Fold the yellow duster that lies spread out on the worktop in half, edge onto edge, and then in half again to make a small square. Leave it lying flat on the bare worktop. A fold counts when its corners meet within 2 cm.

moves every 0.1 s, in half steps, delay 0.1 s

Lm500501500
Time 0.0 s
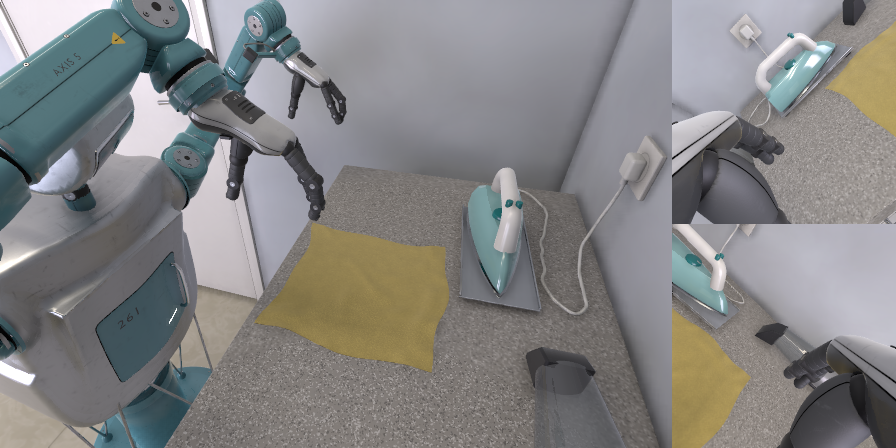C537 R478566348500600500595500470096t515488623i521606624m504606625e422544295 L484581460500600500405500530096t515512623i521394624m504394625e421582501

R504506501t500506501i500494501m500494500 L502508498t500494501i500506501m500506500
R512514500t500511501i500489501m500488500 L505522495t500489501i500511501m500512500
R520524499t500511501i500488501m500488500 L510538489t500488501i500512501m500512500
R524530500t500512500i500488500m500488500 L513550484t500487500i500512500m500512500
R528538501t500512500i500489500m500488500 L516558474t500488500i500511500m500512500
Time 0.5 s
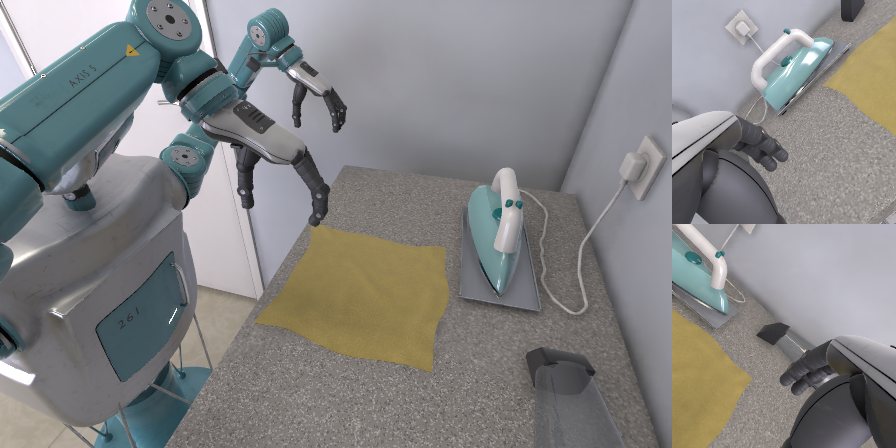C537 R481569348500600500595500470079t515499624i521593626m504594625e423545295 L486587458500600500405500531079t515500624i521407626m504406625e421585502

R530546501t500512500i500489500m500488500 L522564467t500488500i500511500m500512500
R535554500t500512500i500489500m500488500 L529566456t500488500i500511500m500512500
R535560500t500506500i500494500m500493500 L533566445t500499500i500501500m500501500
R533566499t500509499i500495499m500497499e521524495 L537564435t500490499i500506499m500503499
R531570499t500499500i500497500m500498500e519524495 L542560426t500499500i500503500m500503500
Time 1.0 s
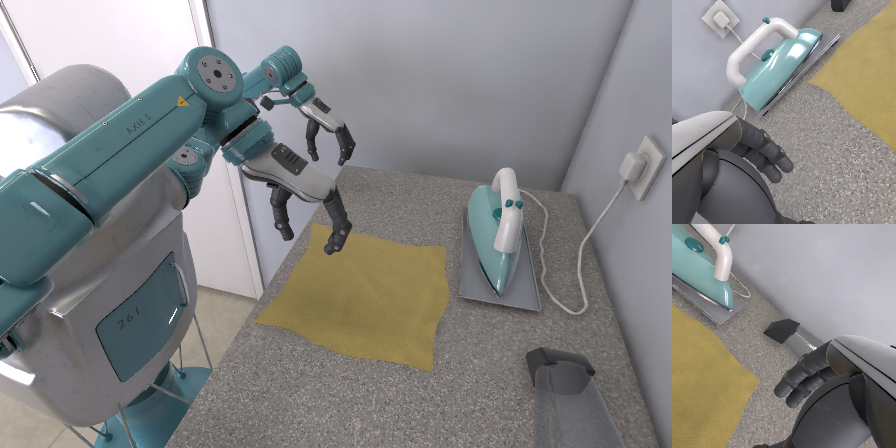C537 R489583348500600500595500470048t515515624i521578626m504578625e429551294 L493604447500600500405500530052t515486625i521420626m504420625e423587502

R526574500t500503500i500497500m500497500 L545550420t500497500i500505500m500505500
R524576500500502500500t501509499i500494499m500496500 L546544416500502500500i500501500m500501500e632588449
R520574499t502524495i500485497m500492498 L546538414t501485497i500509498m500504499e620580436
R514570500t500502500i500498500m500499500 L544530414t500498500i500501500m500502500e605558426
R512568500t499492501i500505501 L542524418t500493499i500506500m500504500
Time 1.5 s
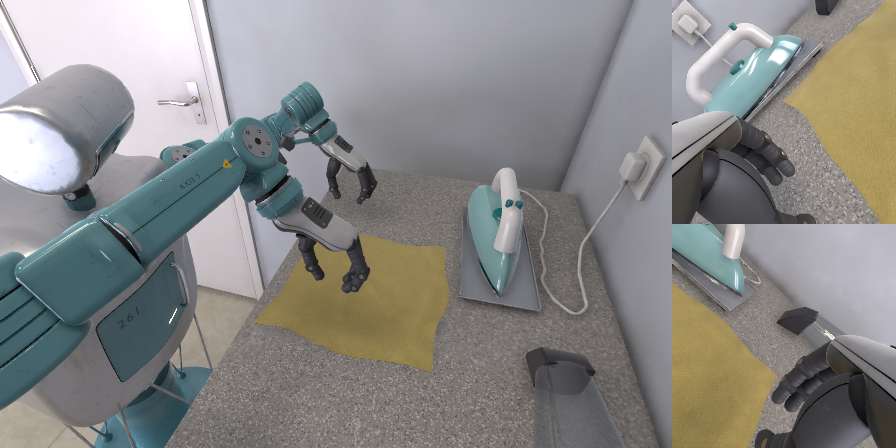C537 R496603348500600500595500469022t516531622i521566624m504571624e434558293 L504617425499600500405500531034t516476623i521429624m504425625e453605491

R510564502 L539520423t499506501i500497501m500500501
R504558501 L533516432
R502550500 L530512440i500496500
R502542498 L524508449
R500532500 L521506461
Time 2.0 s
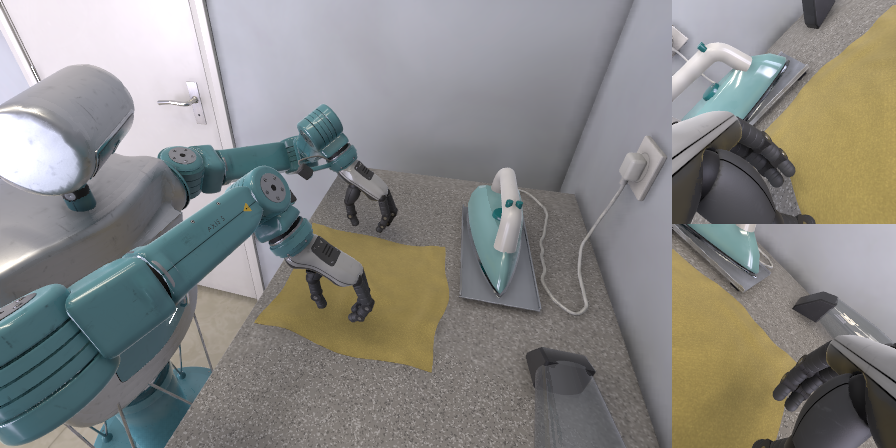C537 R498619348500600500595500469039t515519624i521574625m504574625e439567291 L514621405499600500405499531039t515480624i521426625m504426626e473613471

R500520500 L512504476
R500508500
L500500498
hold
hold
R499506496e498498498 L501506504
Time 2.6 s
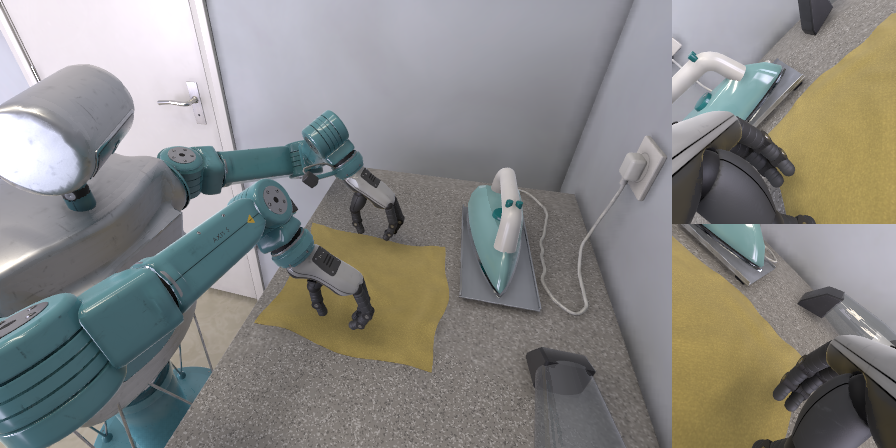C537 R498622348500600500595500469040t515519624i521574625m504574625e440568291 L516622402500600500405500531040t515481624i521426625m504426626e474613468

R497516491e499502494 L503516509
R498528489e501508492 L502528511
R498538489 L502538511
R497540491 L503538509
R499532496 L501534504
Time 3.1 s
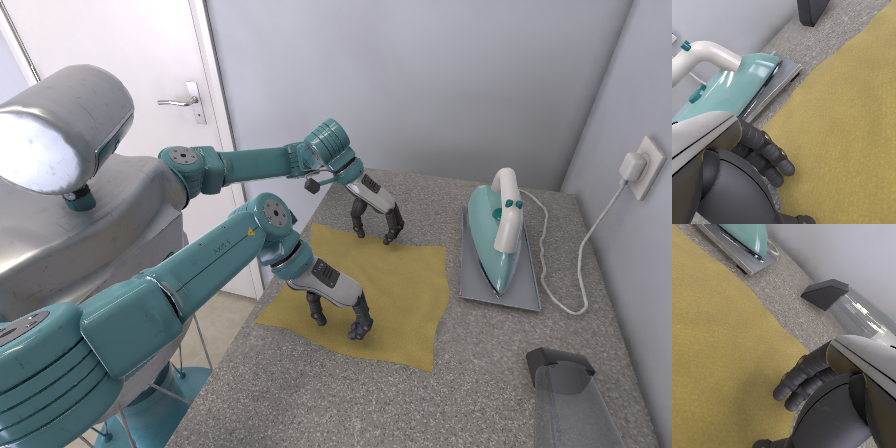C537 R497627346500600500595500469040t515519624i521574625m504574625e440570289 L516627404500600500405500531040t515481624i521426625m504426626e472616471

R498522498 L500522502
hold
Rt500500501 L500512500
Rm500501501
Lt501500500
Rt500505500i500496500m500496500 Lt500495500i500504500m500504500
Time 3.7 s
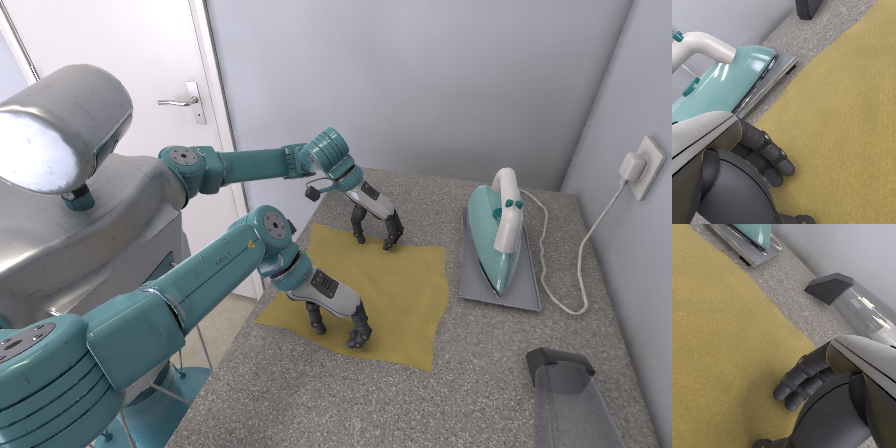C537 R497630346500600500595500469039t515520624i521574625m504574625e440572288 L516631404501600500405501531039t515480624i521426625m504426625e470617472

R500512500m500495500 L500510500
Ri500496500 Li500504500m500504500
R502510500t500505500i500496500m500496500 Lt501496500i500504500m500504500
Ri500496500m500496500 Li500504500m500504500
R502510498500500500500t500505500i500496500m500496500 Lt501497500i500504500m500504500
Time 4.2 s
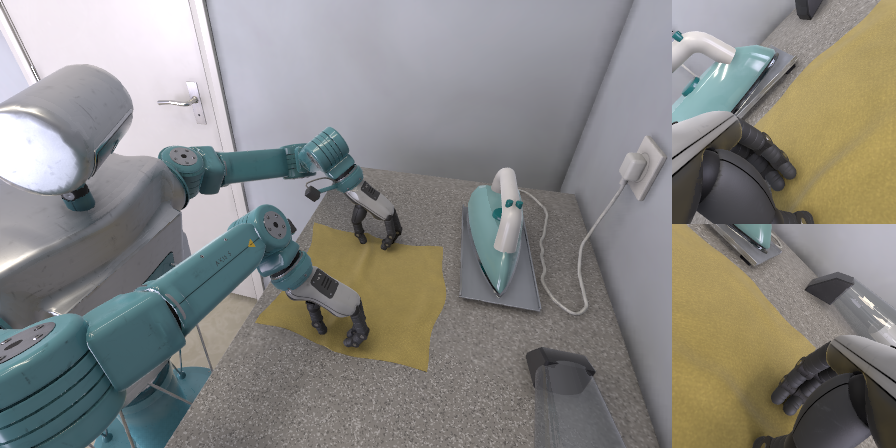C537 R497630346500600500595500469030t515523625i521568625m504568625e440572288 L516631404501600500405501531029t515476624i521431625m504432625e470617472

Rt500505500i500496500m500496500 Lt500496500i500504500m500504500
Rt500506500i500496500m500496500 Li500504500m500504500
Rt500506500i500496500m500496500 Lt500496500i500504500m500504500
Rt500501499i500495500m500496500 L502510500t500496500i500504500m500504500
Ri500495500m500496500 Lt500496500i500505500m500504500
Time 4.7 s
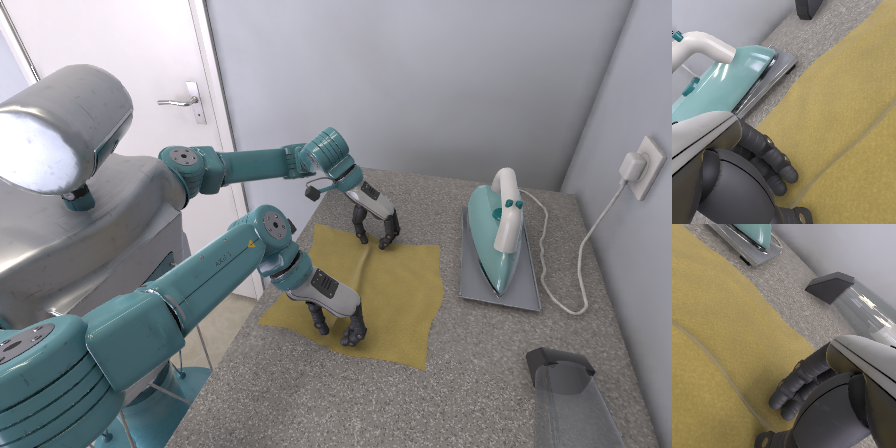C537 R497630346500600501595500469021t515526625i521563625m504562625e440572288 L516630404501600500405501531022t515473624i521435625m504437625e470617472

Ri500495500m500496500 Lt500496500i500505500m500504500
R500508500i500495500m500496500 L500508500t500495500i500506500m500504500
R500506500i500495500m500496500 L500506500i500507499m500504500
Ri500495500m500496500 Lt500495500i500507499m500504500
Ri500494500m500496501 Lt500495500i500507499m500504500
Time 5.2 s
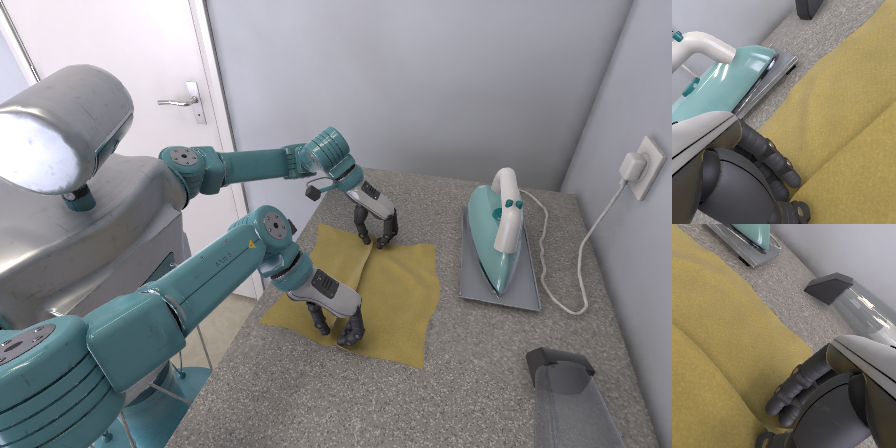C537 R497630345501600500595500469015t515525624i521556626m504556625e440572288 L516630404500600500405500531010t515468624i521441626m504444625e470617472

R498506502i500494499m500496500 Lt500495500i500505500m500504500
Ri500494499m500495500 Lt500495500i500505500m500504500
Ri500495499m500495500 Lt500494500i500506500m500504501
Rm500496500 Lt500493499i500507499m500505500
Rt501511499i499494498m500498499 Lt500498499i500507498m500506500
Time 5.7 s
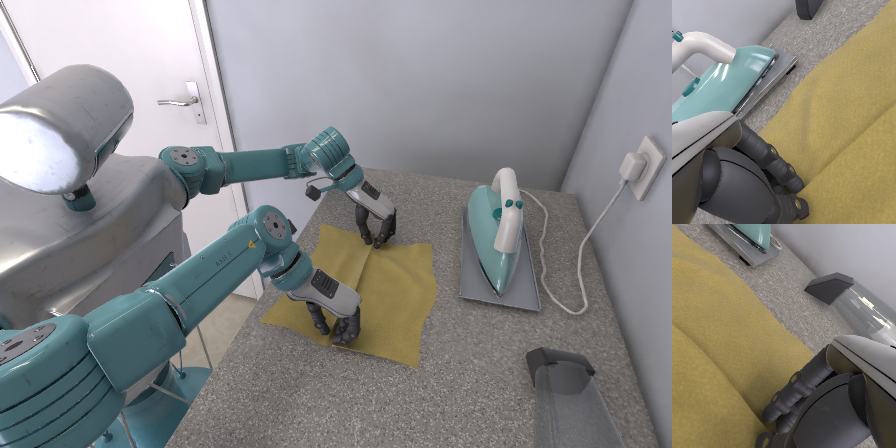C537 R497630346500600500595500469007t515526624i521548625m504549625e440572288 L516630404500600500405500531002t515464625i522447626m504449626e470617472

Rt502524493i498487493m500495496 Lt501485495i499510496m500505497
Rt504535486i497479489m501490494 Lt503471489i497517492m500508495
Rt504533485i497480488m501490494 Lt505460480i496524487m501511492
Rt504533485i497479488m501492496 Lm501511493
Rt504535485m501493497
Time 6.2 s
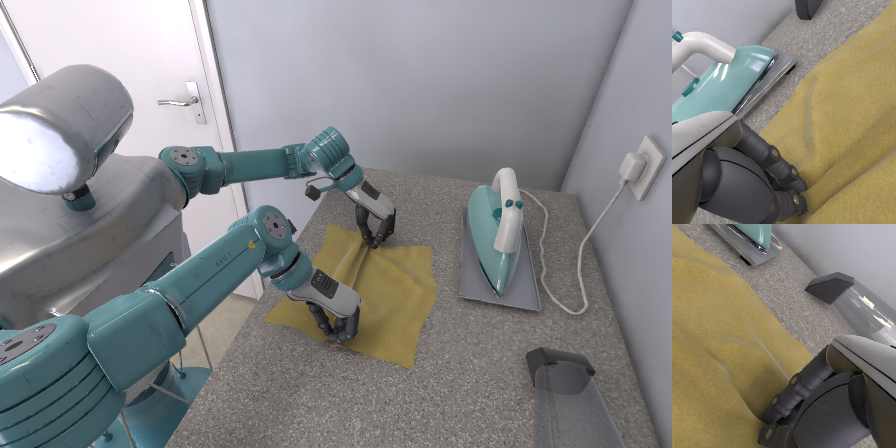C537 R497631346500600500595500469000t515532623i521545624m504543622e440572288 L516630404500600500405500531000t515461625i523450625m503452625e470617472

Rm501492497 Lm501510494
Ri497478487
Rt504535484
Rm501493495
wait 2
R502502500 L502504502
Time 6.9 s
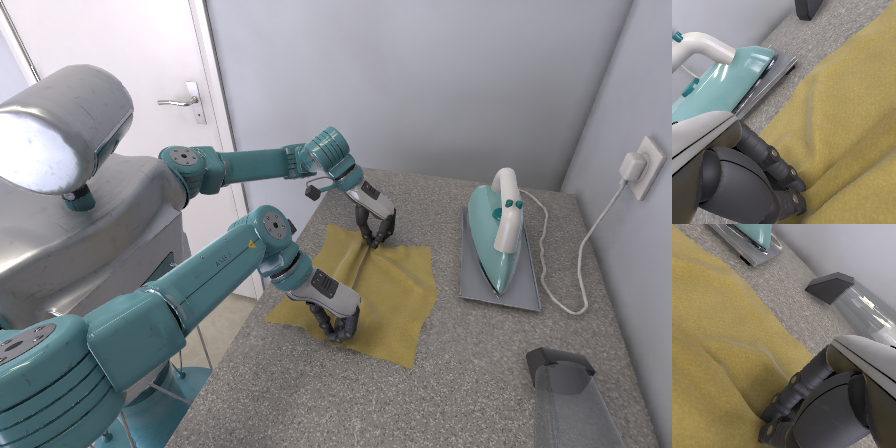C537 R497631346500600500595500469000t515533624i521547624m504541623e440572288 L516630404500600500405500531000t515461625i522450626m505452625e470617472

R500488500501500504500 L500490502501500504500
R496468501503500509500 L496470501503500509500
R487450504502500512500 L486450502504500511500e519466483
R476438508504500515500 L475438506506500515500e518446489
R463430514505500517500 L462430512507500517500e510428502
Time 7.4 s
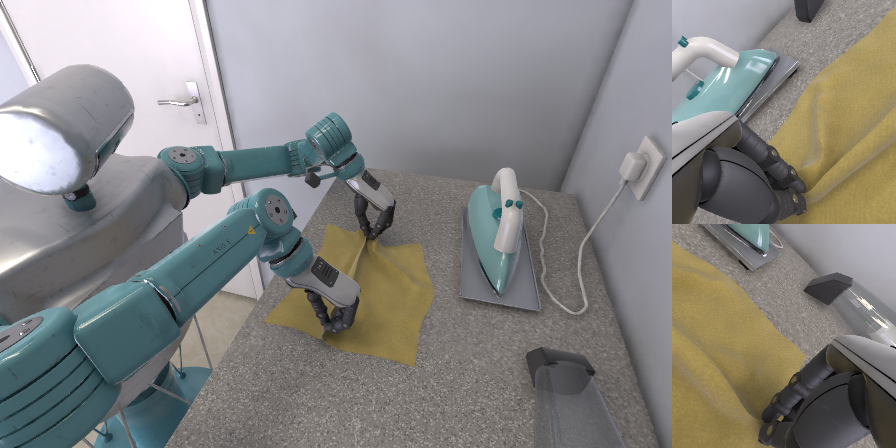C537 R495623346493600502595507469000t515533624i521547625m504541622e439569288 L514623405494600502405493531000t515461625i522450626m505452625e473614470

R451426516507500519500 L451426516507500519500i496525487e503420507
R438424520507500519500 L438424520507500519500e494418511
R429424523505500519500 L429424523505500519500e485420516
R425430524505500519500 L425428522505500519500m500511494e482424513
R425436524505500517500e480464511 L425436522505500517500e479432515
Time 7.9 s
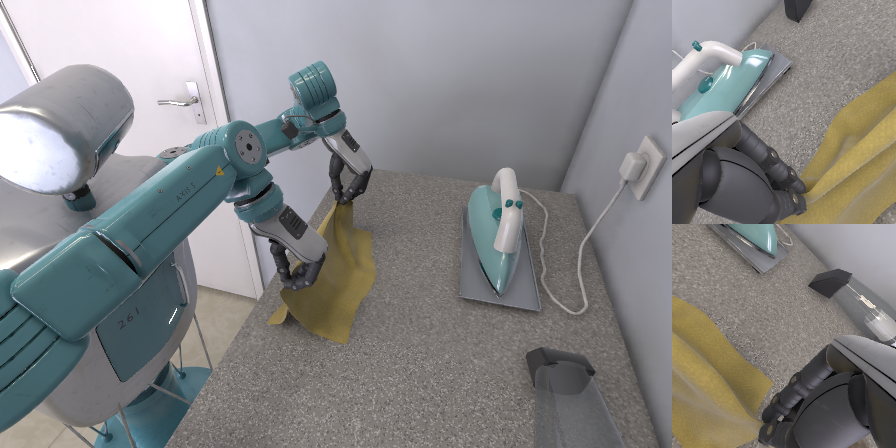C537 R479603352477597508592524470000t515533624i521547624m504541622e435560290 L498603410477597508408476531000t515461625i522450626m505452625e473593472

R436448520504500515500e482470511 L436448520504500515500t505463480e473442516
R446460518502500512500e486476510 L446460518502500512500m501511493e469450513
R470480509 L470478511e482472509
R491494503 Le493490503
R500500500 L500500500502500502500
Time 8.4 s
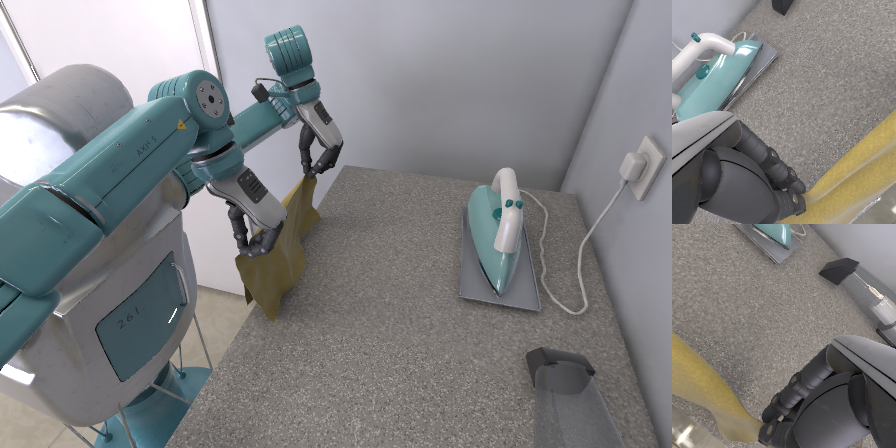C537 R465593356468594510589534470000t515533624i521547624m504541622e431554292 L484592415468594510411467530000t515461625i521450626m503453625e466580476

Li496526486
hold
hold
hold
hold
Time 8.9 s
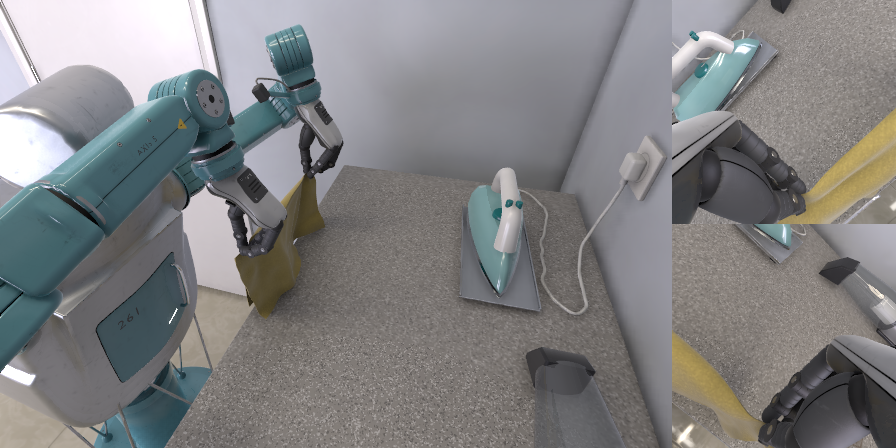C537 R465592356468594510589534470000t515533624i521547624m504541622e431554292 L484592415467594511411466530000t514460625i522450626m502453624e467579476

hold
hold
hold
hold
hold
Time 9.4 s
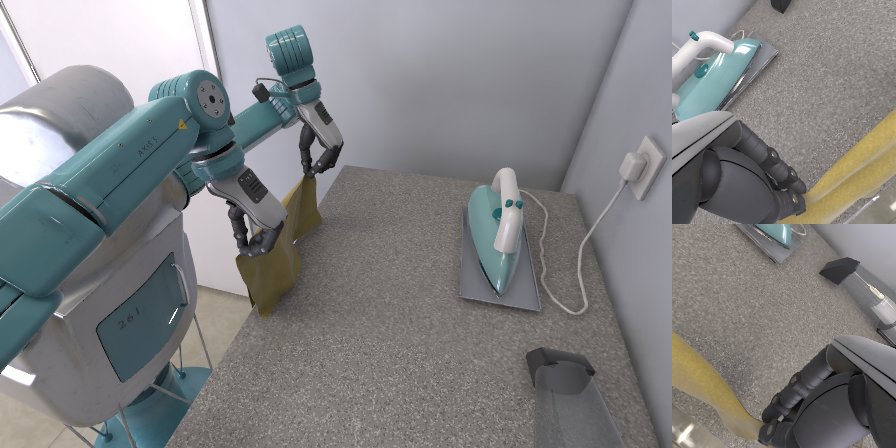C537 R465593356468594510589534470000t515533624i521547624m504541622e431554292 L484592415467594511411466530000t514460625i522450626m502453624e467579476

hold
hold
hold
hold
hold
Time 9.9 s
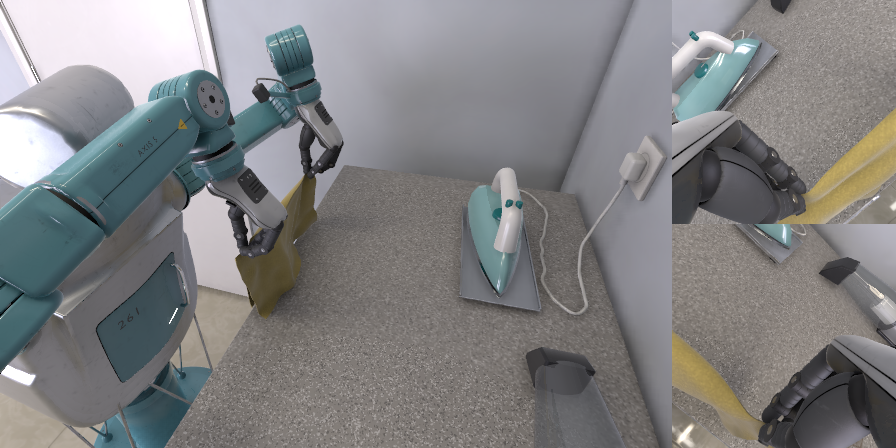C537 R465593356468594510589534470000t515533624i521547624m504541622e431554292 L484592415467594511411466530000t514460625i522450626m502453624e467579476

hold
hold
hold
hold
hold
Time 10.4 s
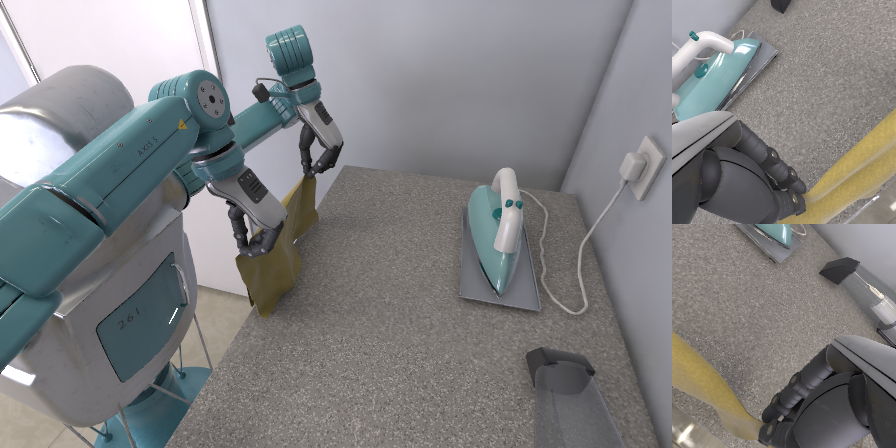C537 R465593356468594510589534470000t515533624i521547624m504541622e431554292 L484592415467594511411466530000t514460625i522450626m502453624e467579476

hold
hold
hold
hold
hold
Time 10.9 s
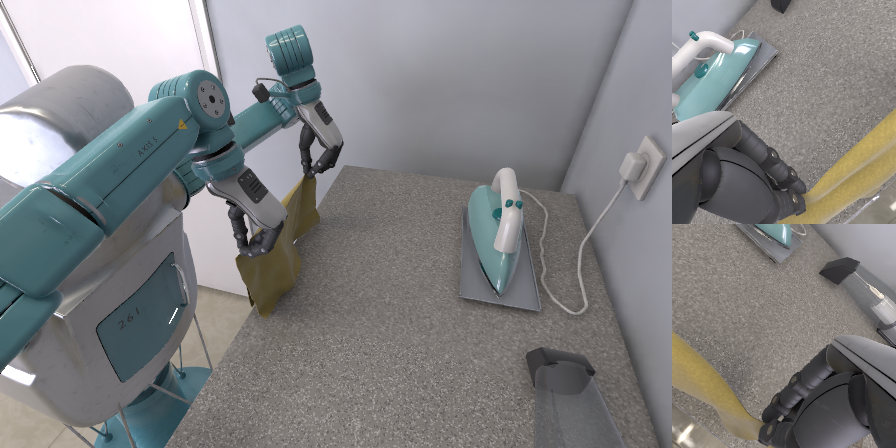C537 R465593356468594510589534470000t515533624i521547624m504541622e431554292 L484592415467594511411466530000t514460625i522450626m502453624e467579476

hold
R515502494 L515504494e500496498
R532504489 L532506489498500498500e498490498
R545512485500500498500 L545510485499500496500e499484494
R553518484499500494500 L553516484499500494500e503492492
R562526482497500491500 L562526482497500491500e510506491
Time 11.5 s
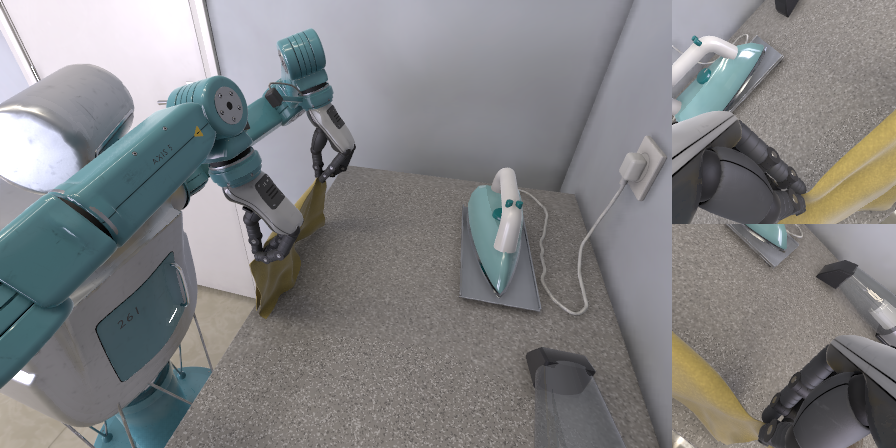C537 R472594354469594510590533470000t515533624i521547624m504541622e432555292 L491594412469594510410467530000t514460624i522450626m502453624e467577475

R568534479498500489500 L568534479498500489500e516514486
R575542476496500487500 L575542478496500487500e518520487
R577548474496500485500 L577548476494500485500e518522489
R577558476494500485500 L579558476495500483500i496525487e514524488
R577564476495500483500 L579564476495500483500e516534490
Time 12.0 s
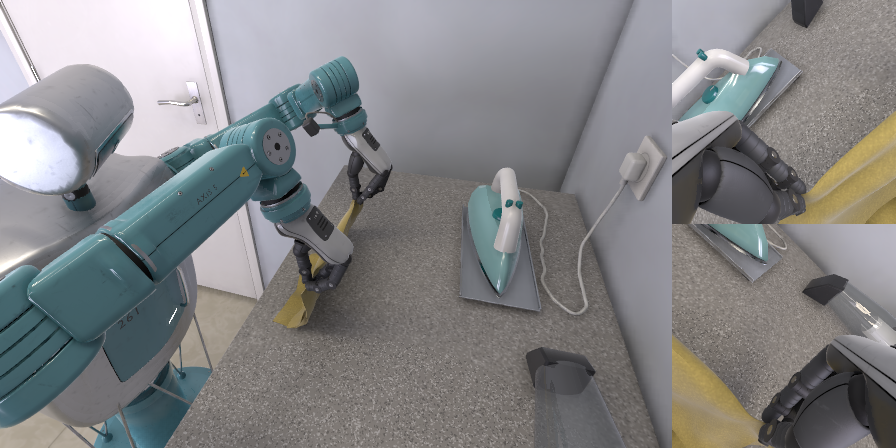C537 R494606347480598506593521469000t515533624i521547624m504541622e438564292 L513606405480598507407479531000t514460624i522450625m503453624e471582471

R575566478495500481500 L575566476495500483500t506462480m503511494
R571564477495500481500 L571566477493500481500
R562564480495500483500 L562564482495500481500
R557560483495500483500e513530504 L556560483495500483500i496525486
R547552485496500485500e510522504 L545550483494500487500
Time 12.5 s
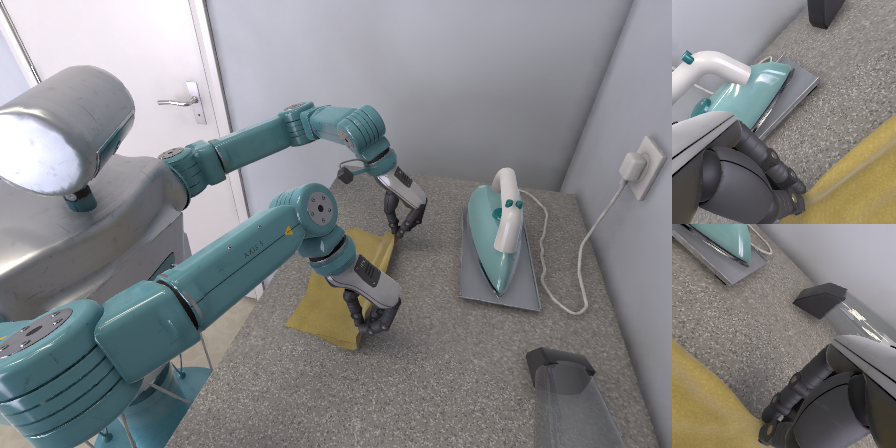C537 R511622341493600502595507469000t515533624i521547625m504541622e442572292 L530622399494600503405493531000t514460624i522450626m503452625e475589468

R534540489498500488500t504534485i497477487m501494496 L534540489496500489500t506463481i496525487
R519524495t503526490i498486493m500501499 L521526495t504473488i497516492m502505496
R509508497t501509497i500504499m500513501 Lt502494496i499499498m501493499
Rt500497500i500515501m500521503 Lt501509499i499487500m500487500
Rt499494501i500515500m500518502 Lt501512500i499483501m501485501
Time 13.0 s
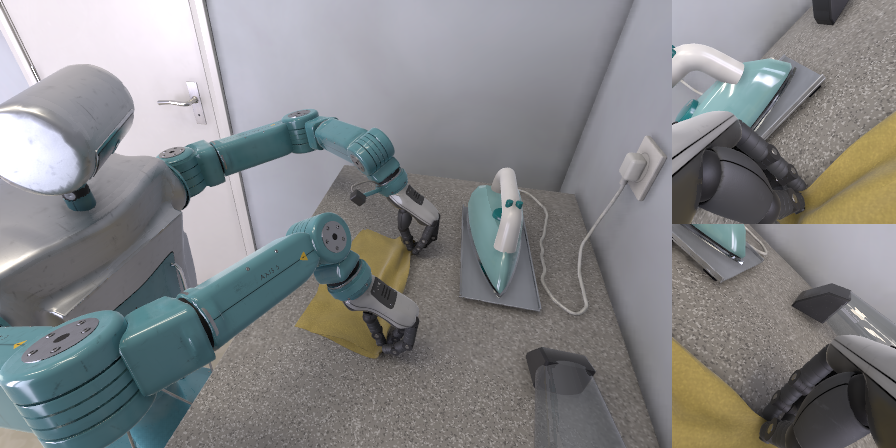C537 R517629339500600500595500469000t516536623i521551625m504549623e444576293 L537629397499600500405499532000t514459624i522447625m504447624e476593467

Rt499491502i500514501m500513502 Lt501514501i499487500m501488501
Rt500496501i500506500m500505501 Lt500506501i499496500m501495501
Ri500501500
R500498502t500499500i500501500m500501500 L500498498t500502500i500499500m500498500
R499486504500498500500t500493500i500506500m500507500 L500490498t500508500i500493500m500492500
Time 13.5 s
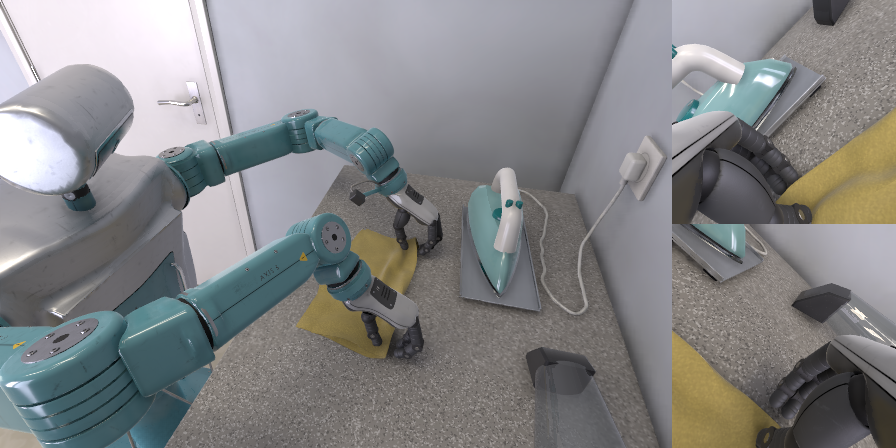C537 R517629339500600500595500468021t515529625i521565625m504565626e444576293 L537629397500600500405500532022t515472624i521435626m504435626e476593467

R497474506500494500500t500489500i500510500m500510500 L498480498500504500500t500510500i500490500m500490500
R494470511500484500500 L497474495500516500500
R493474515500474500500 L495474491500528500500
R493476521500468500500 L496478489500532500500
R492478525500466500500 L494478487498534500500
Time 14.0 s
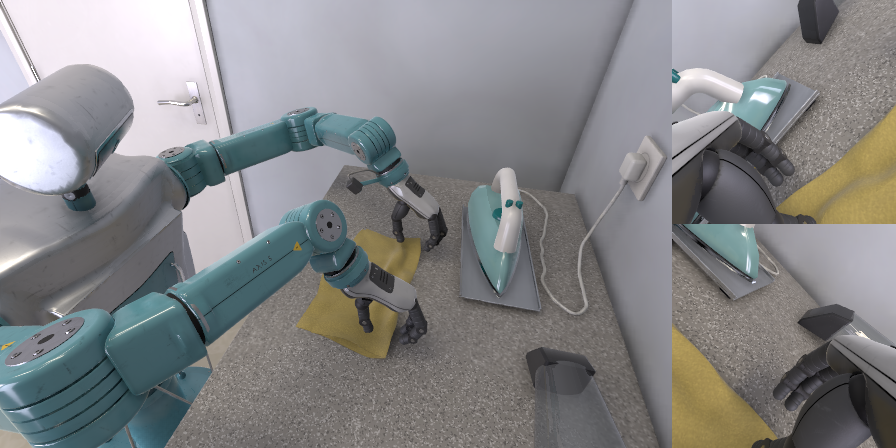C537 R516622343500600500599500485041t515518625i521575625m504575626e442574291 L536623396500600500412500547042t515481624i521425626m504425626e476592467

R489480529500466500500 L491480482498536500500
R489482531500466500500 L491482480500536500500
R489484533500464500500 L489484478500536500500
R488488535500464500500e500502500 L488484476500536500500
R486490536502464500500e502504500 L488486476500536500500
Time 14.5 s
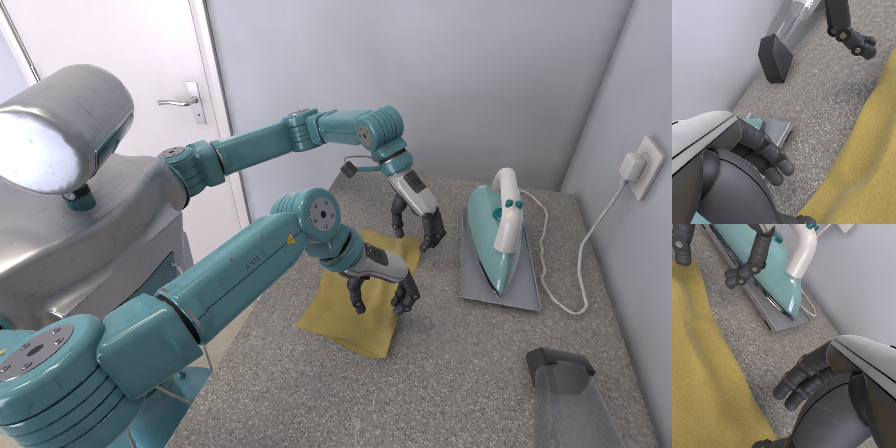C537 R514618350500600500599500515042t515518625i521575625m504575626e442575290 L533618391500600500430500571042t515481624i521425626m504425626e477592465

R486492536502464500500e504506503 L488488474500536500500e511496480
R488494535500462500500e505510505 L488492474500538500500e509496481
R488494537500462500500e507510509 L488492474500538500500
R486496536500464500500 L486496473500538500500
R488500537500464500500 L486500473500536502500
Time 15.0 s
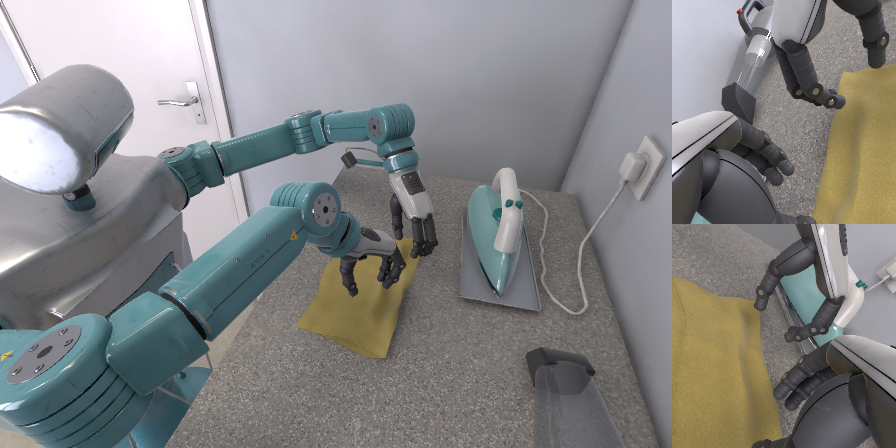C537 R510616360500600500588500547042t515518625i521575625m504575626e443576292 L530616384500600500458500591042t515481624i521425626m504425626e479591460

R488500537502464500500 L486500471500536500500
R486500536502464500500 L486502473500536500500
R486504534500464500500 L488506474500536500500
R486506534500464500500 L490508476500536500500
R488510535500464500500 L490510476500536500500
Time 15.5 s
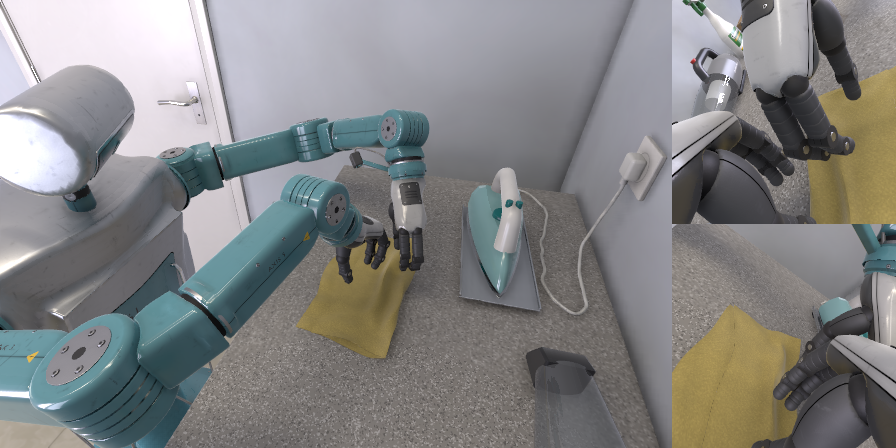C537 R507616369500600500568500574042t515518625i521575625m504575626e446581296 L526616377500600500490500600042t515481624i521425626m504425626e483593452

R489512533500466500500 L489512478500534500500
R489516529500468500500e506506525 L491518480500532500500
R490518525500468500500e504502523 L492520485500532500500
R493522519500468500500e503506521 L494522489500532500500
R496528512500472500500e503506517 L497524493502528500500
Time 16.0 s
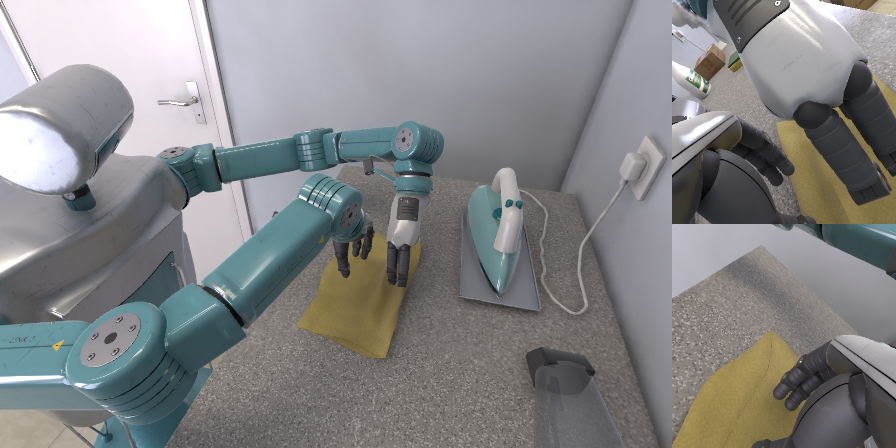C537 R504620377500600500542500591042t515518625i521575625m504575626e448584302 L524620372500600499522500598042t515481624i521425626m504425626e485595443

R499518506500482500500 L498514498500518500500
hold
hold
R500500500 L502500500
hold
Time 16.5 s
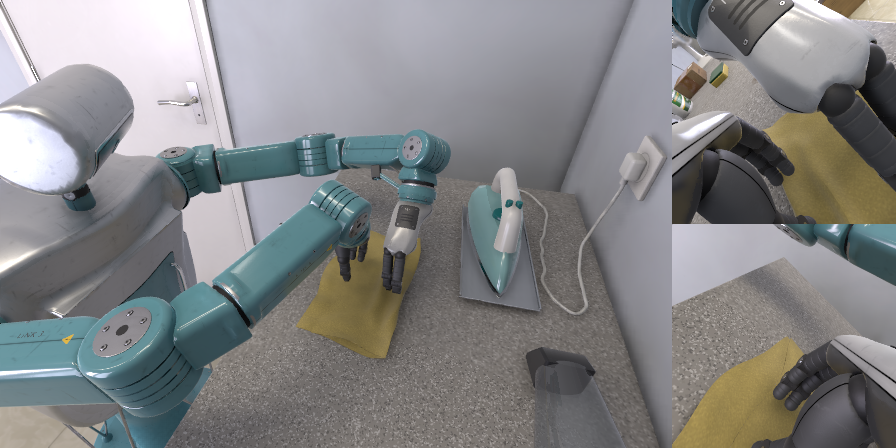C537 R504623378500600500532500595042t515518625i521575625m504575626e449586305 L524623371500600499532500595042t515481624i521425626m504425626e486596440

R500500498
R496500489
R492500476
R488500462502502500500
R486502449
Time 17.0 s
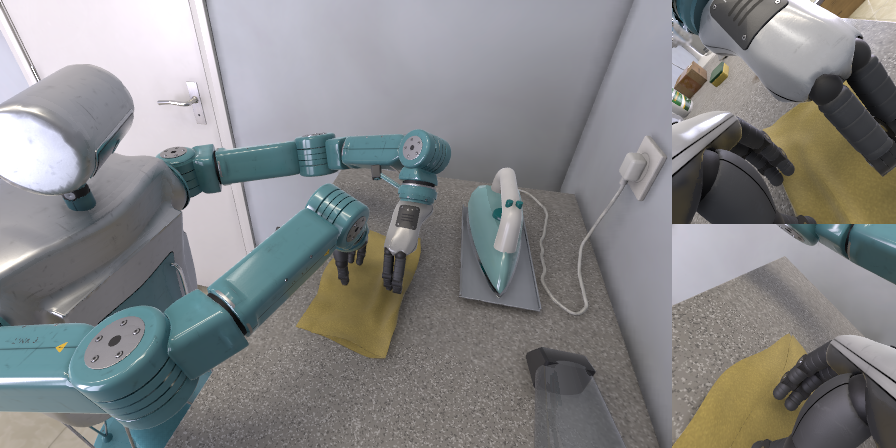C537 R502623375500600500532500595042t515518625i521575625m504575626e448586302 L524623371500600500532500595042t515481624i521425626m504425626e486596440

R483504441
R480510438e482502436
R481518442
R486524451500502500500
R491528470
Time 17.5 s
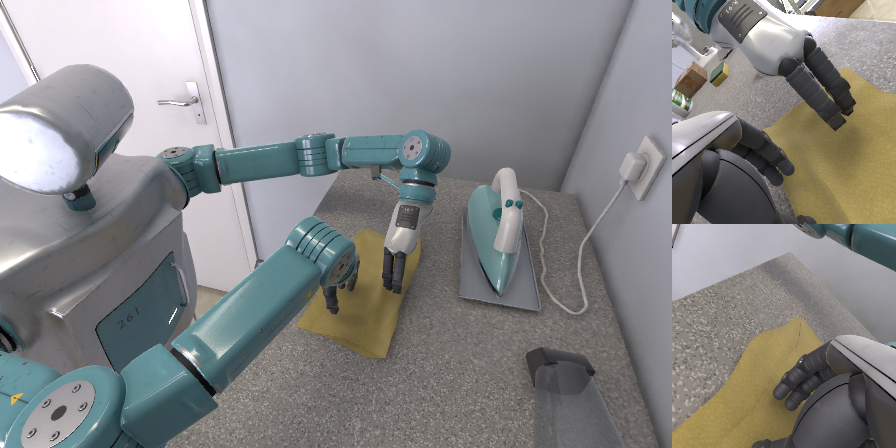C537 R498626360501600501533499594042t515518625i521575625m504575626e444587286 L524623371500600500532500595042t515481624i521425626m504425626e486596440

R494526485
R499516496
hold
hold
R496502501500502500500
R489502504500504500500
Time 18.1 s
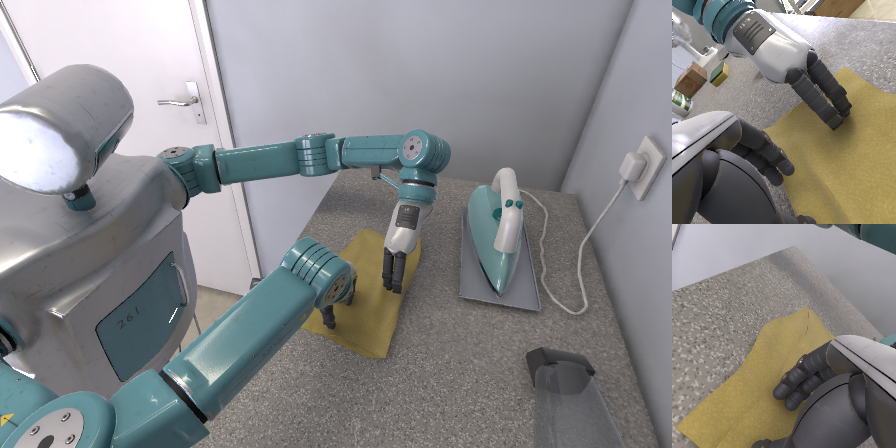C537 R497630357500600501534499594041t515518625i521575625m504575626e442590281 L524623371500600500532500595042t515481624i521425626m504425626e486596440

R485502506500506500500
R481502507502506500500
R478502509502506500500
R481502507500506500500
R485502508500506500500e495486495
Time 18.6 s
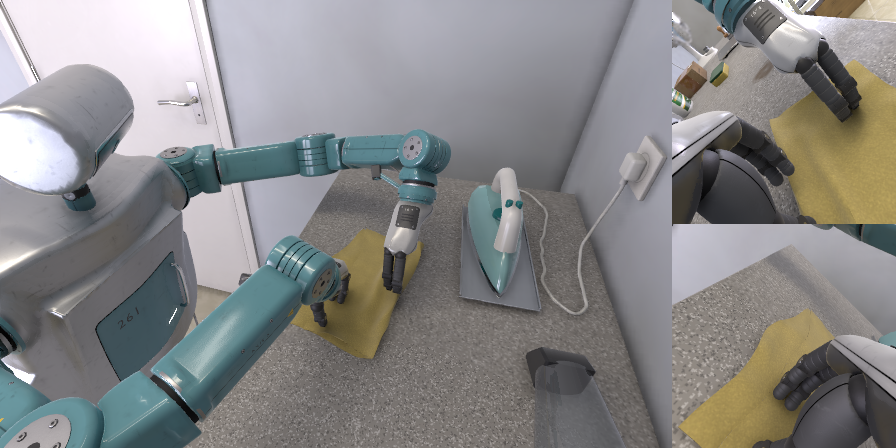C537 R493630359500600501538499592042t514518624i521575625m504575626e441589279 L524623371500600500532500595042t515481624i521425626m504425626e486596440

R487502506500506500500t501500500
hold
Rt502500500
hold
hold
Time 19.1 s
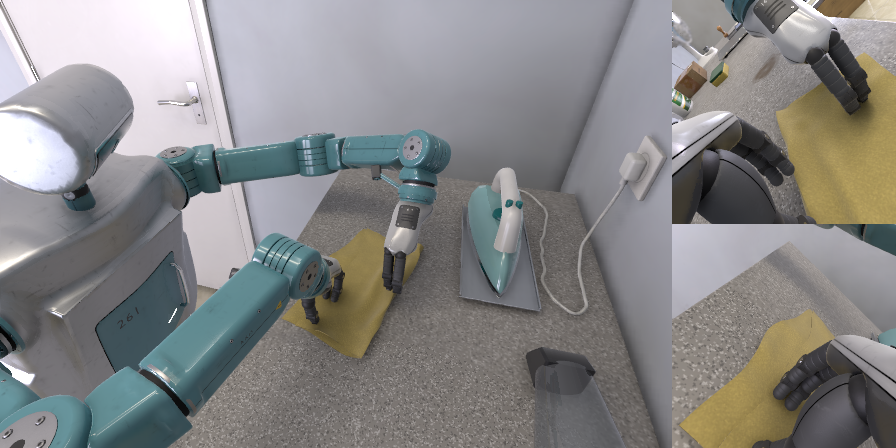C537 R490630360501600501542499591041t515518624i521575625m504575626e440586278 L524623371500600500532500595042t515481624i521425626m504425626e486596440

R500500502
R498498502
R493498503
R489498506502502500500
R487498508502504500500
R487500508500504500500t499500500
R491500505
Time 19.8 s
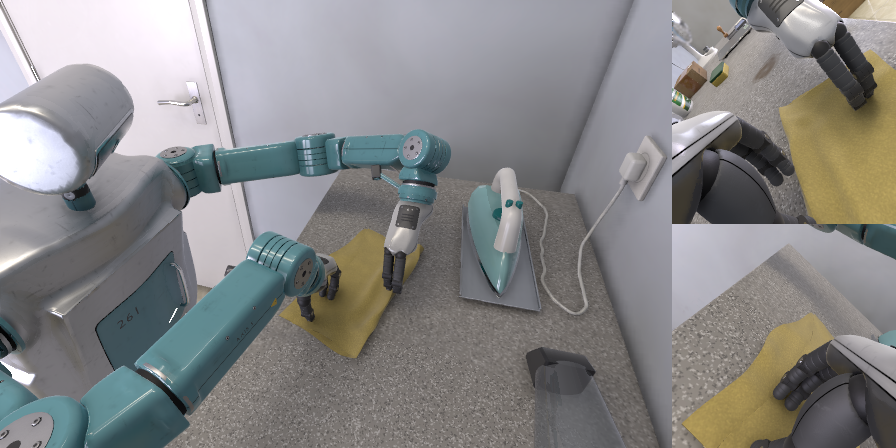C537 R488630361500600501543499590041t516518624i521575625m504575626e440586278 L524623371500600500532500595042t515481624i521425626m504425626e486596440

hold
hold
hold
R500484488500504500500 L489498506
R498470473498510502500 L475496514500502498500
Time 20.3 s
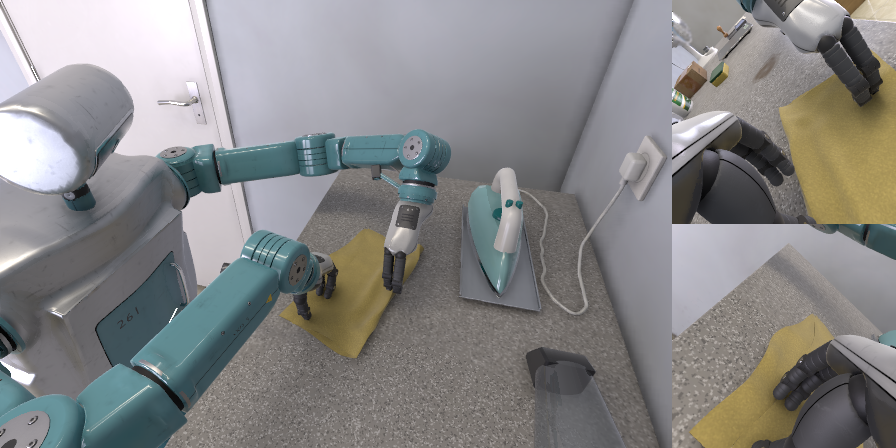C537 R487630361500600501544499590041t515518624i521575625m504575626e440585278 L523623372500600500532500595042t515481624i521425626m504425626e486596440

R499464459498512502500 L458494522501502494500e489500553
R502470450498512502500 L442492523501502492500e483498564
R505478442498512502500 L426490516499504492500
R504488438498512502500 L416490509499504492500
R506500436498514502500e473498465 L408496495499504492500
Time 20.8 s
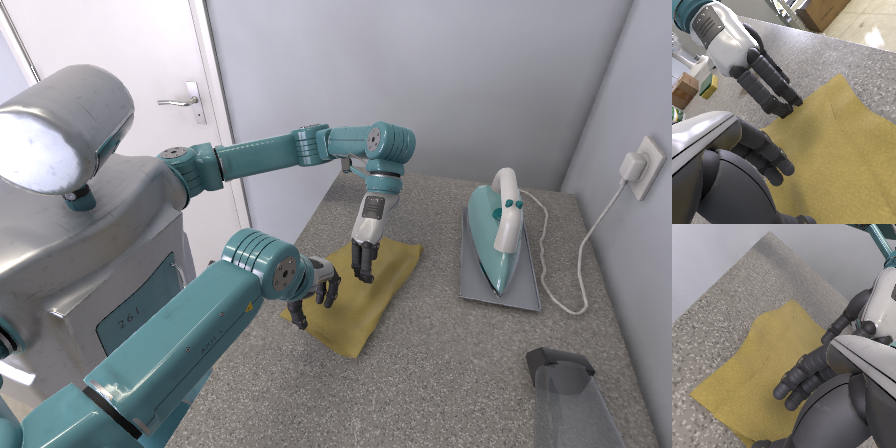C537 R487622349499600499553501585041t515518624i521575625m504575626e434581271 L509621376507600500534498594042t515481624i521425626m504425626e483596453

R510512441498514502500e475498470 L408500479500504490500
R507524455498512502500 L415506462500504490500
R503532470498508502500 L427512450499504492500
R503524484498506502500 L446518445499504494500
L466520446499504494500
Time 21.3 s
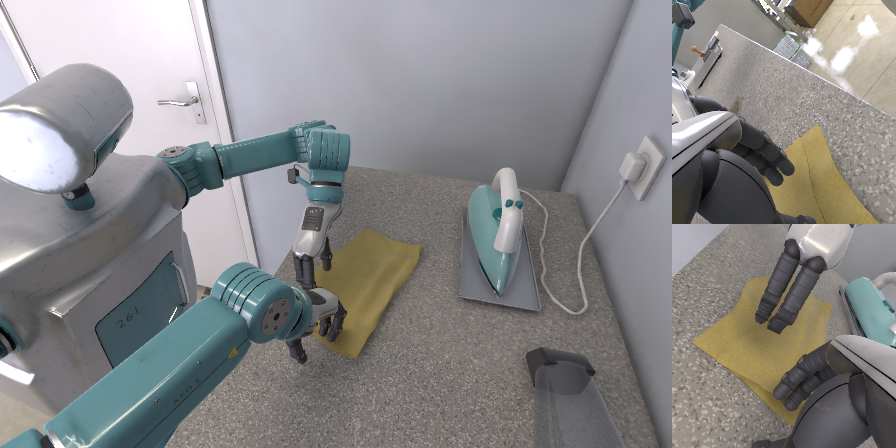C537 R488627337498600498562503579041t515518624i521575625m504575626e429582264 L488622368517599499537494593042t515481624i521425626m504425626e481596457

L481520456501502494500
L491516468501502496500e508496475
L497508481
L499502494
hold
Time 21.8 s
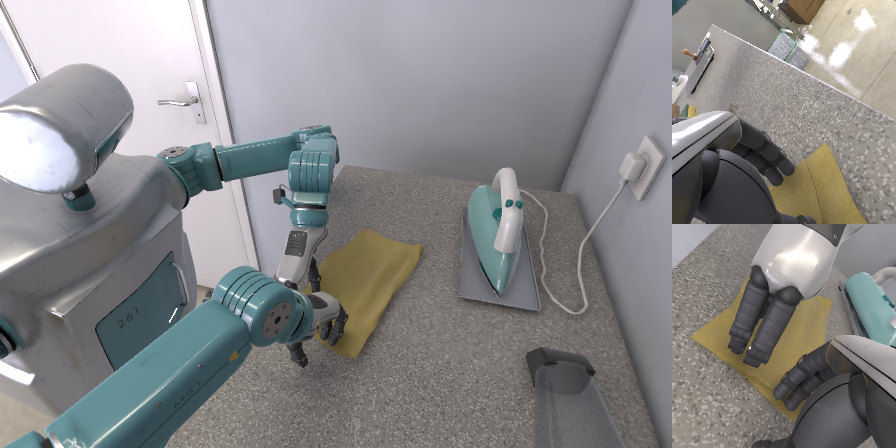C537 R488627336497600497563504578041t515518624i521575625m504575626e429583264 L484626359520598499538493592042t515481624i521425626m504425626e484596449

hold
R500510500 L500506500
R500518500 L500512500
R500520498 L502514500
R500516498 L502514500
R498510500 L500512500
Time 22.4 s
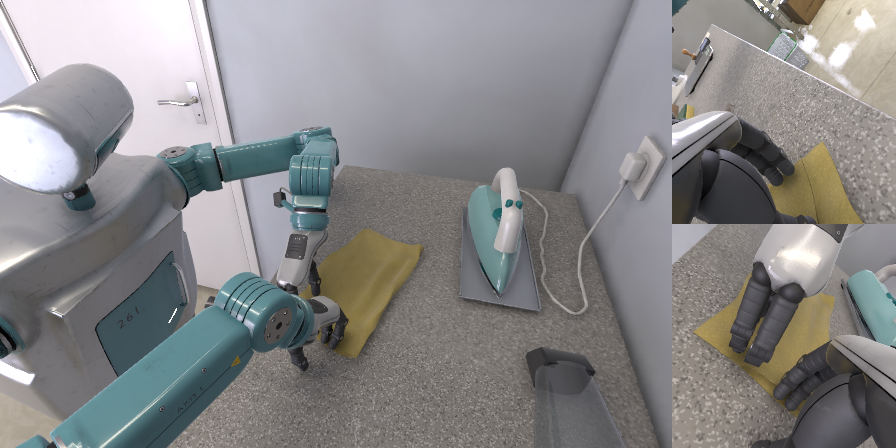C537 R488630336497600497563504578041t515518624i521575625m504575626e429584263 L484628359520598499538493592042t515481624i521425626m504425626e484597450

Rm500501500 L500510500
L498504502
Ri500501500 L493504505
L489504508i501500500
Rm500501501 L486504510
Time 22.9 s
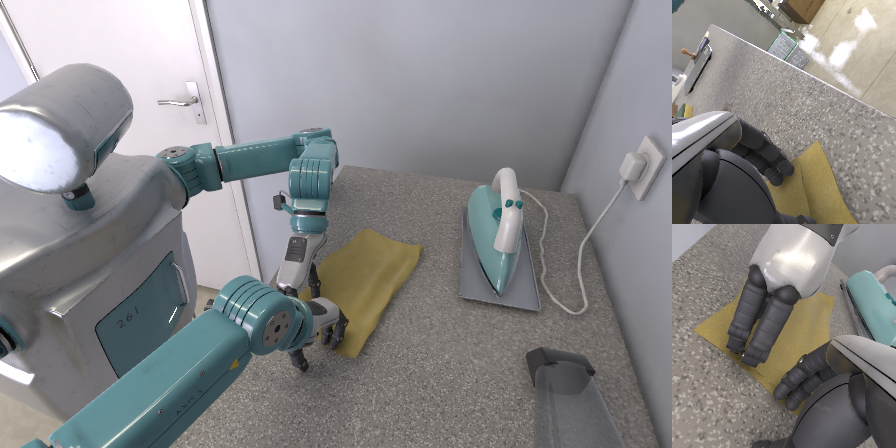C537 R488630336498600498563503578041t515518624i521575625m504575625e429585263 L483629360520598499538493592042t515481624i520425625m504425626e483598450

L484502510
Ri500501501 L482502509
Rm500502501 L484502510
L484504510i501499500
L489504508
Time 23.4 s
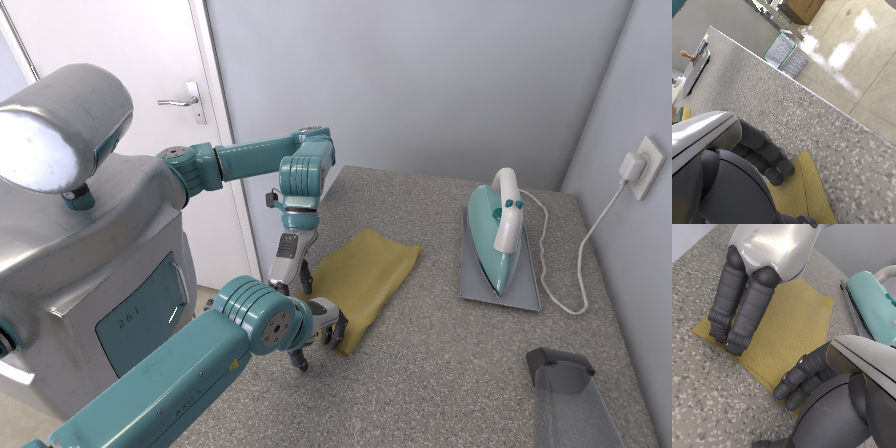C537 R488630336498600498563503578041t515518624i521575626m504575625e429585263 L479629362520598499538493592042t515482624i521425625m504425626e483598453

L491502507
hold
L498502502
hold
Ri500502500
R500508500 L502500502
R500498500 L515482510
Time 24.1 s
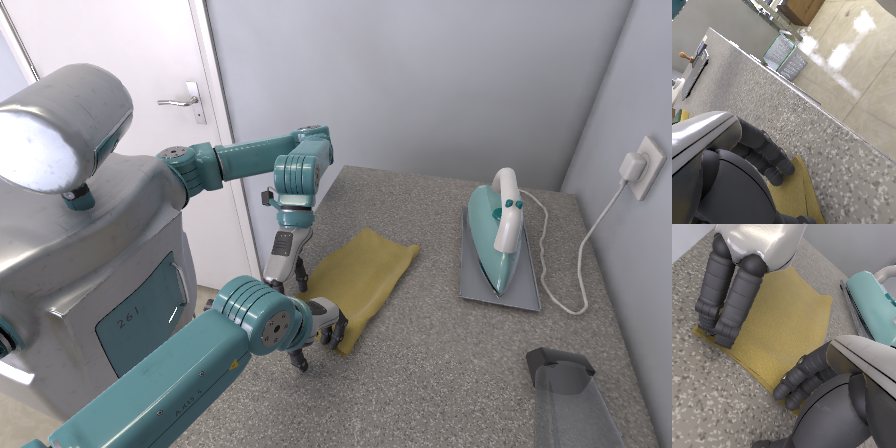C537 R488630336498600498563503578042t515518624i521575626m504575625e429585263 L477629363520598499538493592042t515482624i521425625m504425626e482598454

R498486500 L531464521500502502500
R491468505 L550460530501506506500
R486456514500498500500i500499500m500499500 L563466535503510509500
R481456531 L573474534502510511500i499500500
R480462549500498500500e510464526 L580480533502510511500
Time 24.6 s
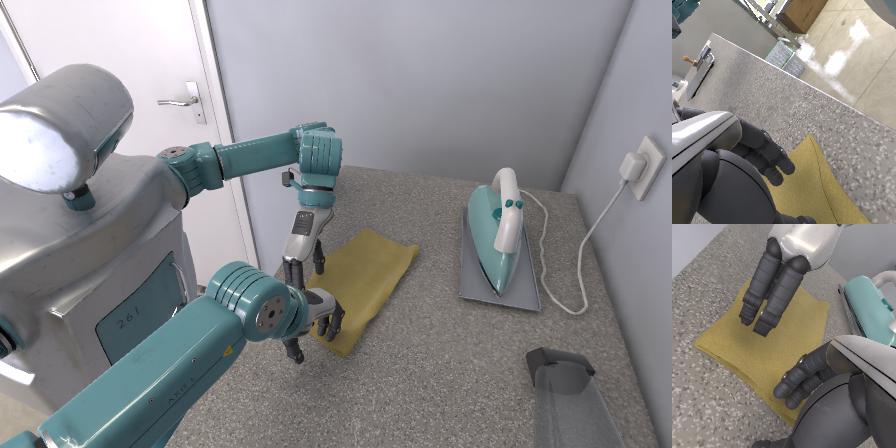C537 R487624337498600498562503578043t515518624i521576626m504576626e428582264 L487622369516599499542494590042t515482624i522424625m504424626e481596456

R487472567500496500500 L584486534502510511500e507492481
R495484580502496498500 L584490530502510511500e508490473
R506494588502496498500 L586498522502510511500e513492458
R514502589502496498500 L578510509503510509500e517496444
R524508587502496498500 L553522484503510509500e514500439
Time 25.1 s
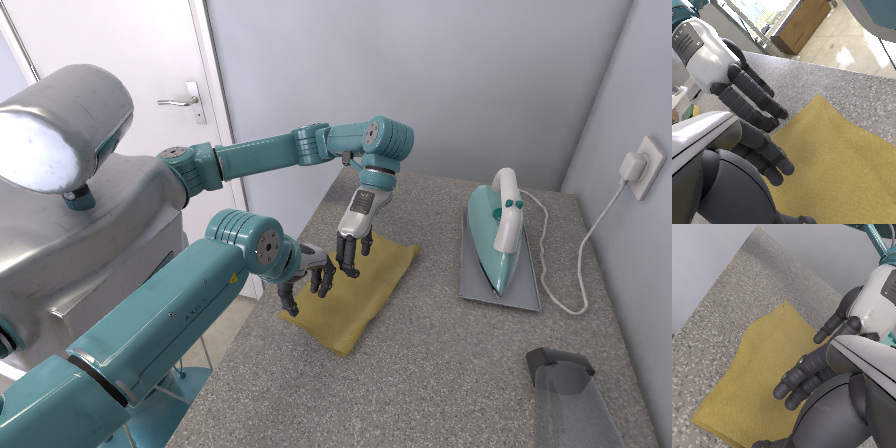C537 R484618356499600498560502580042t515518624i521576626m504576626e435575275 L509618377505600499551498586042t515482624i521424625m504424626e484595450

R527508583502496498500 L524526465503508507500
R528512576 L505520470502504502500
R532514566502498498500 L502510488
R533512556502498498500
R529512543502498498500
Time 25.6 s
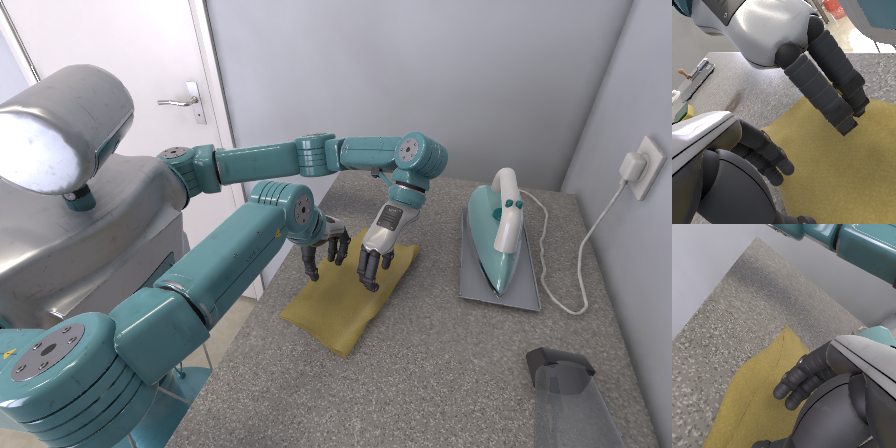C537 R492621377499600499557501582042t515518624i521576626m504576626e444577294 L516623372500600500556500583042t515482624i521424625m504424626e486596439

R525510530500498498500 L498500500500500500500
R519508521500498498500 L500500500
R510504512
hold
hold
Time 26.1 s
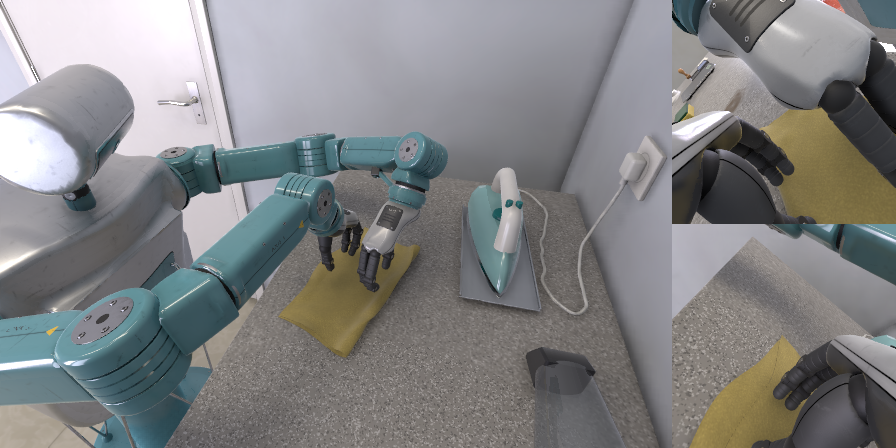C537 R498623384500600500556500583042t515518624i521576626m504576626e447580303 L516623372500600500556500583042t515482624i521424625m504424626e486596439

hold
R500508498 L500508498
R501518496 L501518496
R501528496 L501528496
R501532496e501512492 L501532496
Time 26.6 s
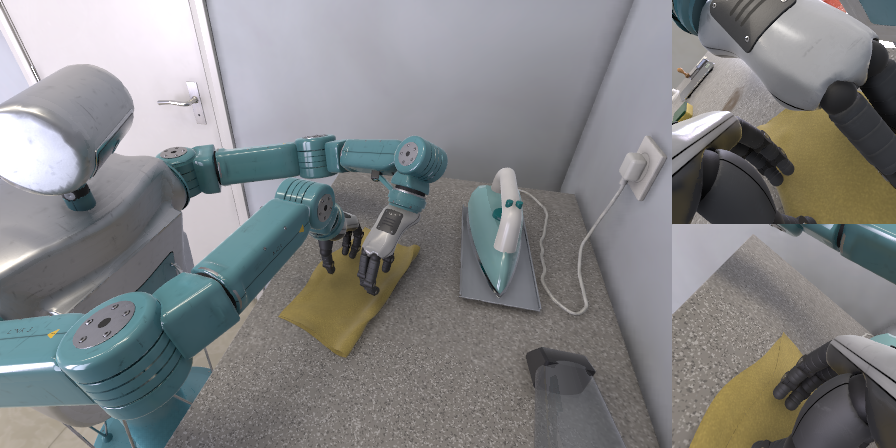C537 R498625384500600500556500583042t515518624i521576626m504576626e447581303 L516625372500600500556500583042t515482624i521424625m504424626e486597439

R500530498e501506496 L500530498
R500522498 L500522500
R498512500 L500512502
hold
R500508500
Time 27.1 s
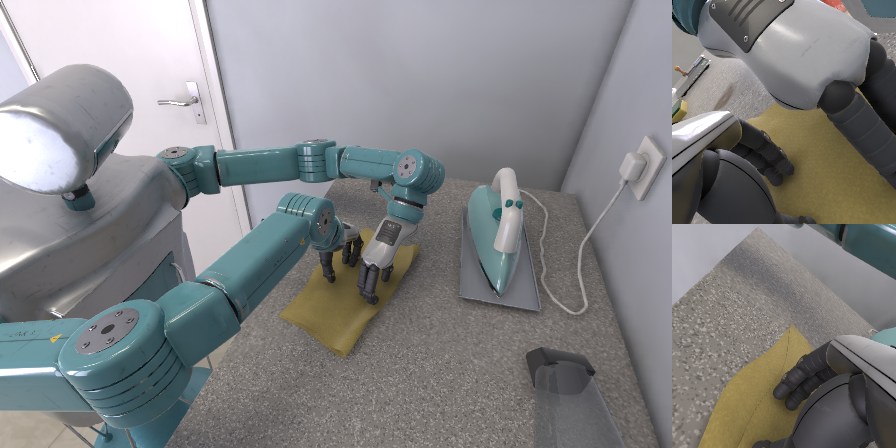C537 R498630384500600500556500583042t515518624i521575626m504575626e447583302 L516630371500600499556500583042t515482624i521424625m504425625e486600440

Rt500502500i500496500m500497500 L500506500t500497500i500503500m500503500
Rt500505500i500494500m500494500 Lt500495500i500505500m500505500
Ri500494500
Ri500494500m500494500 Lt500496500i500505500m500505500
Rt501504500i500494500m500494500 Lt500496500i500505500m500505500
Rt501504500i500494500m500494500 Lt500496500m500505500
Rt501505500i500494500m500494500 Lt500496500i500505500m500505500
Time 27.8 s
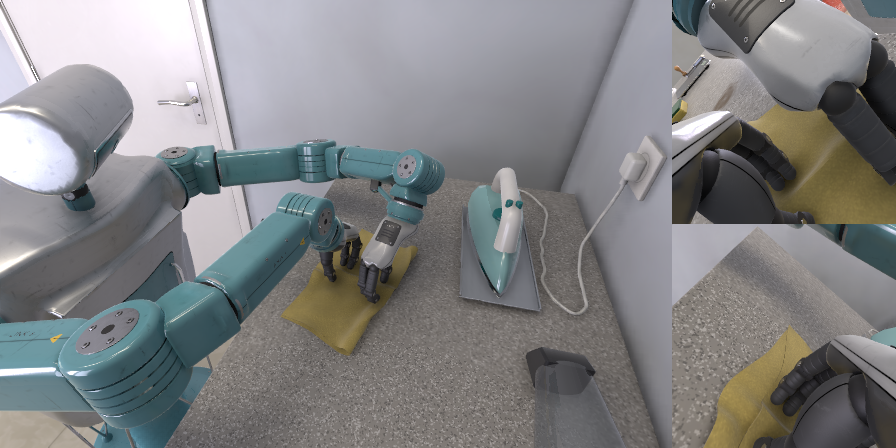C537 R498630384500600500556500583029t515522624i521567626m504566626e448583302 L515630371500600500556500583030t515477624i521432625m504432625e486600440

Rt500505500i500494500m500494500 Lt500495500i500505500m500505500
Rt500505500i500494500m500494500 Lt500495500i501505500m500505500
Rt500505500i500494500m500494500 Lt500495500i501505500m500505500
Rt500506500i500494500m500494500 Lt500495500i500505500m500505500
Rt501506500i500493500m500494500 Lt500495500i500505500m500505500
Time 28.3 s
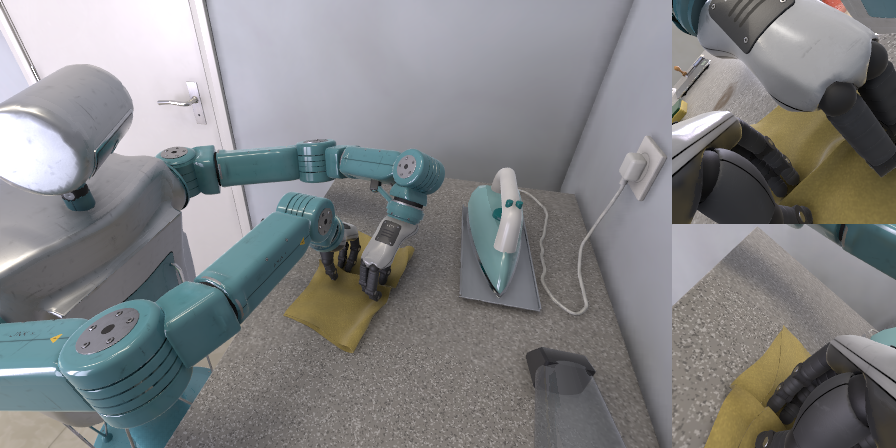C537 R498630384500600500556500583016t515527625i521558626m504559626e448583302 L515630371500600500556500583019t515472625i521438625m505438625e486600440

Rt501506500i500493500m500494500 Lt500494500i500505500m500505500
Rt501507499i500493498m500494499 Lt500494500i500506500m500506500
Rt501507499i500493498m500493499 Lt500493500i500506500m500506500
Rt501509498i500494498m500496498 Lt500493499i500506499m500501499
Rt503522493i498488495m501493497 Lt500498499i500507499
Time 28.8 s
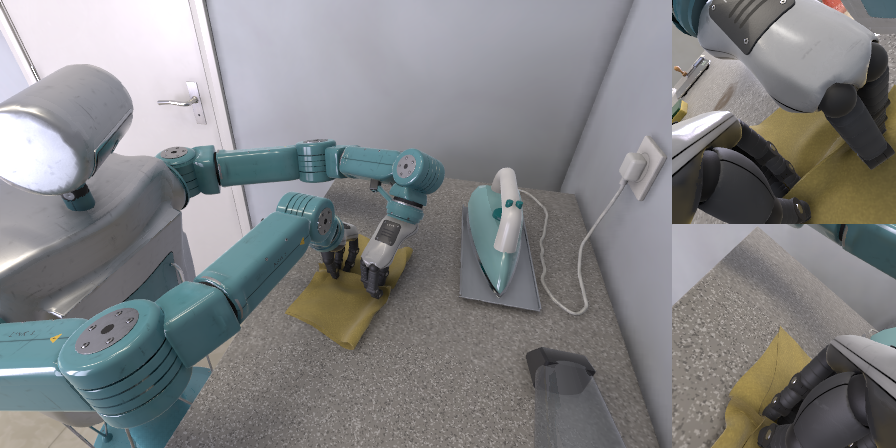C537 R498630383500600500556500583003t514532625i521548625m504551626e447583302 L515630371500600499556500583007t516467625i521445626m505444626e486600440

Rt504534486i497480490m501489494 Li500507499
Rt505537483i498478488m501488493 Li499507498
Ri500478488 Lt500484495i498509496m500504498
Lt502472489i498516492m500508496
Lt504463483i498522488m500511495
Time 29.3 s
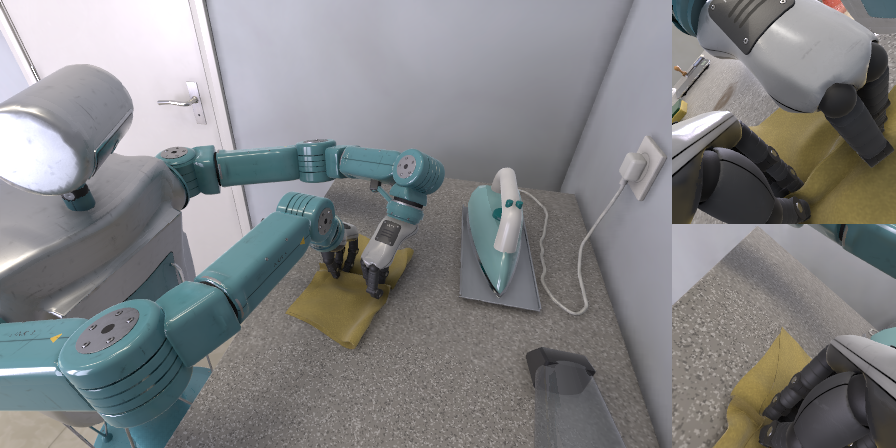C537 R498630383500600500556500583001t515533625i521548625m506550626e448583302 L515630371500600500556500583003t515465625i521449626m504445624e486600440

Lt504466484
hold
L502508500t504467484
hold
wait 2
R500488500504498499500 L502488500504500499500t504467484i498524488
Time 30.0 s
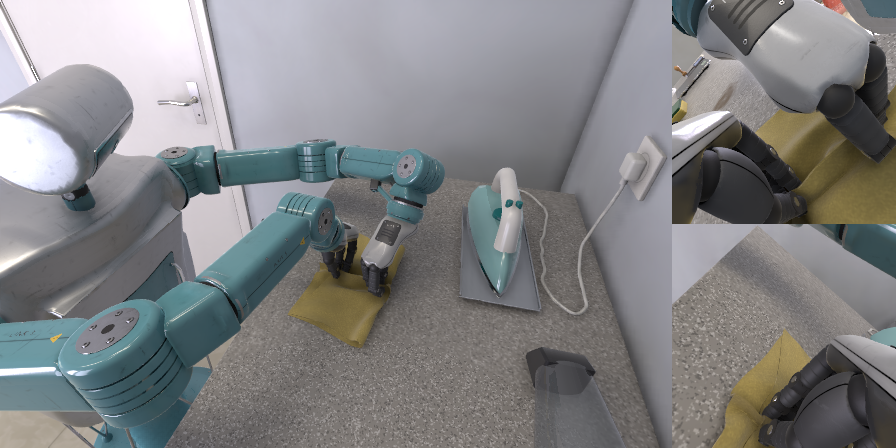C537 R498630383500600500556500583001t515534625i521548625m507550626e447583302 L515630371500600500556500583000t515462624i520448626m504449623e486600440

R502468500509498495500 L504468501509498495500
R506450499514500490500 L504450499513500492500
R508440501518500489500 L506440501518500489500t504467484m501507497
R512434502520500489500 L512434502520500487500
R518432503520500487500e493488483 L518432503520500487500e493436458
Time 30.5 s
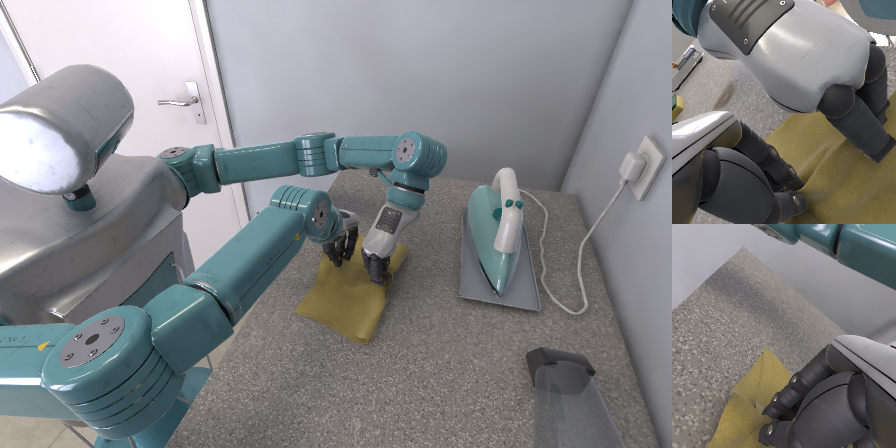C537 R499621384506599509555489583001t515534625i521548625m507550626e446581298 L517621372506599509556489582000t516462624i522448626m504449623e486593435

R522430504521500485500e494488487 L521430506521500485500t504466483
R525430506523500485500e497492493 L525428506521500485500m500507496
R527434508520500487500 L527434506520500487500
R527442506518500489500 L527440506518500489500
R523452508516500490500 L523452506516500488500
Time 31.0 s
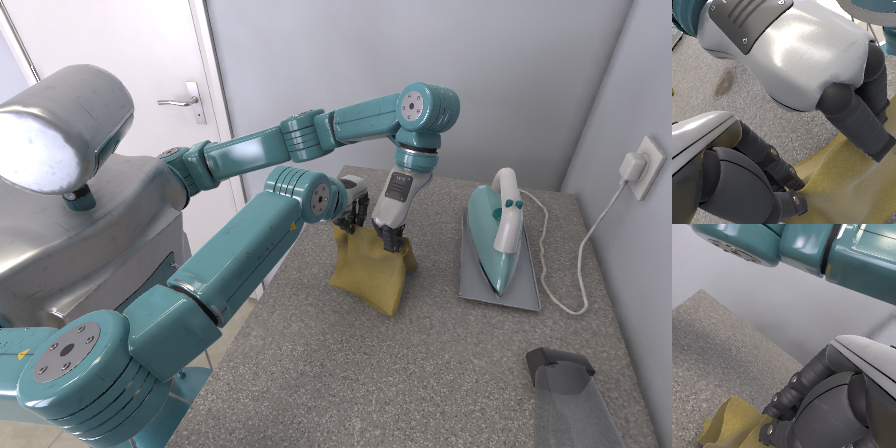C537 R506602386518595527553467579001t515534625i521548625m507551626e445579295 L523602374518595527553468579000t516462624i522448626m505449623e482576421

R519464505513500492500 L517462505513500492500
R512480504 L510480504509500495500
L504494501
L504502503500500498500
hold
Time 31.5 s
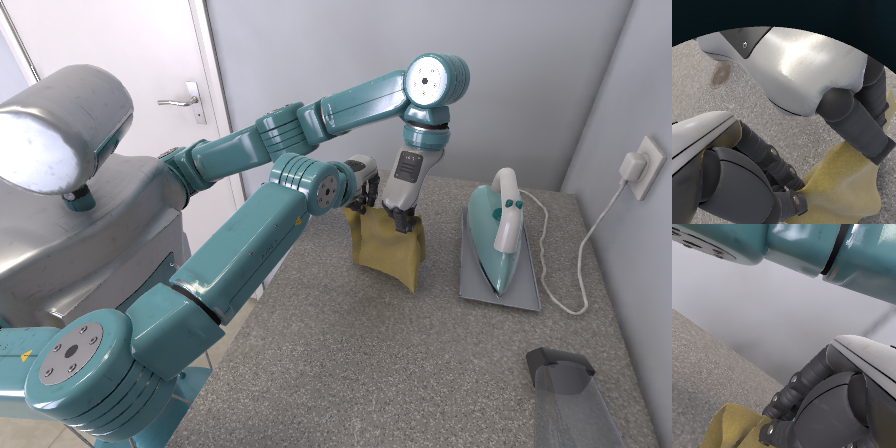C537 R510594387523591535550458575001t515534625i521548625m507551626e446579296 L527594376523591535551458575000t516462624i522448626m505449623e476569406

L500500498
hold
hold
R500500500
hold
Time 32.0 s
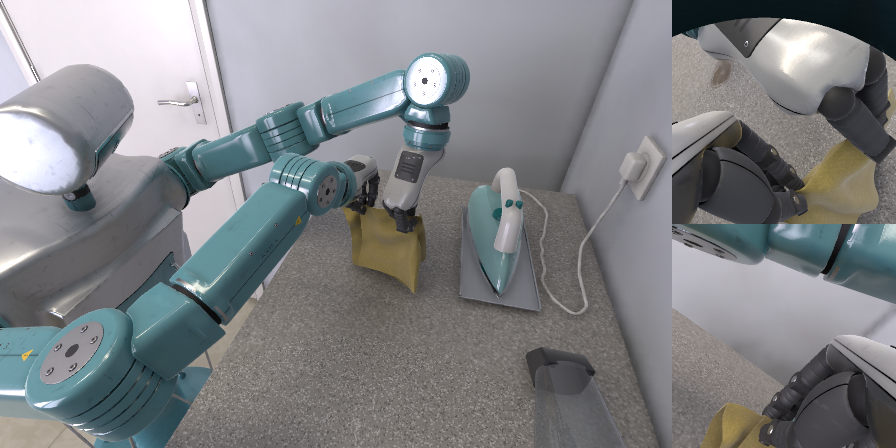C537 R510594387523591535550458575001t515534625i521548625m507551626e446579296 L527594375524591535550458575000t516462624i522448626m505449623e476569406

hold
hold
hold
hold
hold
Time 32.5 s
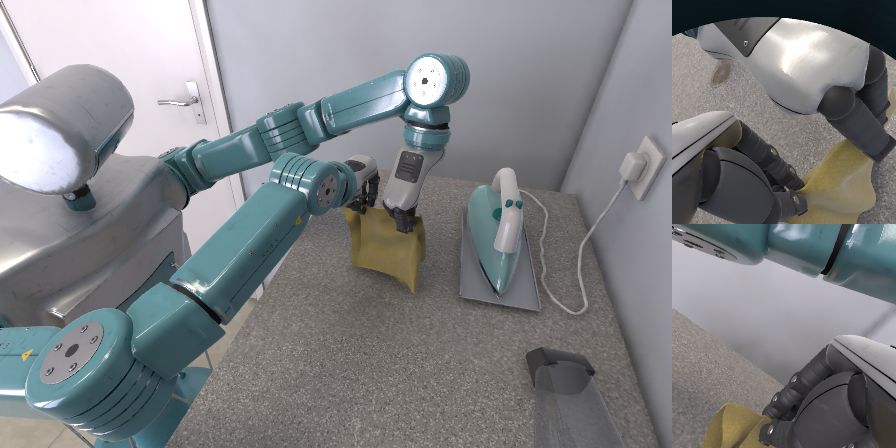C537 R510594387523591535550458575001t515534625i521548625m507551626e446579296 L527594375524591535550458575000t516462624i522448626m505449623e476569406

R492502489 L492504489
R482506475 L482506475
R476510462 L476510464
R471514455498500502500 L471514455498500502500
R468522448e477498442 L468520448495500503500
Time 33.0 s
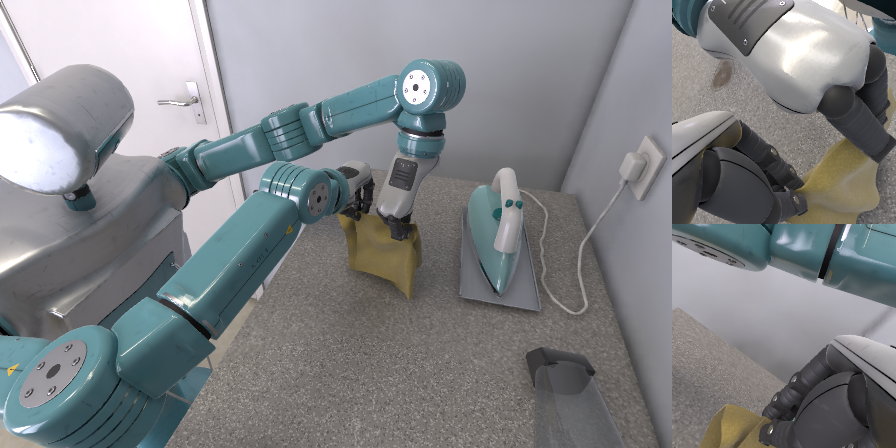C537 R507595383523591535550458575001t515534625i521548625m507551626e444580290 L524595371524590535550457575000t516462624i522448626m505449623e478570409

R463528443497500504500e474504437 L465526444495500503500
R459532439495500503500e470512434 L460532437495500503500
R456538434495500503500e466516434 L456540434495500503500
R454544432493498505500e462516435 L454544432493500503500
R455548430493498505500 L455548430493500505500
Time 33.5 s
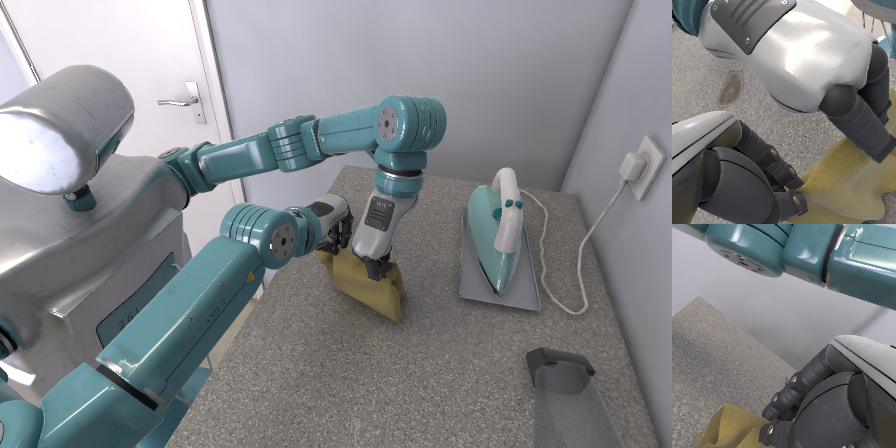C537 R495604365522592532552462577001t515534625i521548625m507551626e434583270 L512604354521592532551462577000t516462624i522448626m505449623e480577407

R457550430493500505500 L457550430493500505500e502528478
R456552432493500505500 L456552432493500505500e499526482
R457550438493500507500 L458552436491500505500e501526480
R461550441493500507500 L461550441491500505500
R466548446493498505500 L466548448493500505500
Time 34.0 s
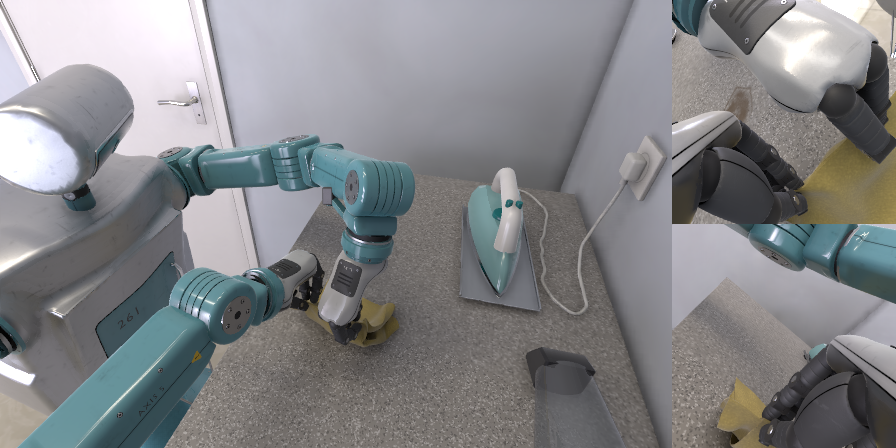C537 R484616349518595527553468578001t515534625i521548625m507550626e424588258 L501616337518595527553468579000t516462624i522448626m505449623e480582403

R469542452493498503500 L469542452493500503500
R474534461495500503500 L474534461495500503500
R481528470495500503500t504535484 L481528470495500503500t503467483e496510487
R490518484497500504500t503526489i498486493m498493495 L491516482t502476489i498515492m500502498
R497506495t501509497i500503499m498506499 L497506495t500495497i499498499m500493501
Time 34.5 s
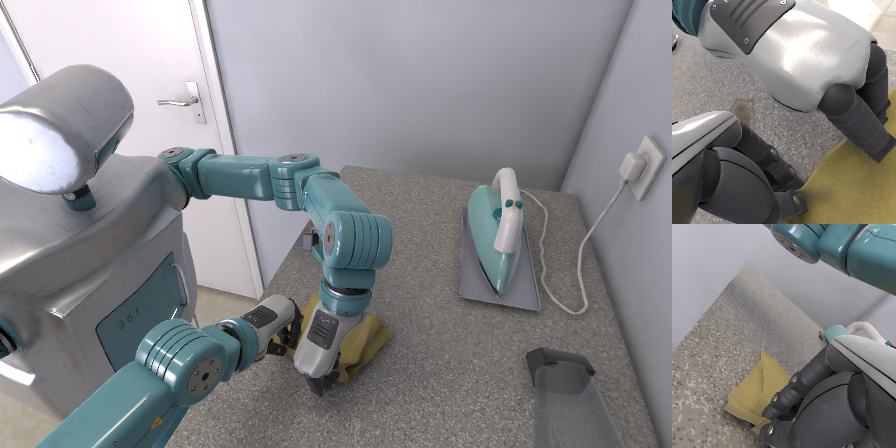C537 R476627337515596522554473580001t515534625i521548625m507550626e414593250 L494627325515596522554474580000t516462624i522448626m505449623e479588397

Rt501496500i500515501m498513500 Lt499508500i499488500m500487502
Rt500493500i499519501m499514500 Lt499511501i499487500m500487502
Rt500490501i499515500m499511500 L500500500t499513501i499489499m500490501
R500500500t500495500i500505499m500504500 Lt500506500i500496499m500497500
Rt500499500
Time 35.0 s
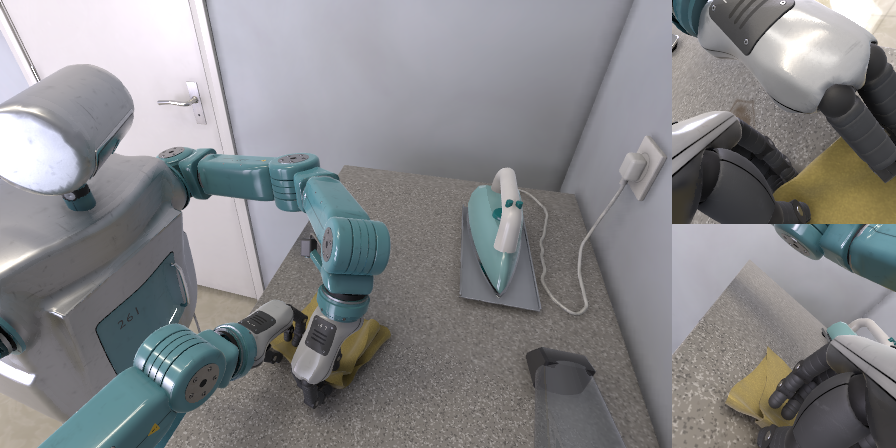C537 R476627337514597522554474580022t515529624i521566626m504565625e414594249 L493627325514597522554474580021t515471624i521435625m504434625e479588397

R500496498t500498500i500501500m500501500 L500498500t500502500i500498501m500499500
R499476496t500493500i500507500m500507500 L500486500t500508501i500492501m500493500e496484499
R497450491t500487500i500512500m500513500 L502474502t500513500i500487500m500487500e494472501
R491430478500506500500t500484500i500516500m500516500 L503462507495500503500t500516500i500484500m500484500e499474508
R483424465500514500500t500483500i500516500m500516500e464464486 L508456511489500506500t500518500i500483500m500482500e505484519
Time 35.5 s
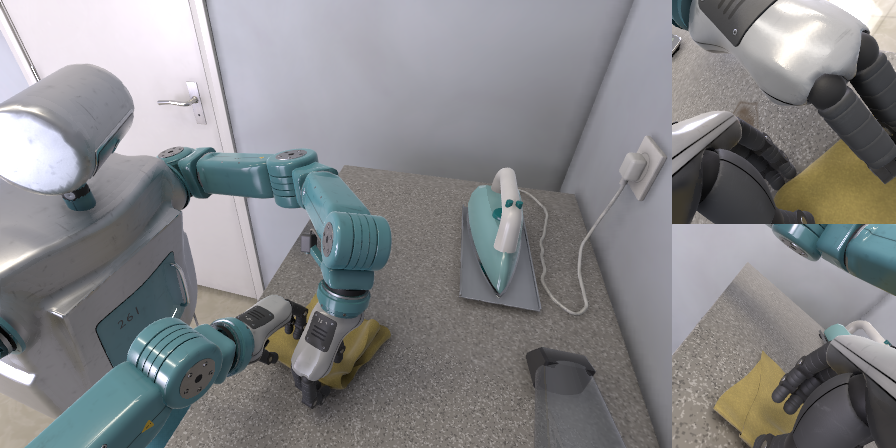C537 R475622336514597522554474580037t515521624i521573625m504573625e413591249 L493625325514597522554474580037t515479625i521427626m504427625e478585397

R478424448500518500500m500511500e449464479 L515458521484500510500t500518500i500483500m500482500e511492532
R472426437500520500500 L519462532482500511500t500516500i500485500m500485500
R469436430500520500500 L524476538482500513500
R471448430500520500500 L528490539484500512500
R473460439500518502500 L526502537486500510500
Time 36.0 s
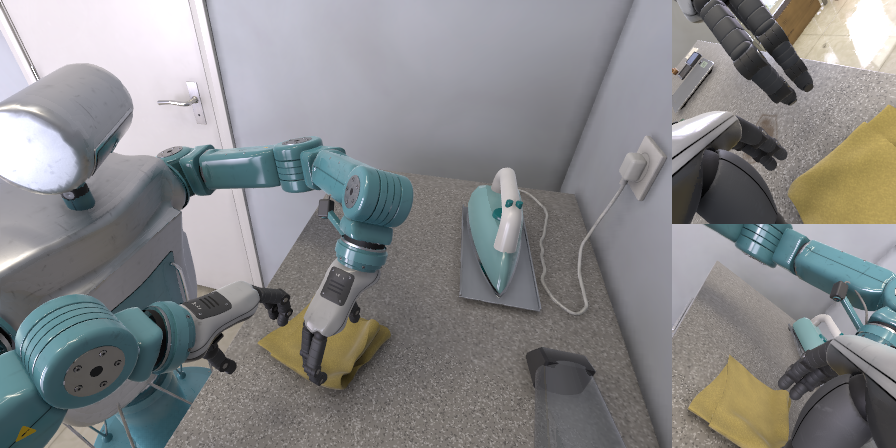C537 R469603322518596519566474571069t515505624i521589625m504589625e399584244 L497615331506600508555490583088t515505625i521401626m504402626e482584406

R478470450498514502500 L519504530489502508500
R489482470 L512504516
R498494489500502500500 L505502505
hold
hold
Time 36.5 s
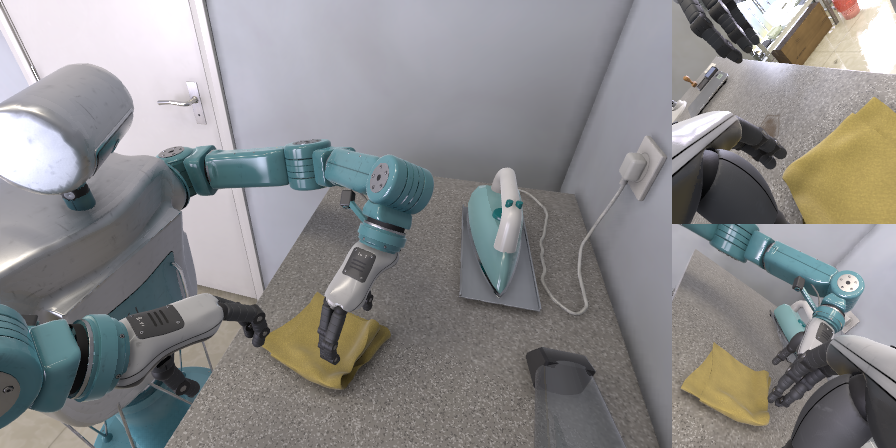C537 R465596311519597517573474564070t515504624i521589625m504589625e390584241 L501615336500600500556500583090t515506625i521401626m504401626e484588413

L500512502
L500524502
L502536502
L506544499
L513548494
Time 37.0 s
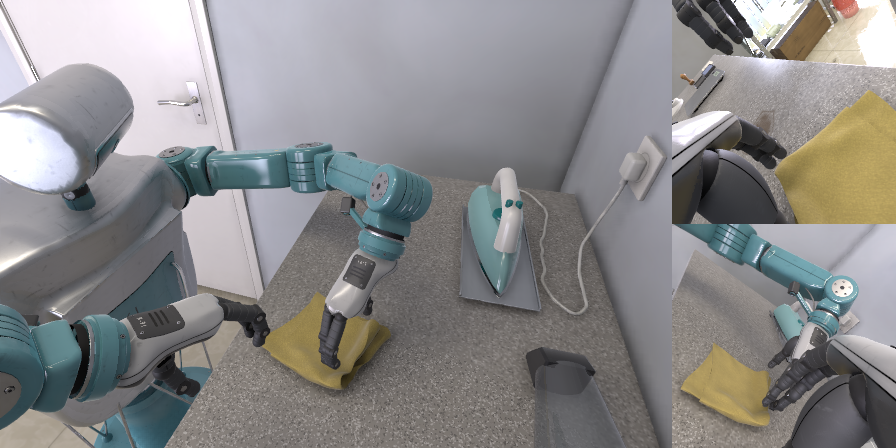C537 R465596311519597517573474564070t515504624i521589625m504589625e390584241 L501620337500600500556500583090t515506625i521401626m504401626e485591414

L520544491
L518534491
L514524490
L509514495
hold
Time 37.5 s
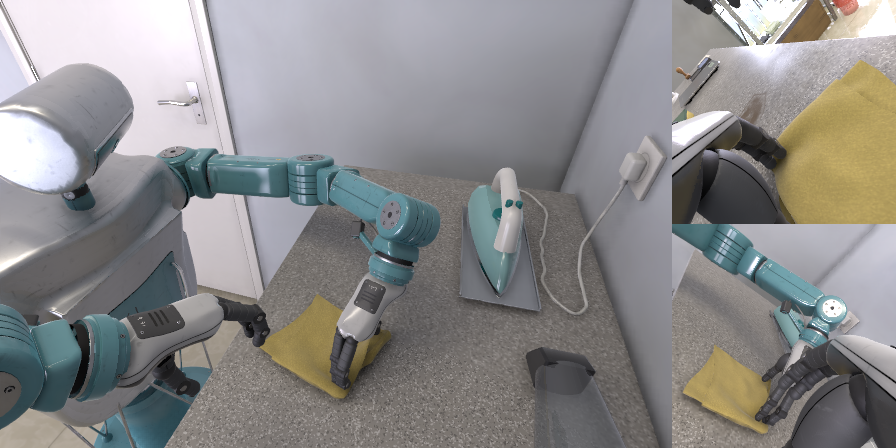C537 R464596311519597517573474564070t515504624i521589625m504589625e390584241 L505629335500600500556500583090t515506625i521400626m505401625e484596411

Li500501500m499499500
hold
hold
L504486501m499498500e498482498
L507464505502498498500i500502500
L512444516502494498500
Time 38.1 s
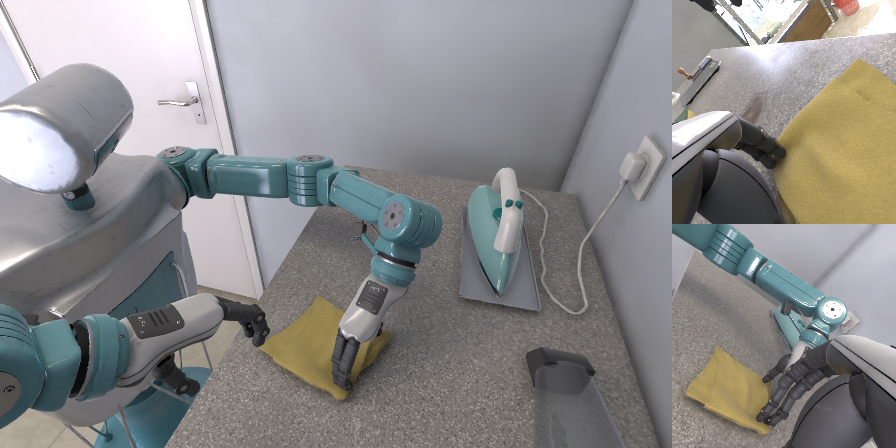C537 R465596311519597517573474564070t515504624i521589625m504589625e390584241 L506629335500600499556501583090t515506625i521400625m504401625e484595410

L516432529500490500500i500499500m500501500
L526430541500484500500i500499500
L534436550500478500500
L539442559500476500500
L540446563500476500500
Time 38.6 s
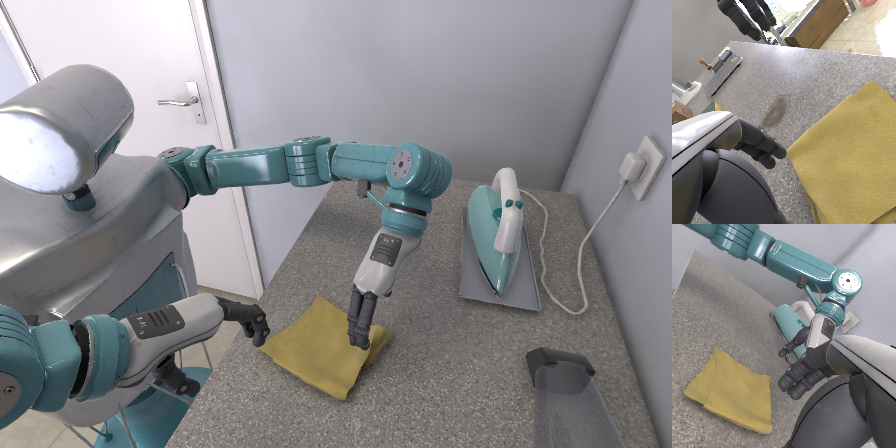C537 R465596311519597517573474564070t515504624i521589625m504589625e390584241 L513611344500600500544500590090t515506625i521401625m504401625e484585418

L541454561500476500500e498470538
L537462559500480500500
L532470552500482500500
L526478541502486500500
L517488523502492500500
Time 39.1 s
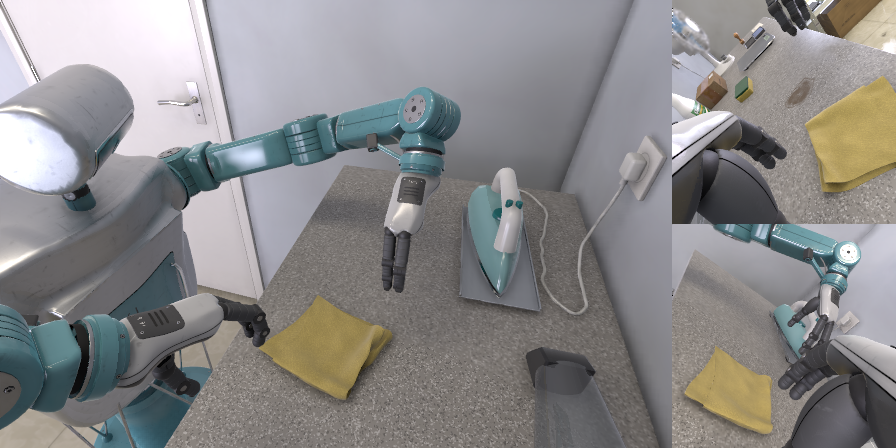C537 R465596311519597517573474564070t515504624i521589625m504589625e390584241 L523600360500600500526500597090t515506625i521401625m504401625e484579425

L505496507
hold
hold
hold
hold
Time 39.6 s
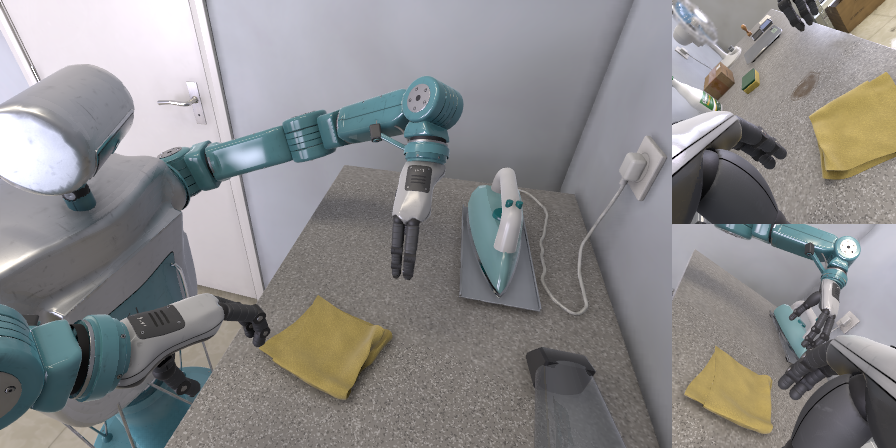C537 R465596311519597517573474564070t515504624i521589625m504589625e390584241 L524599362500600500524500597090t515506625i521401625m504401625e484579426

hold
hold
hold
hold
hold
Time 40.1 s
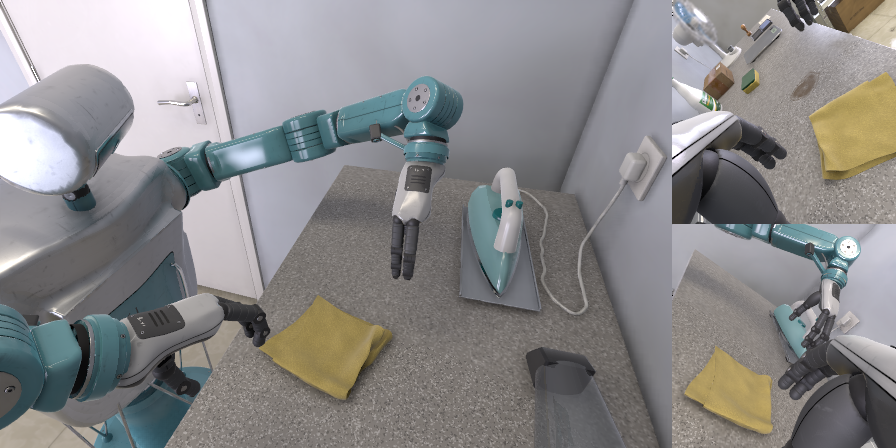C537 R465596311519597517573474564070t515504624i521589625m504589625e390584241 L524599361500600500524500597090t515506625i521401625m504401625e484579425

done
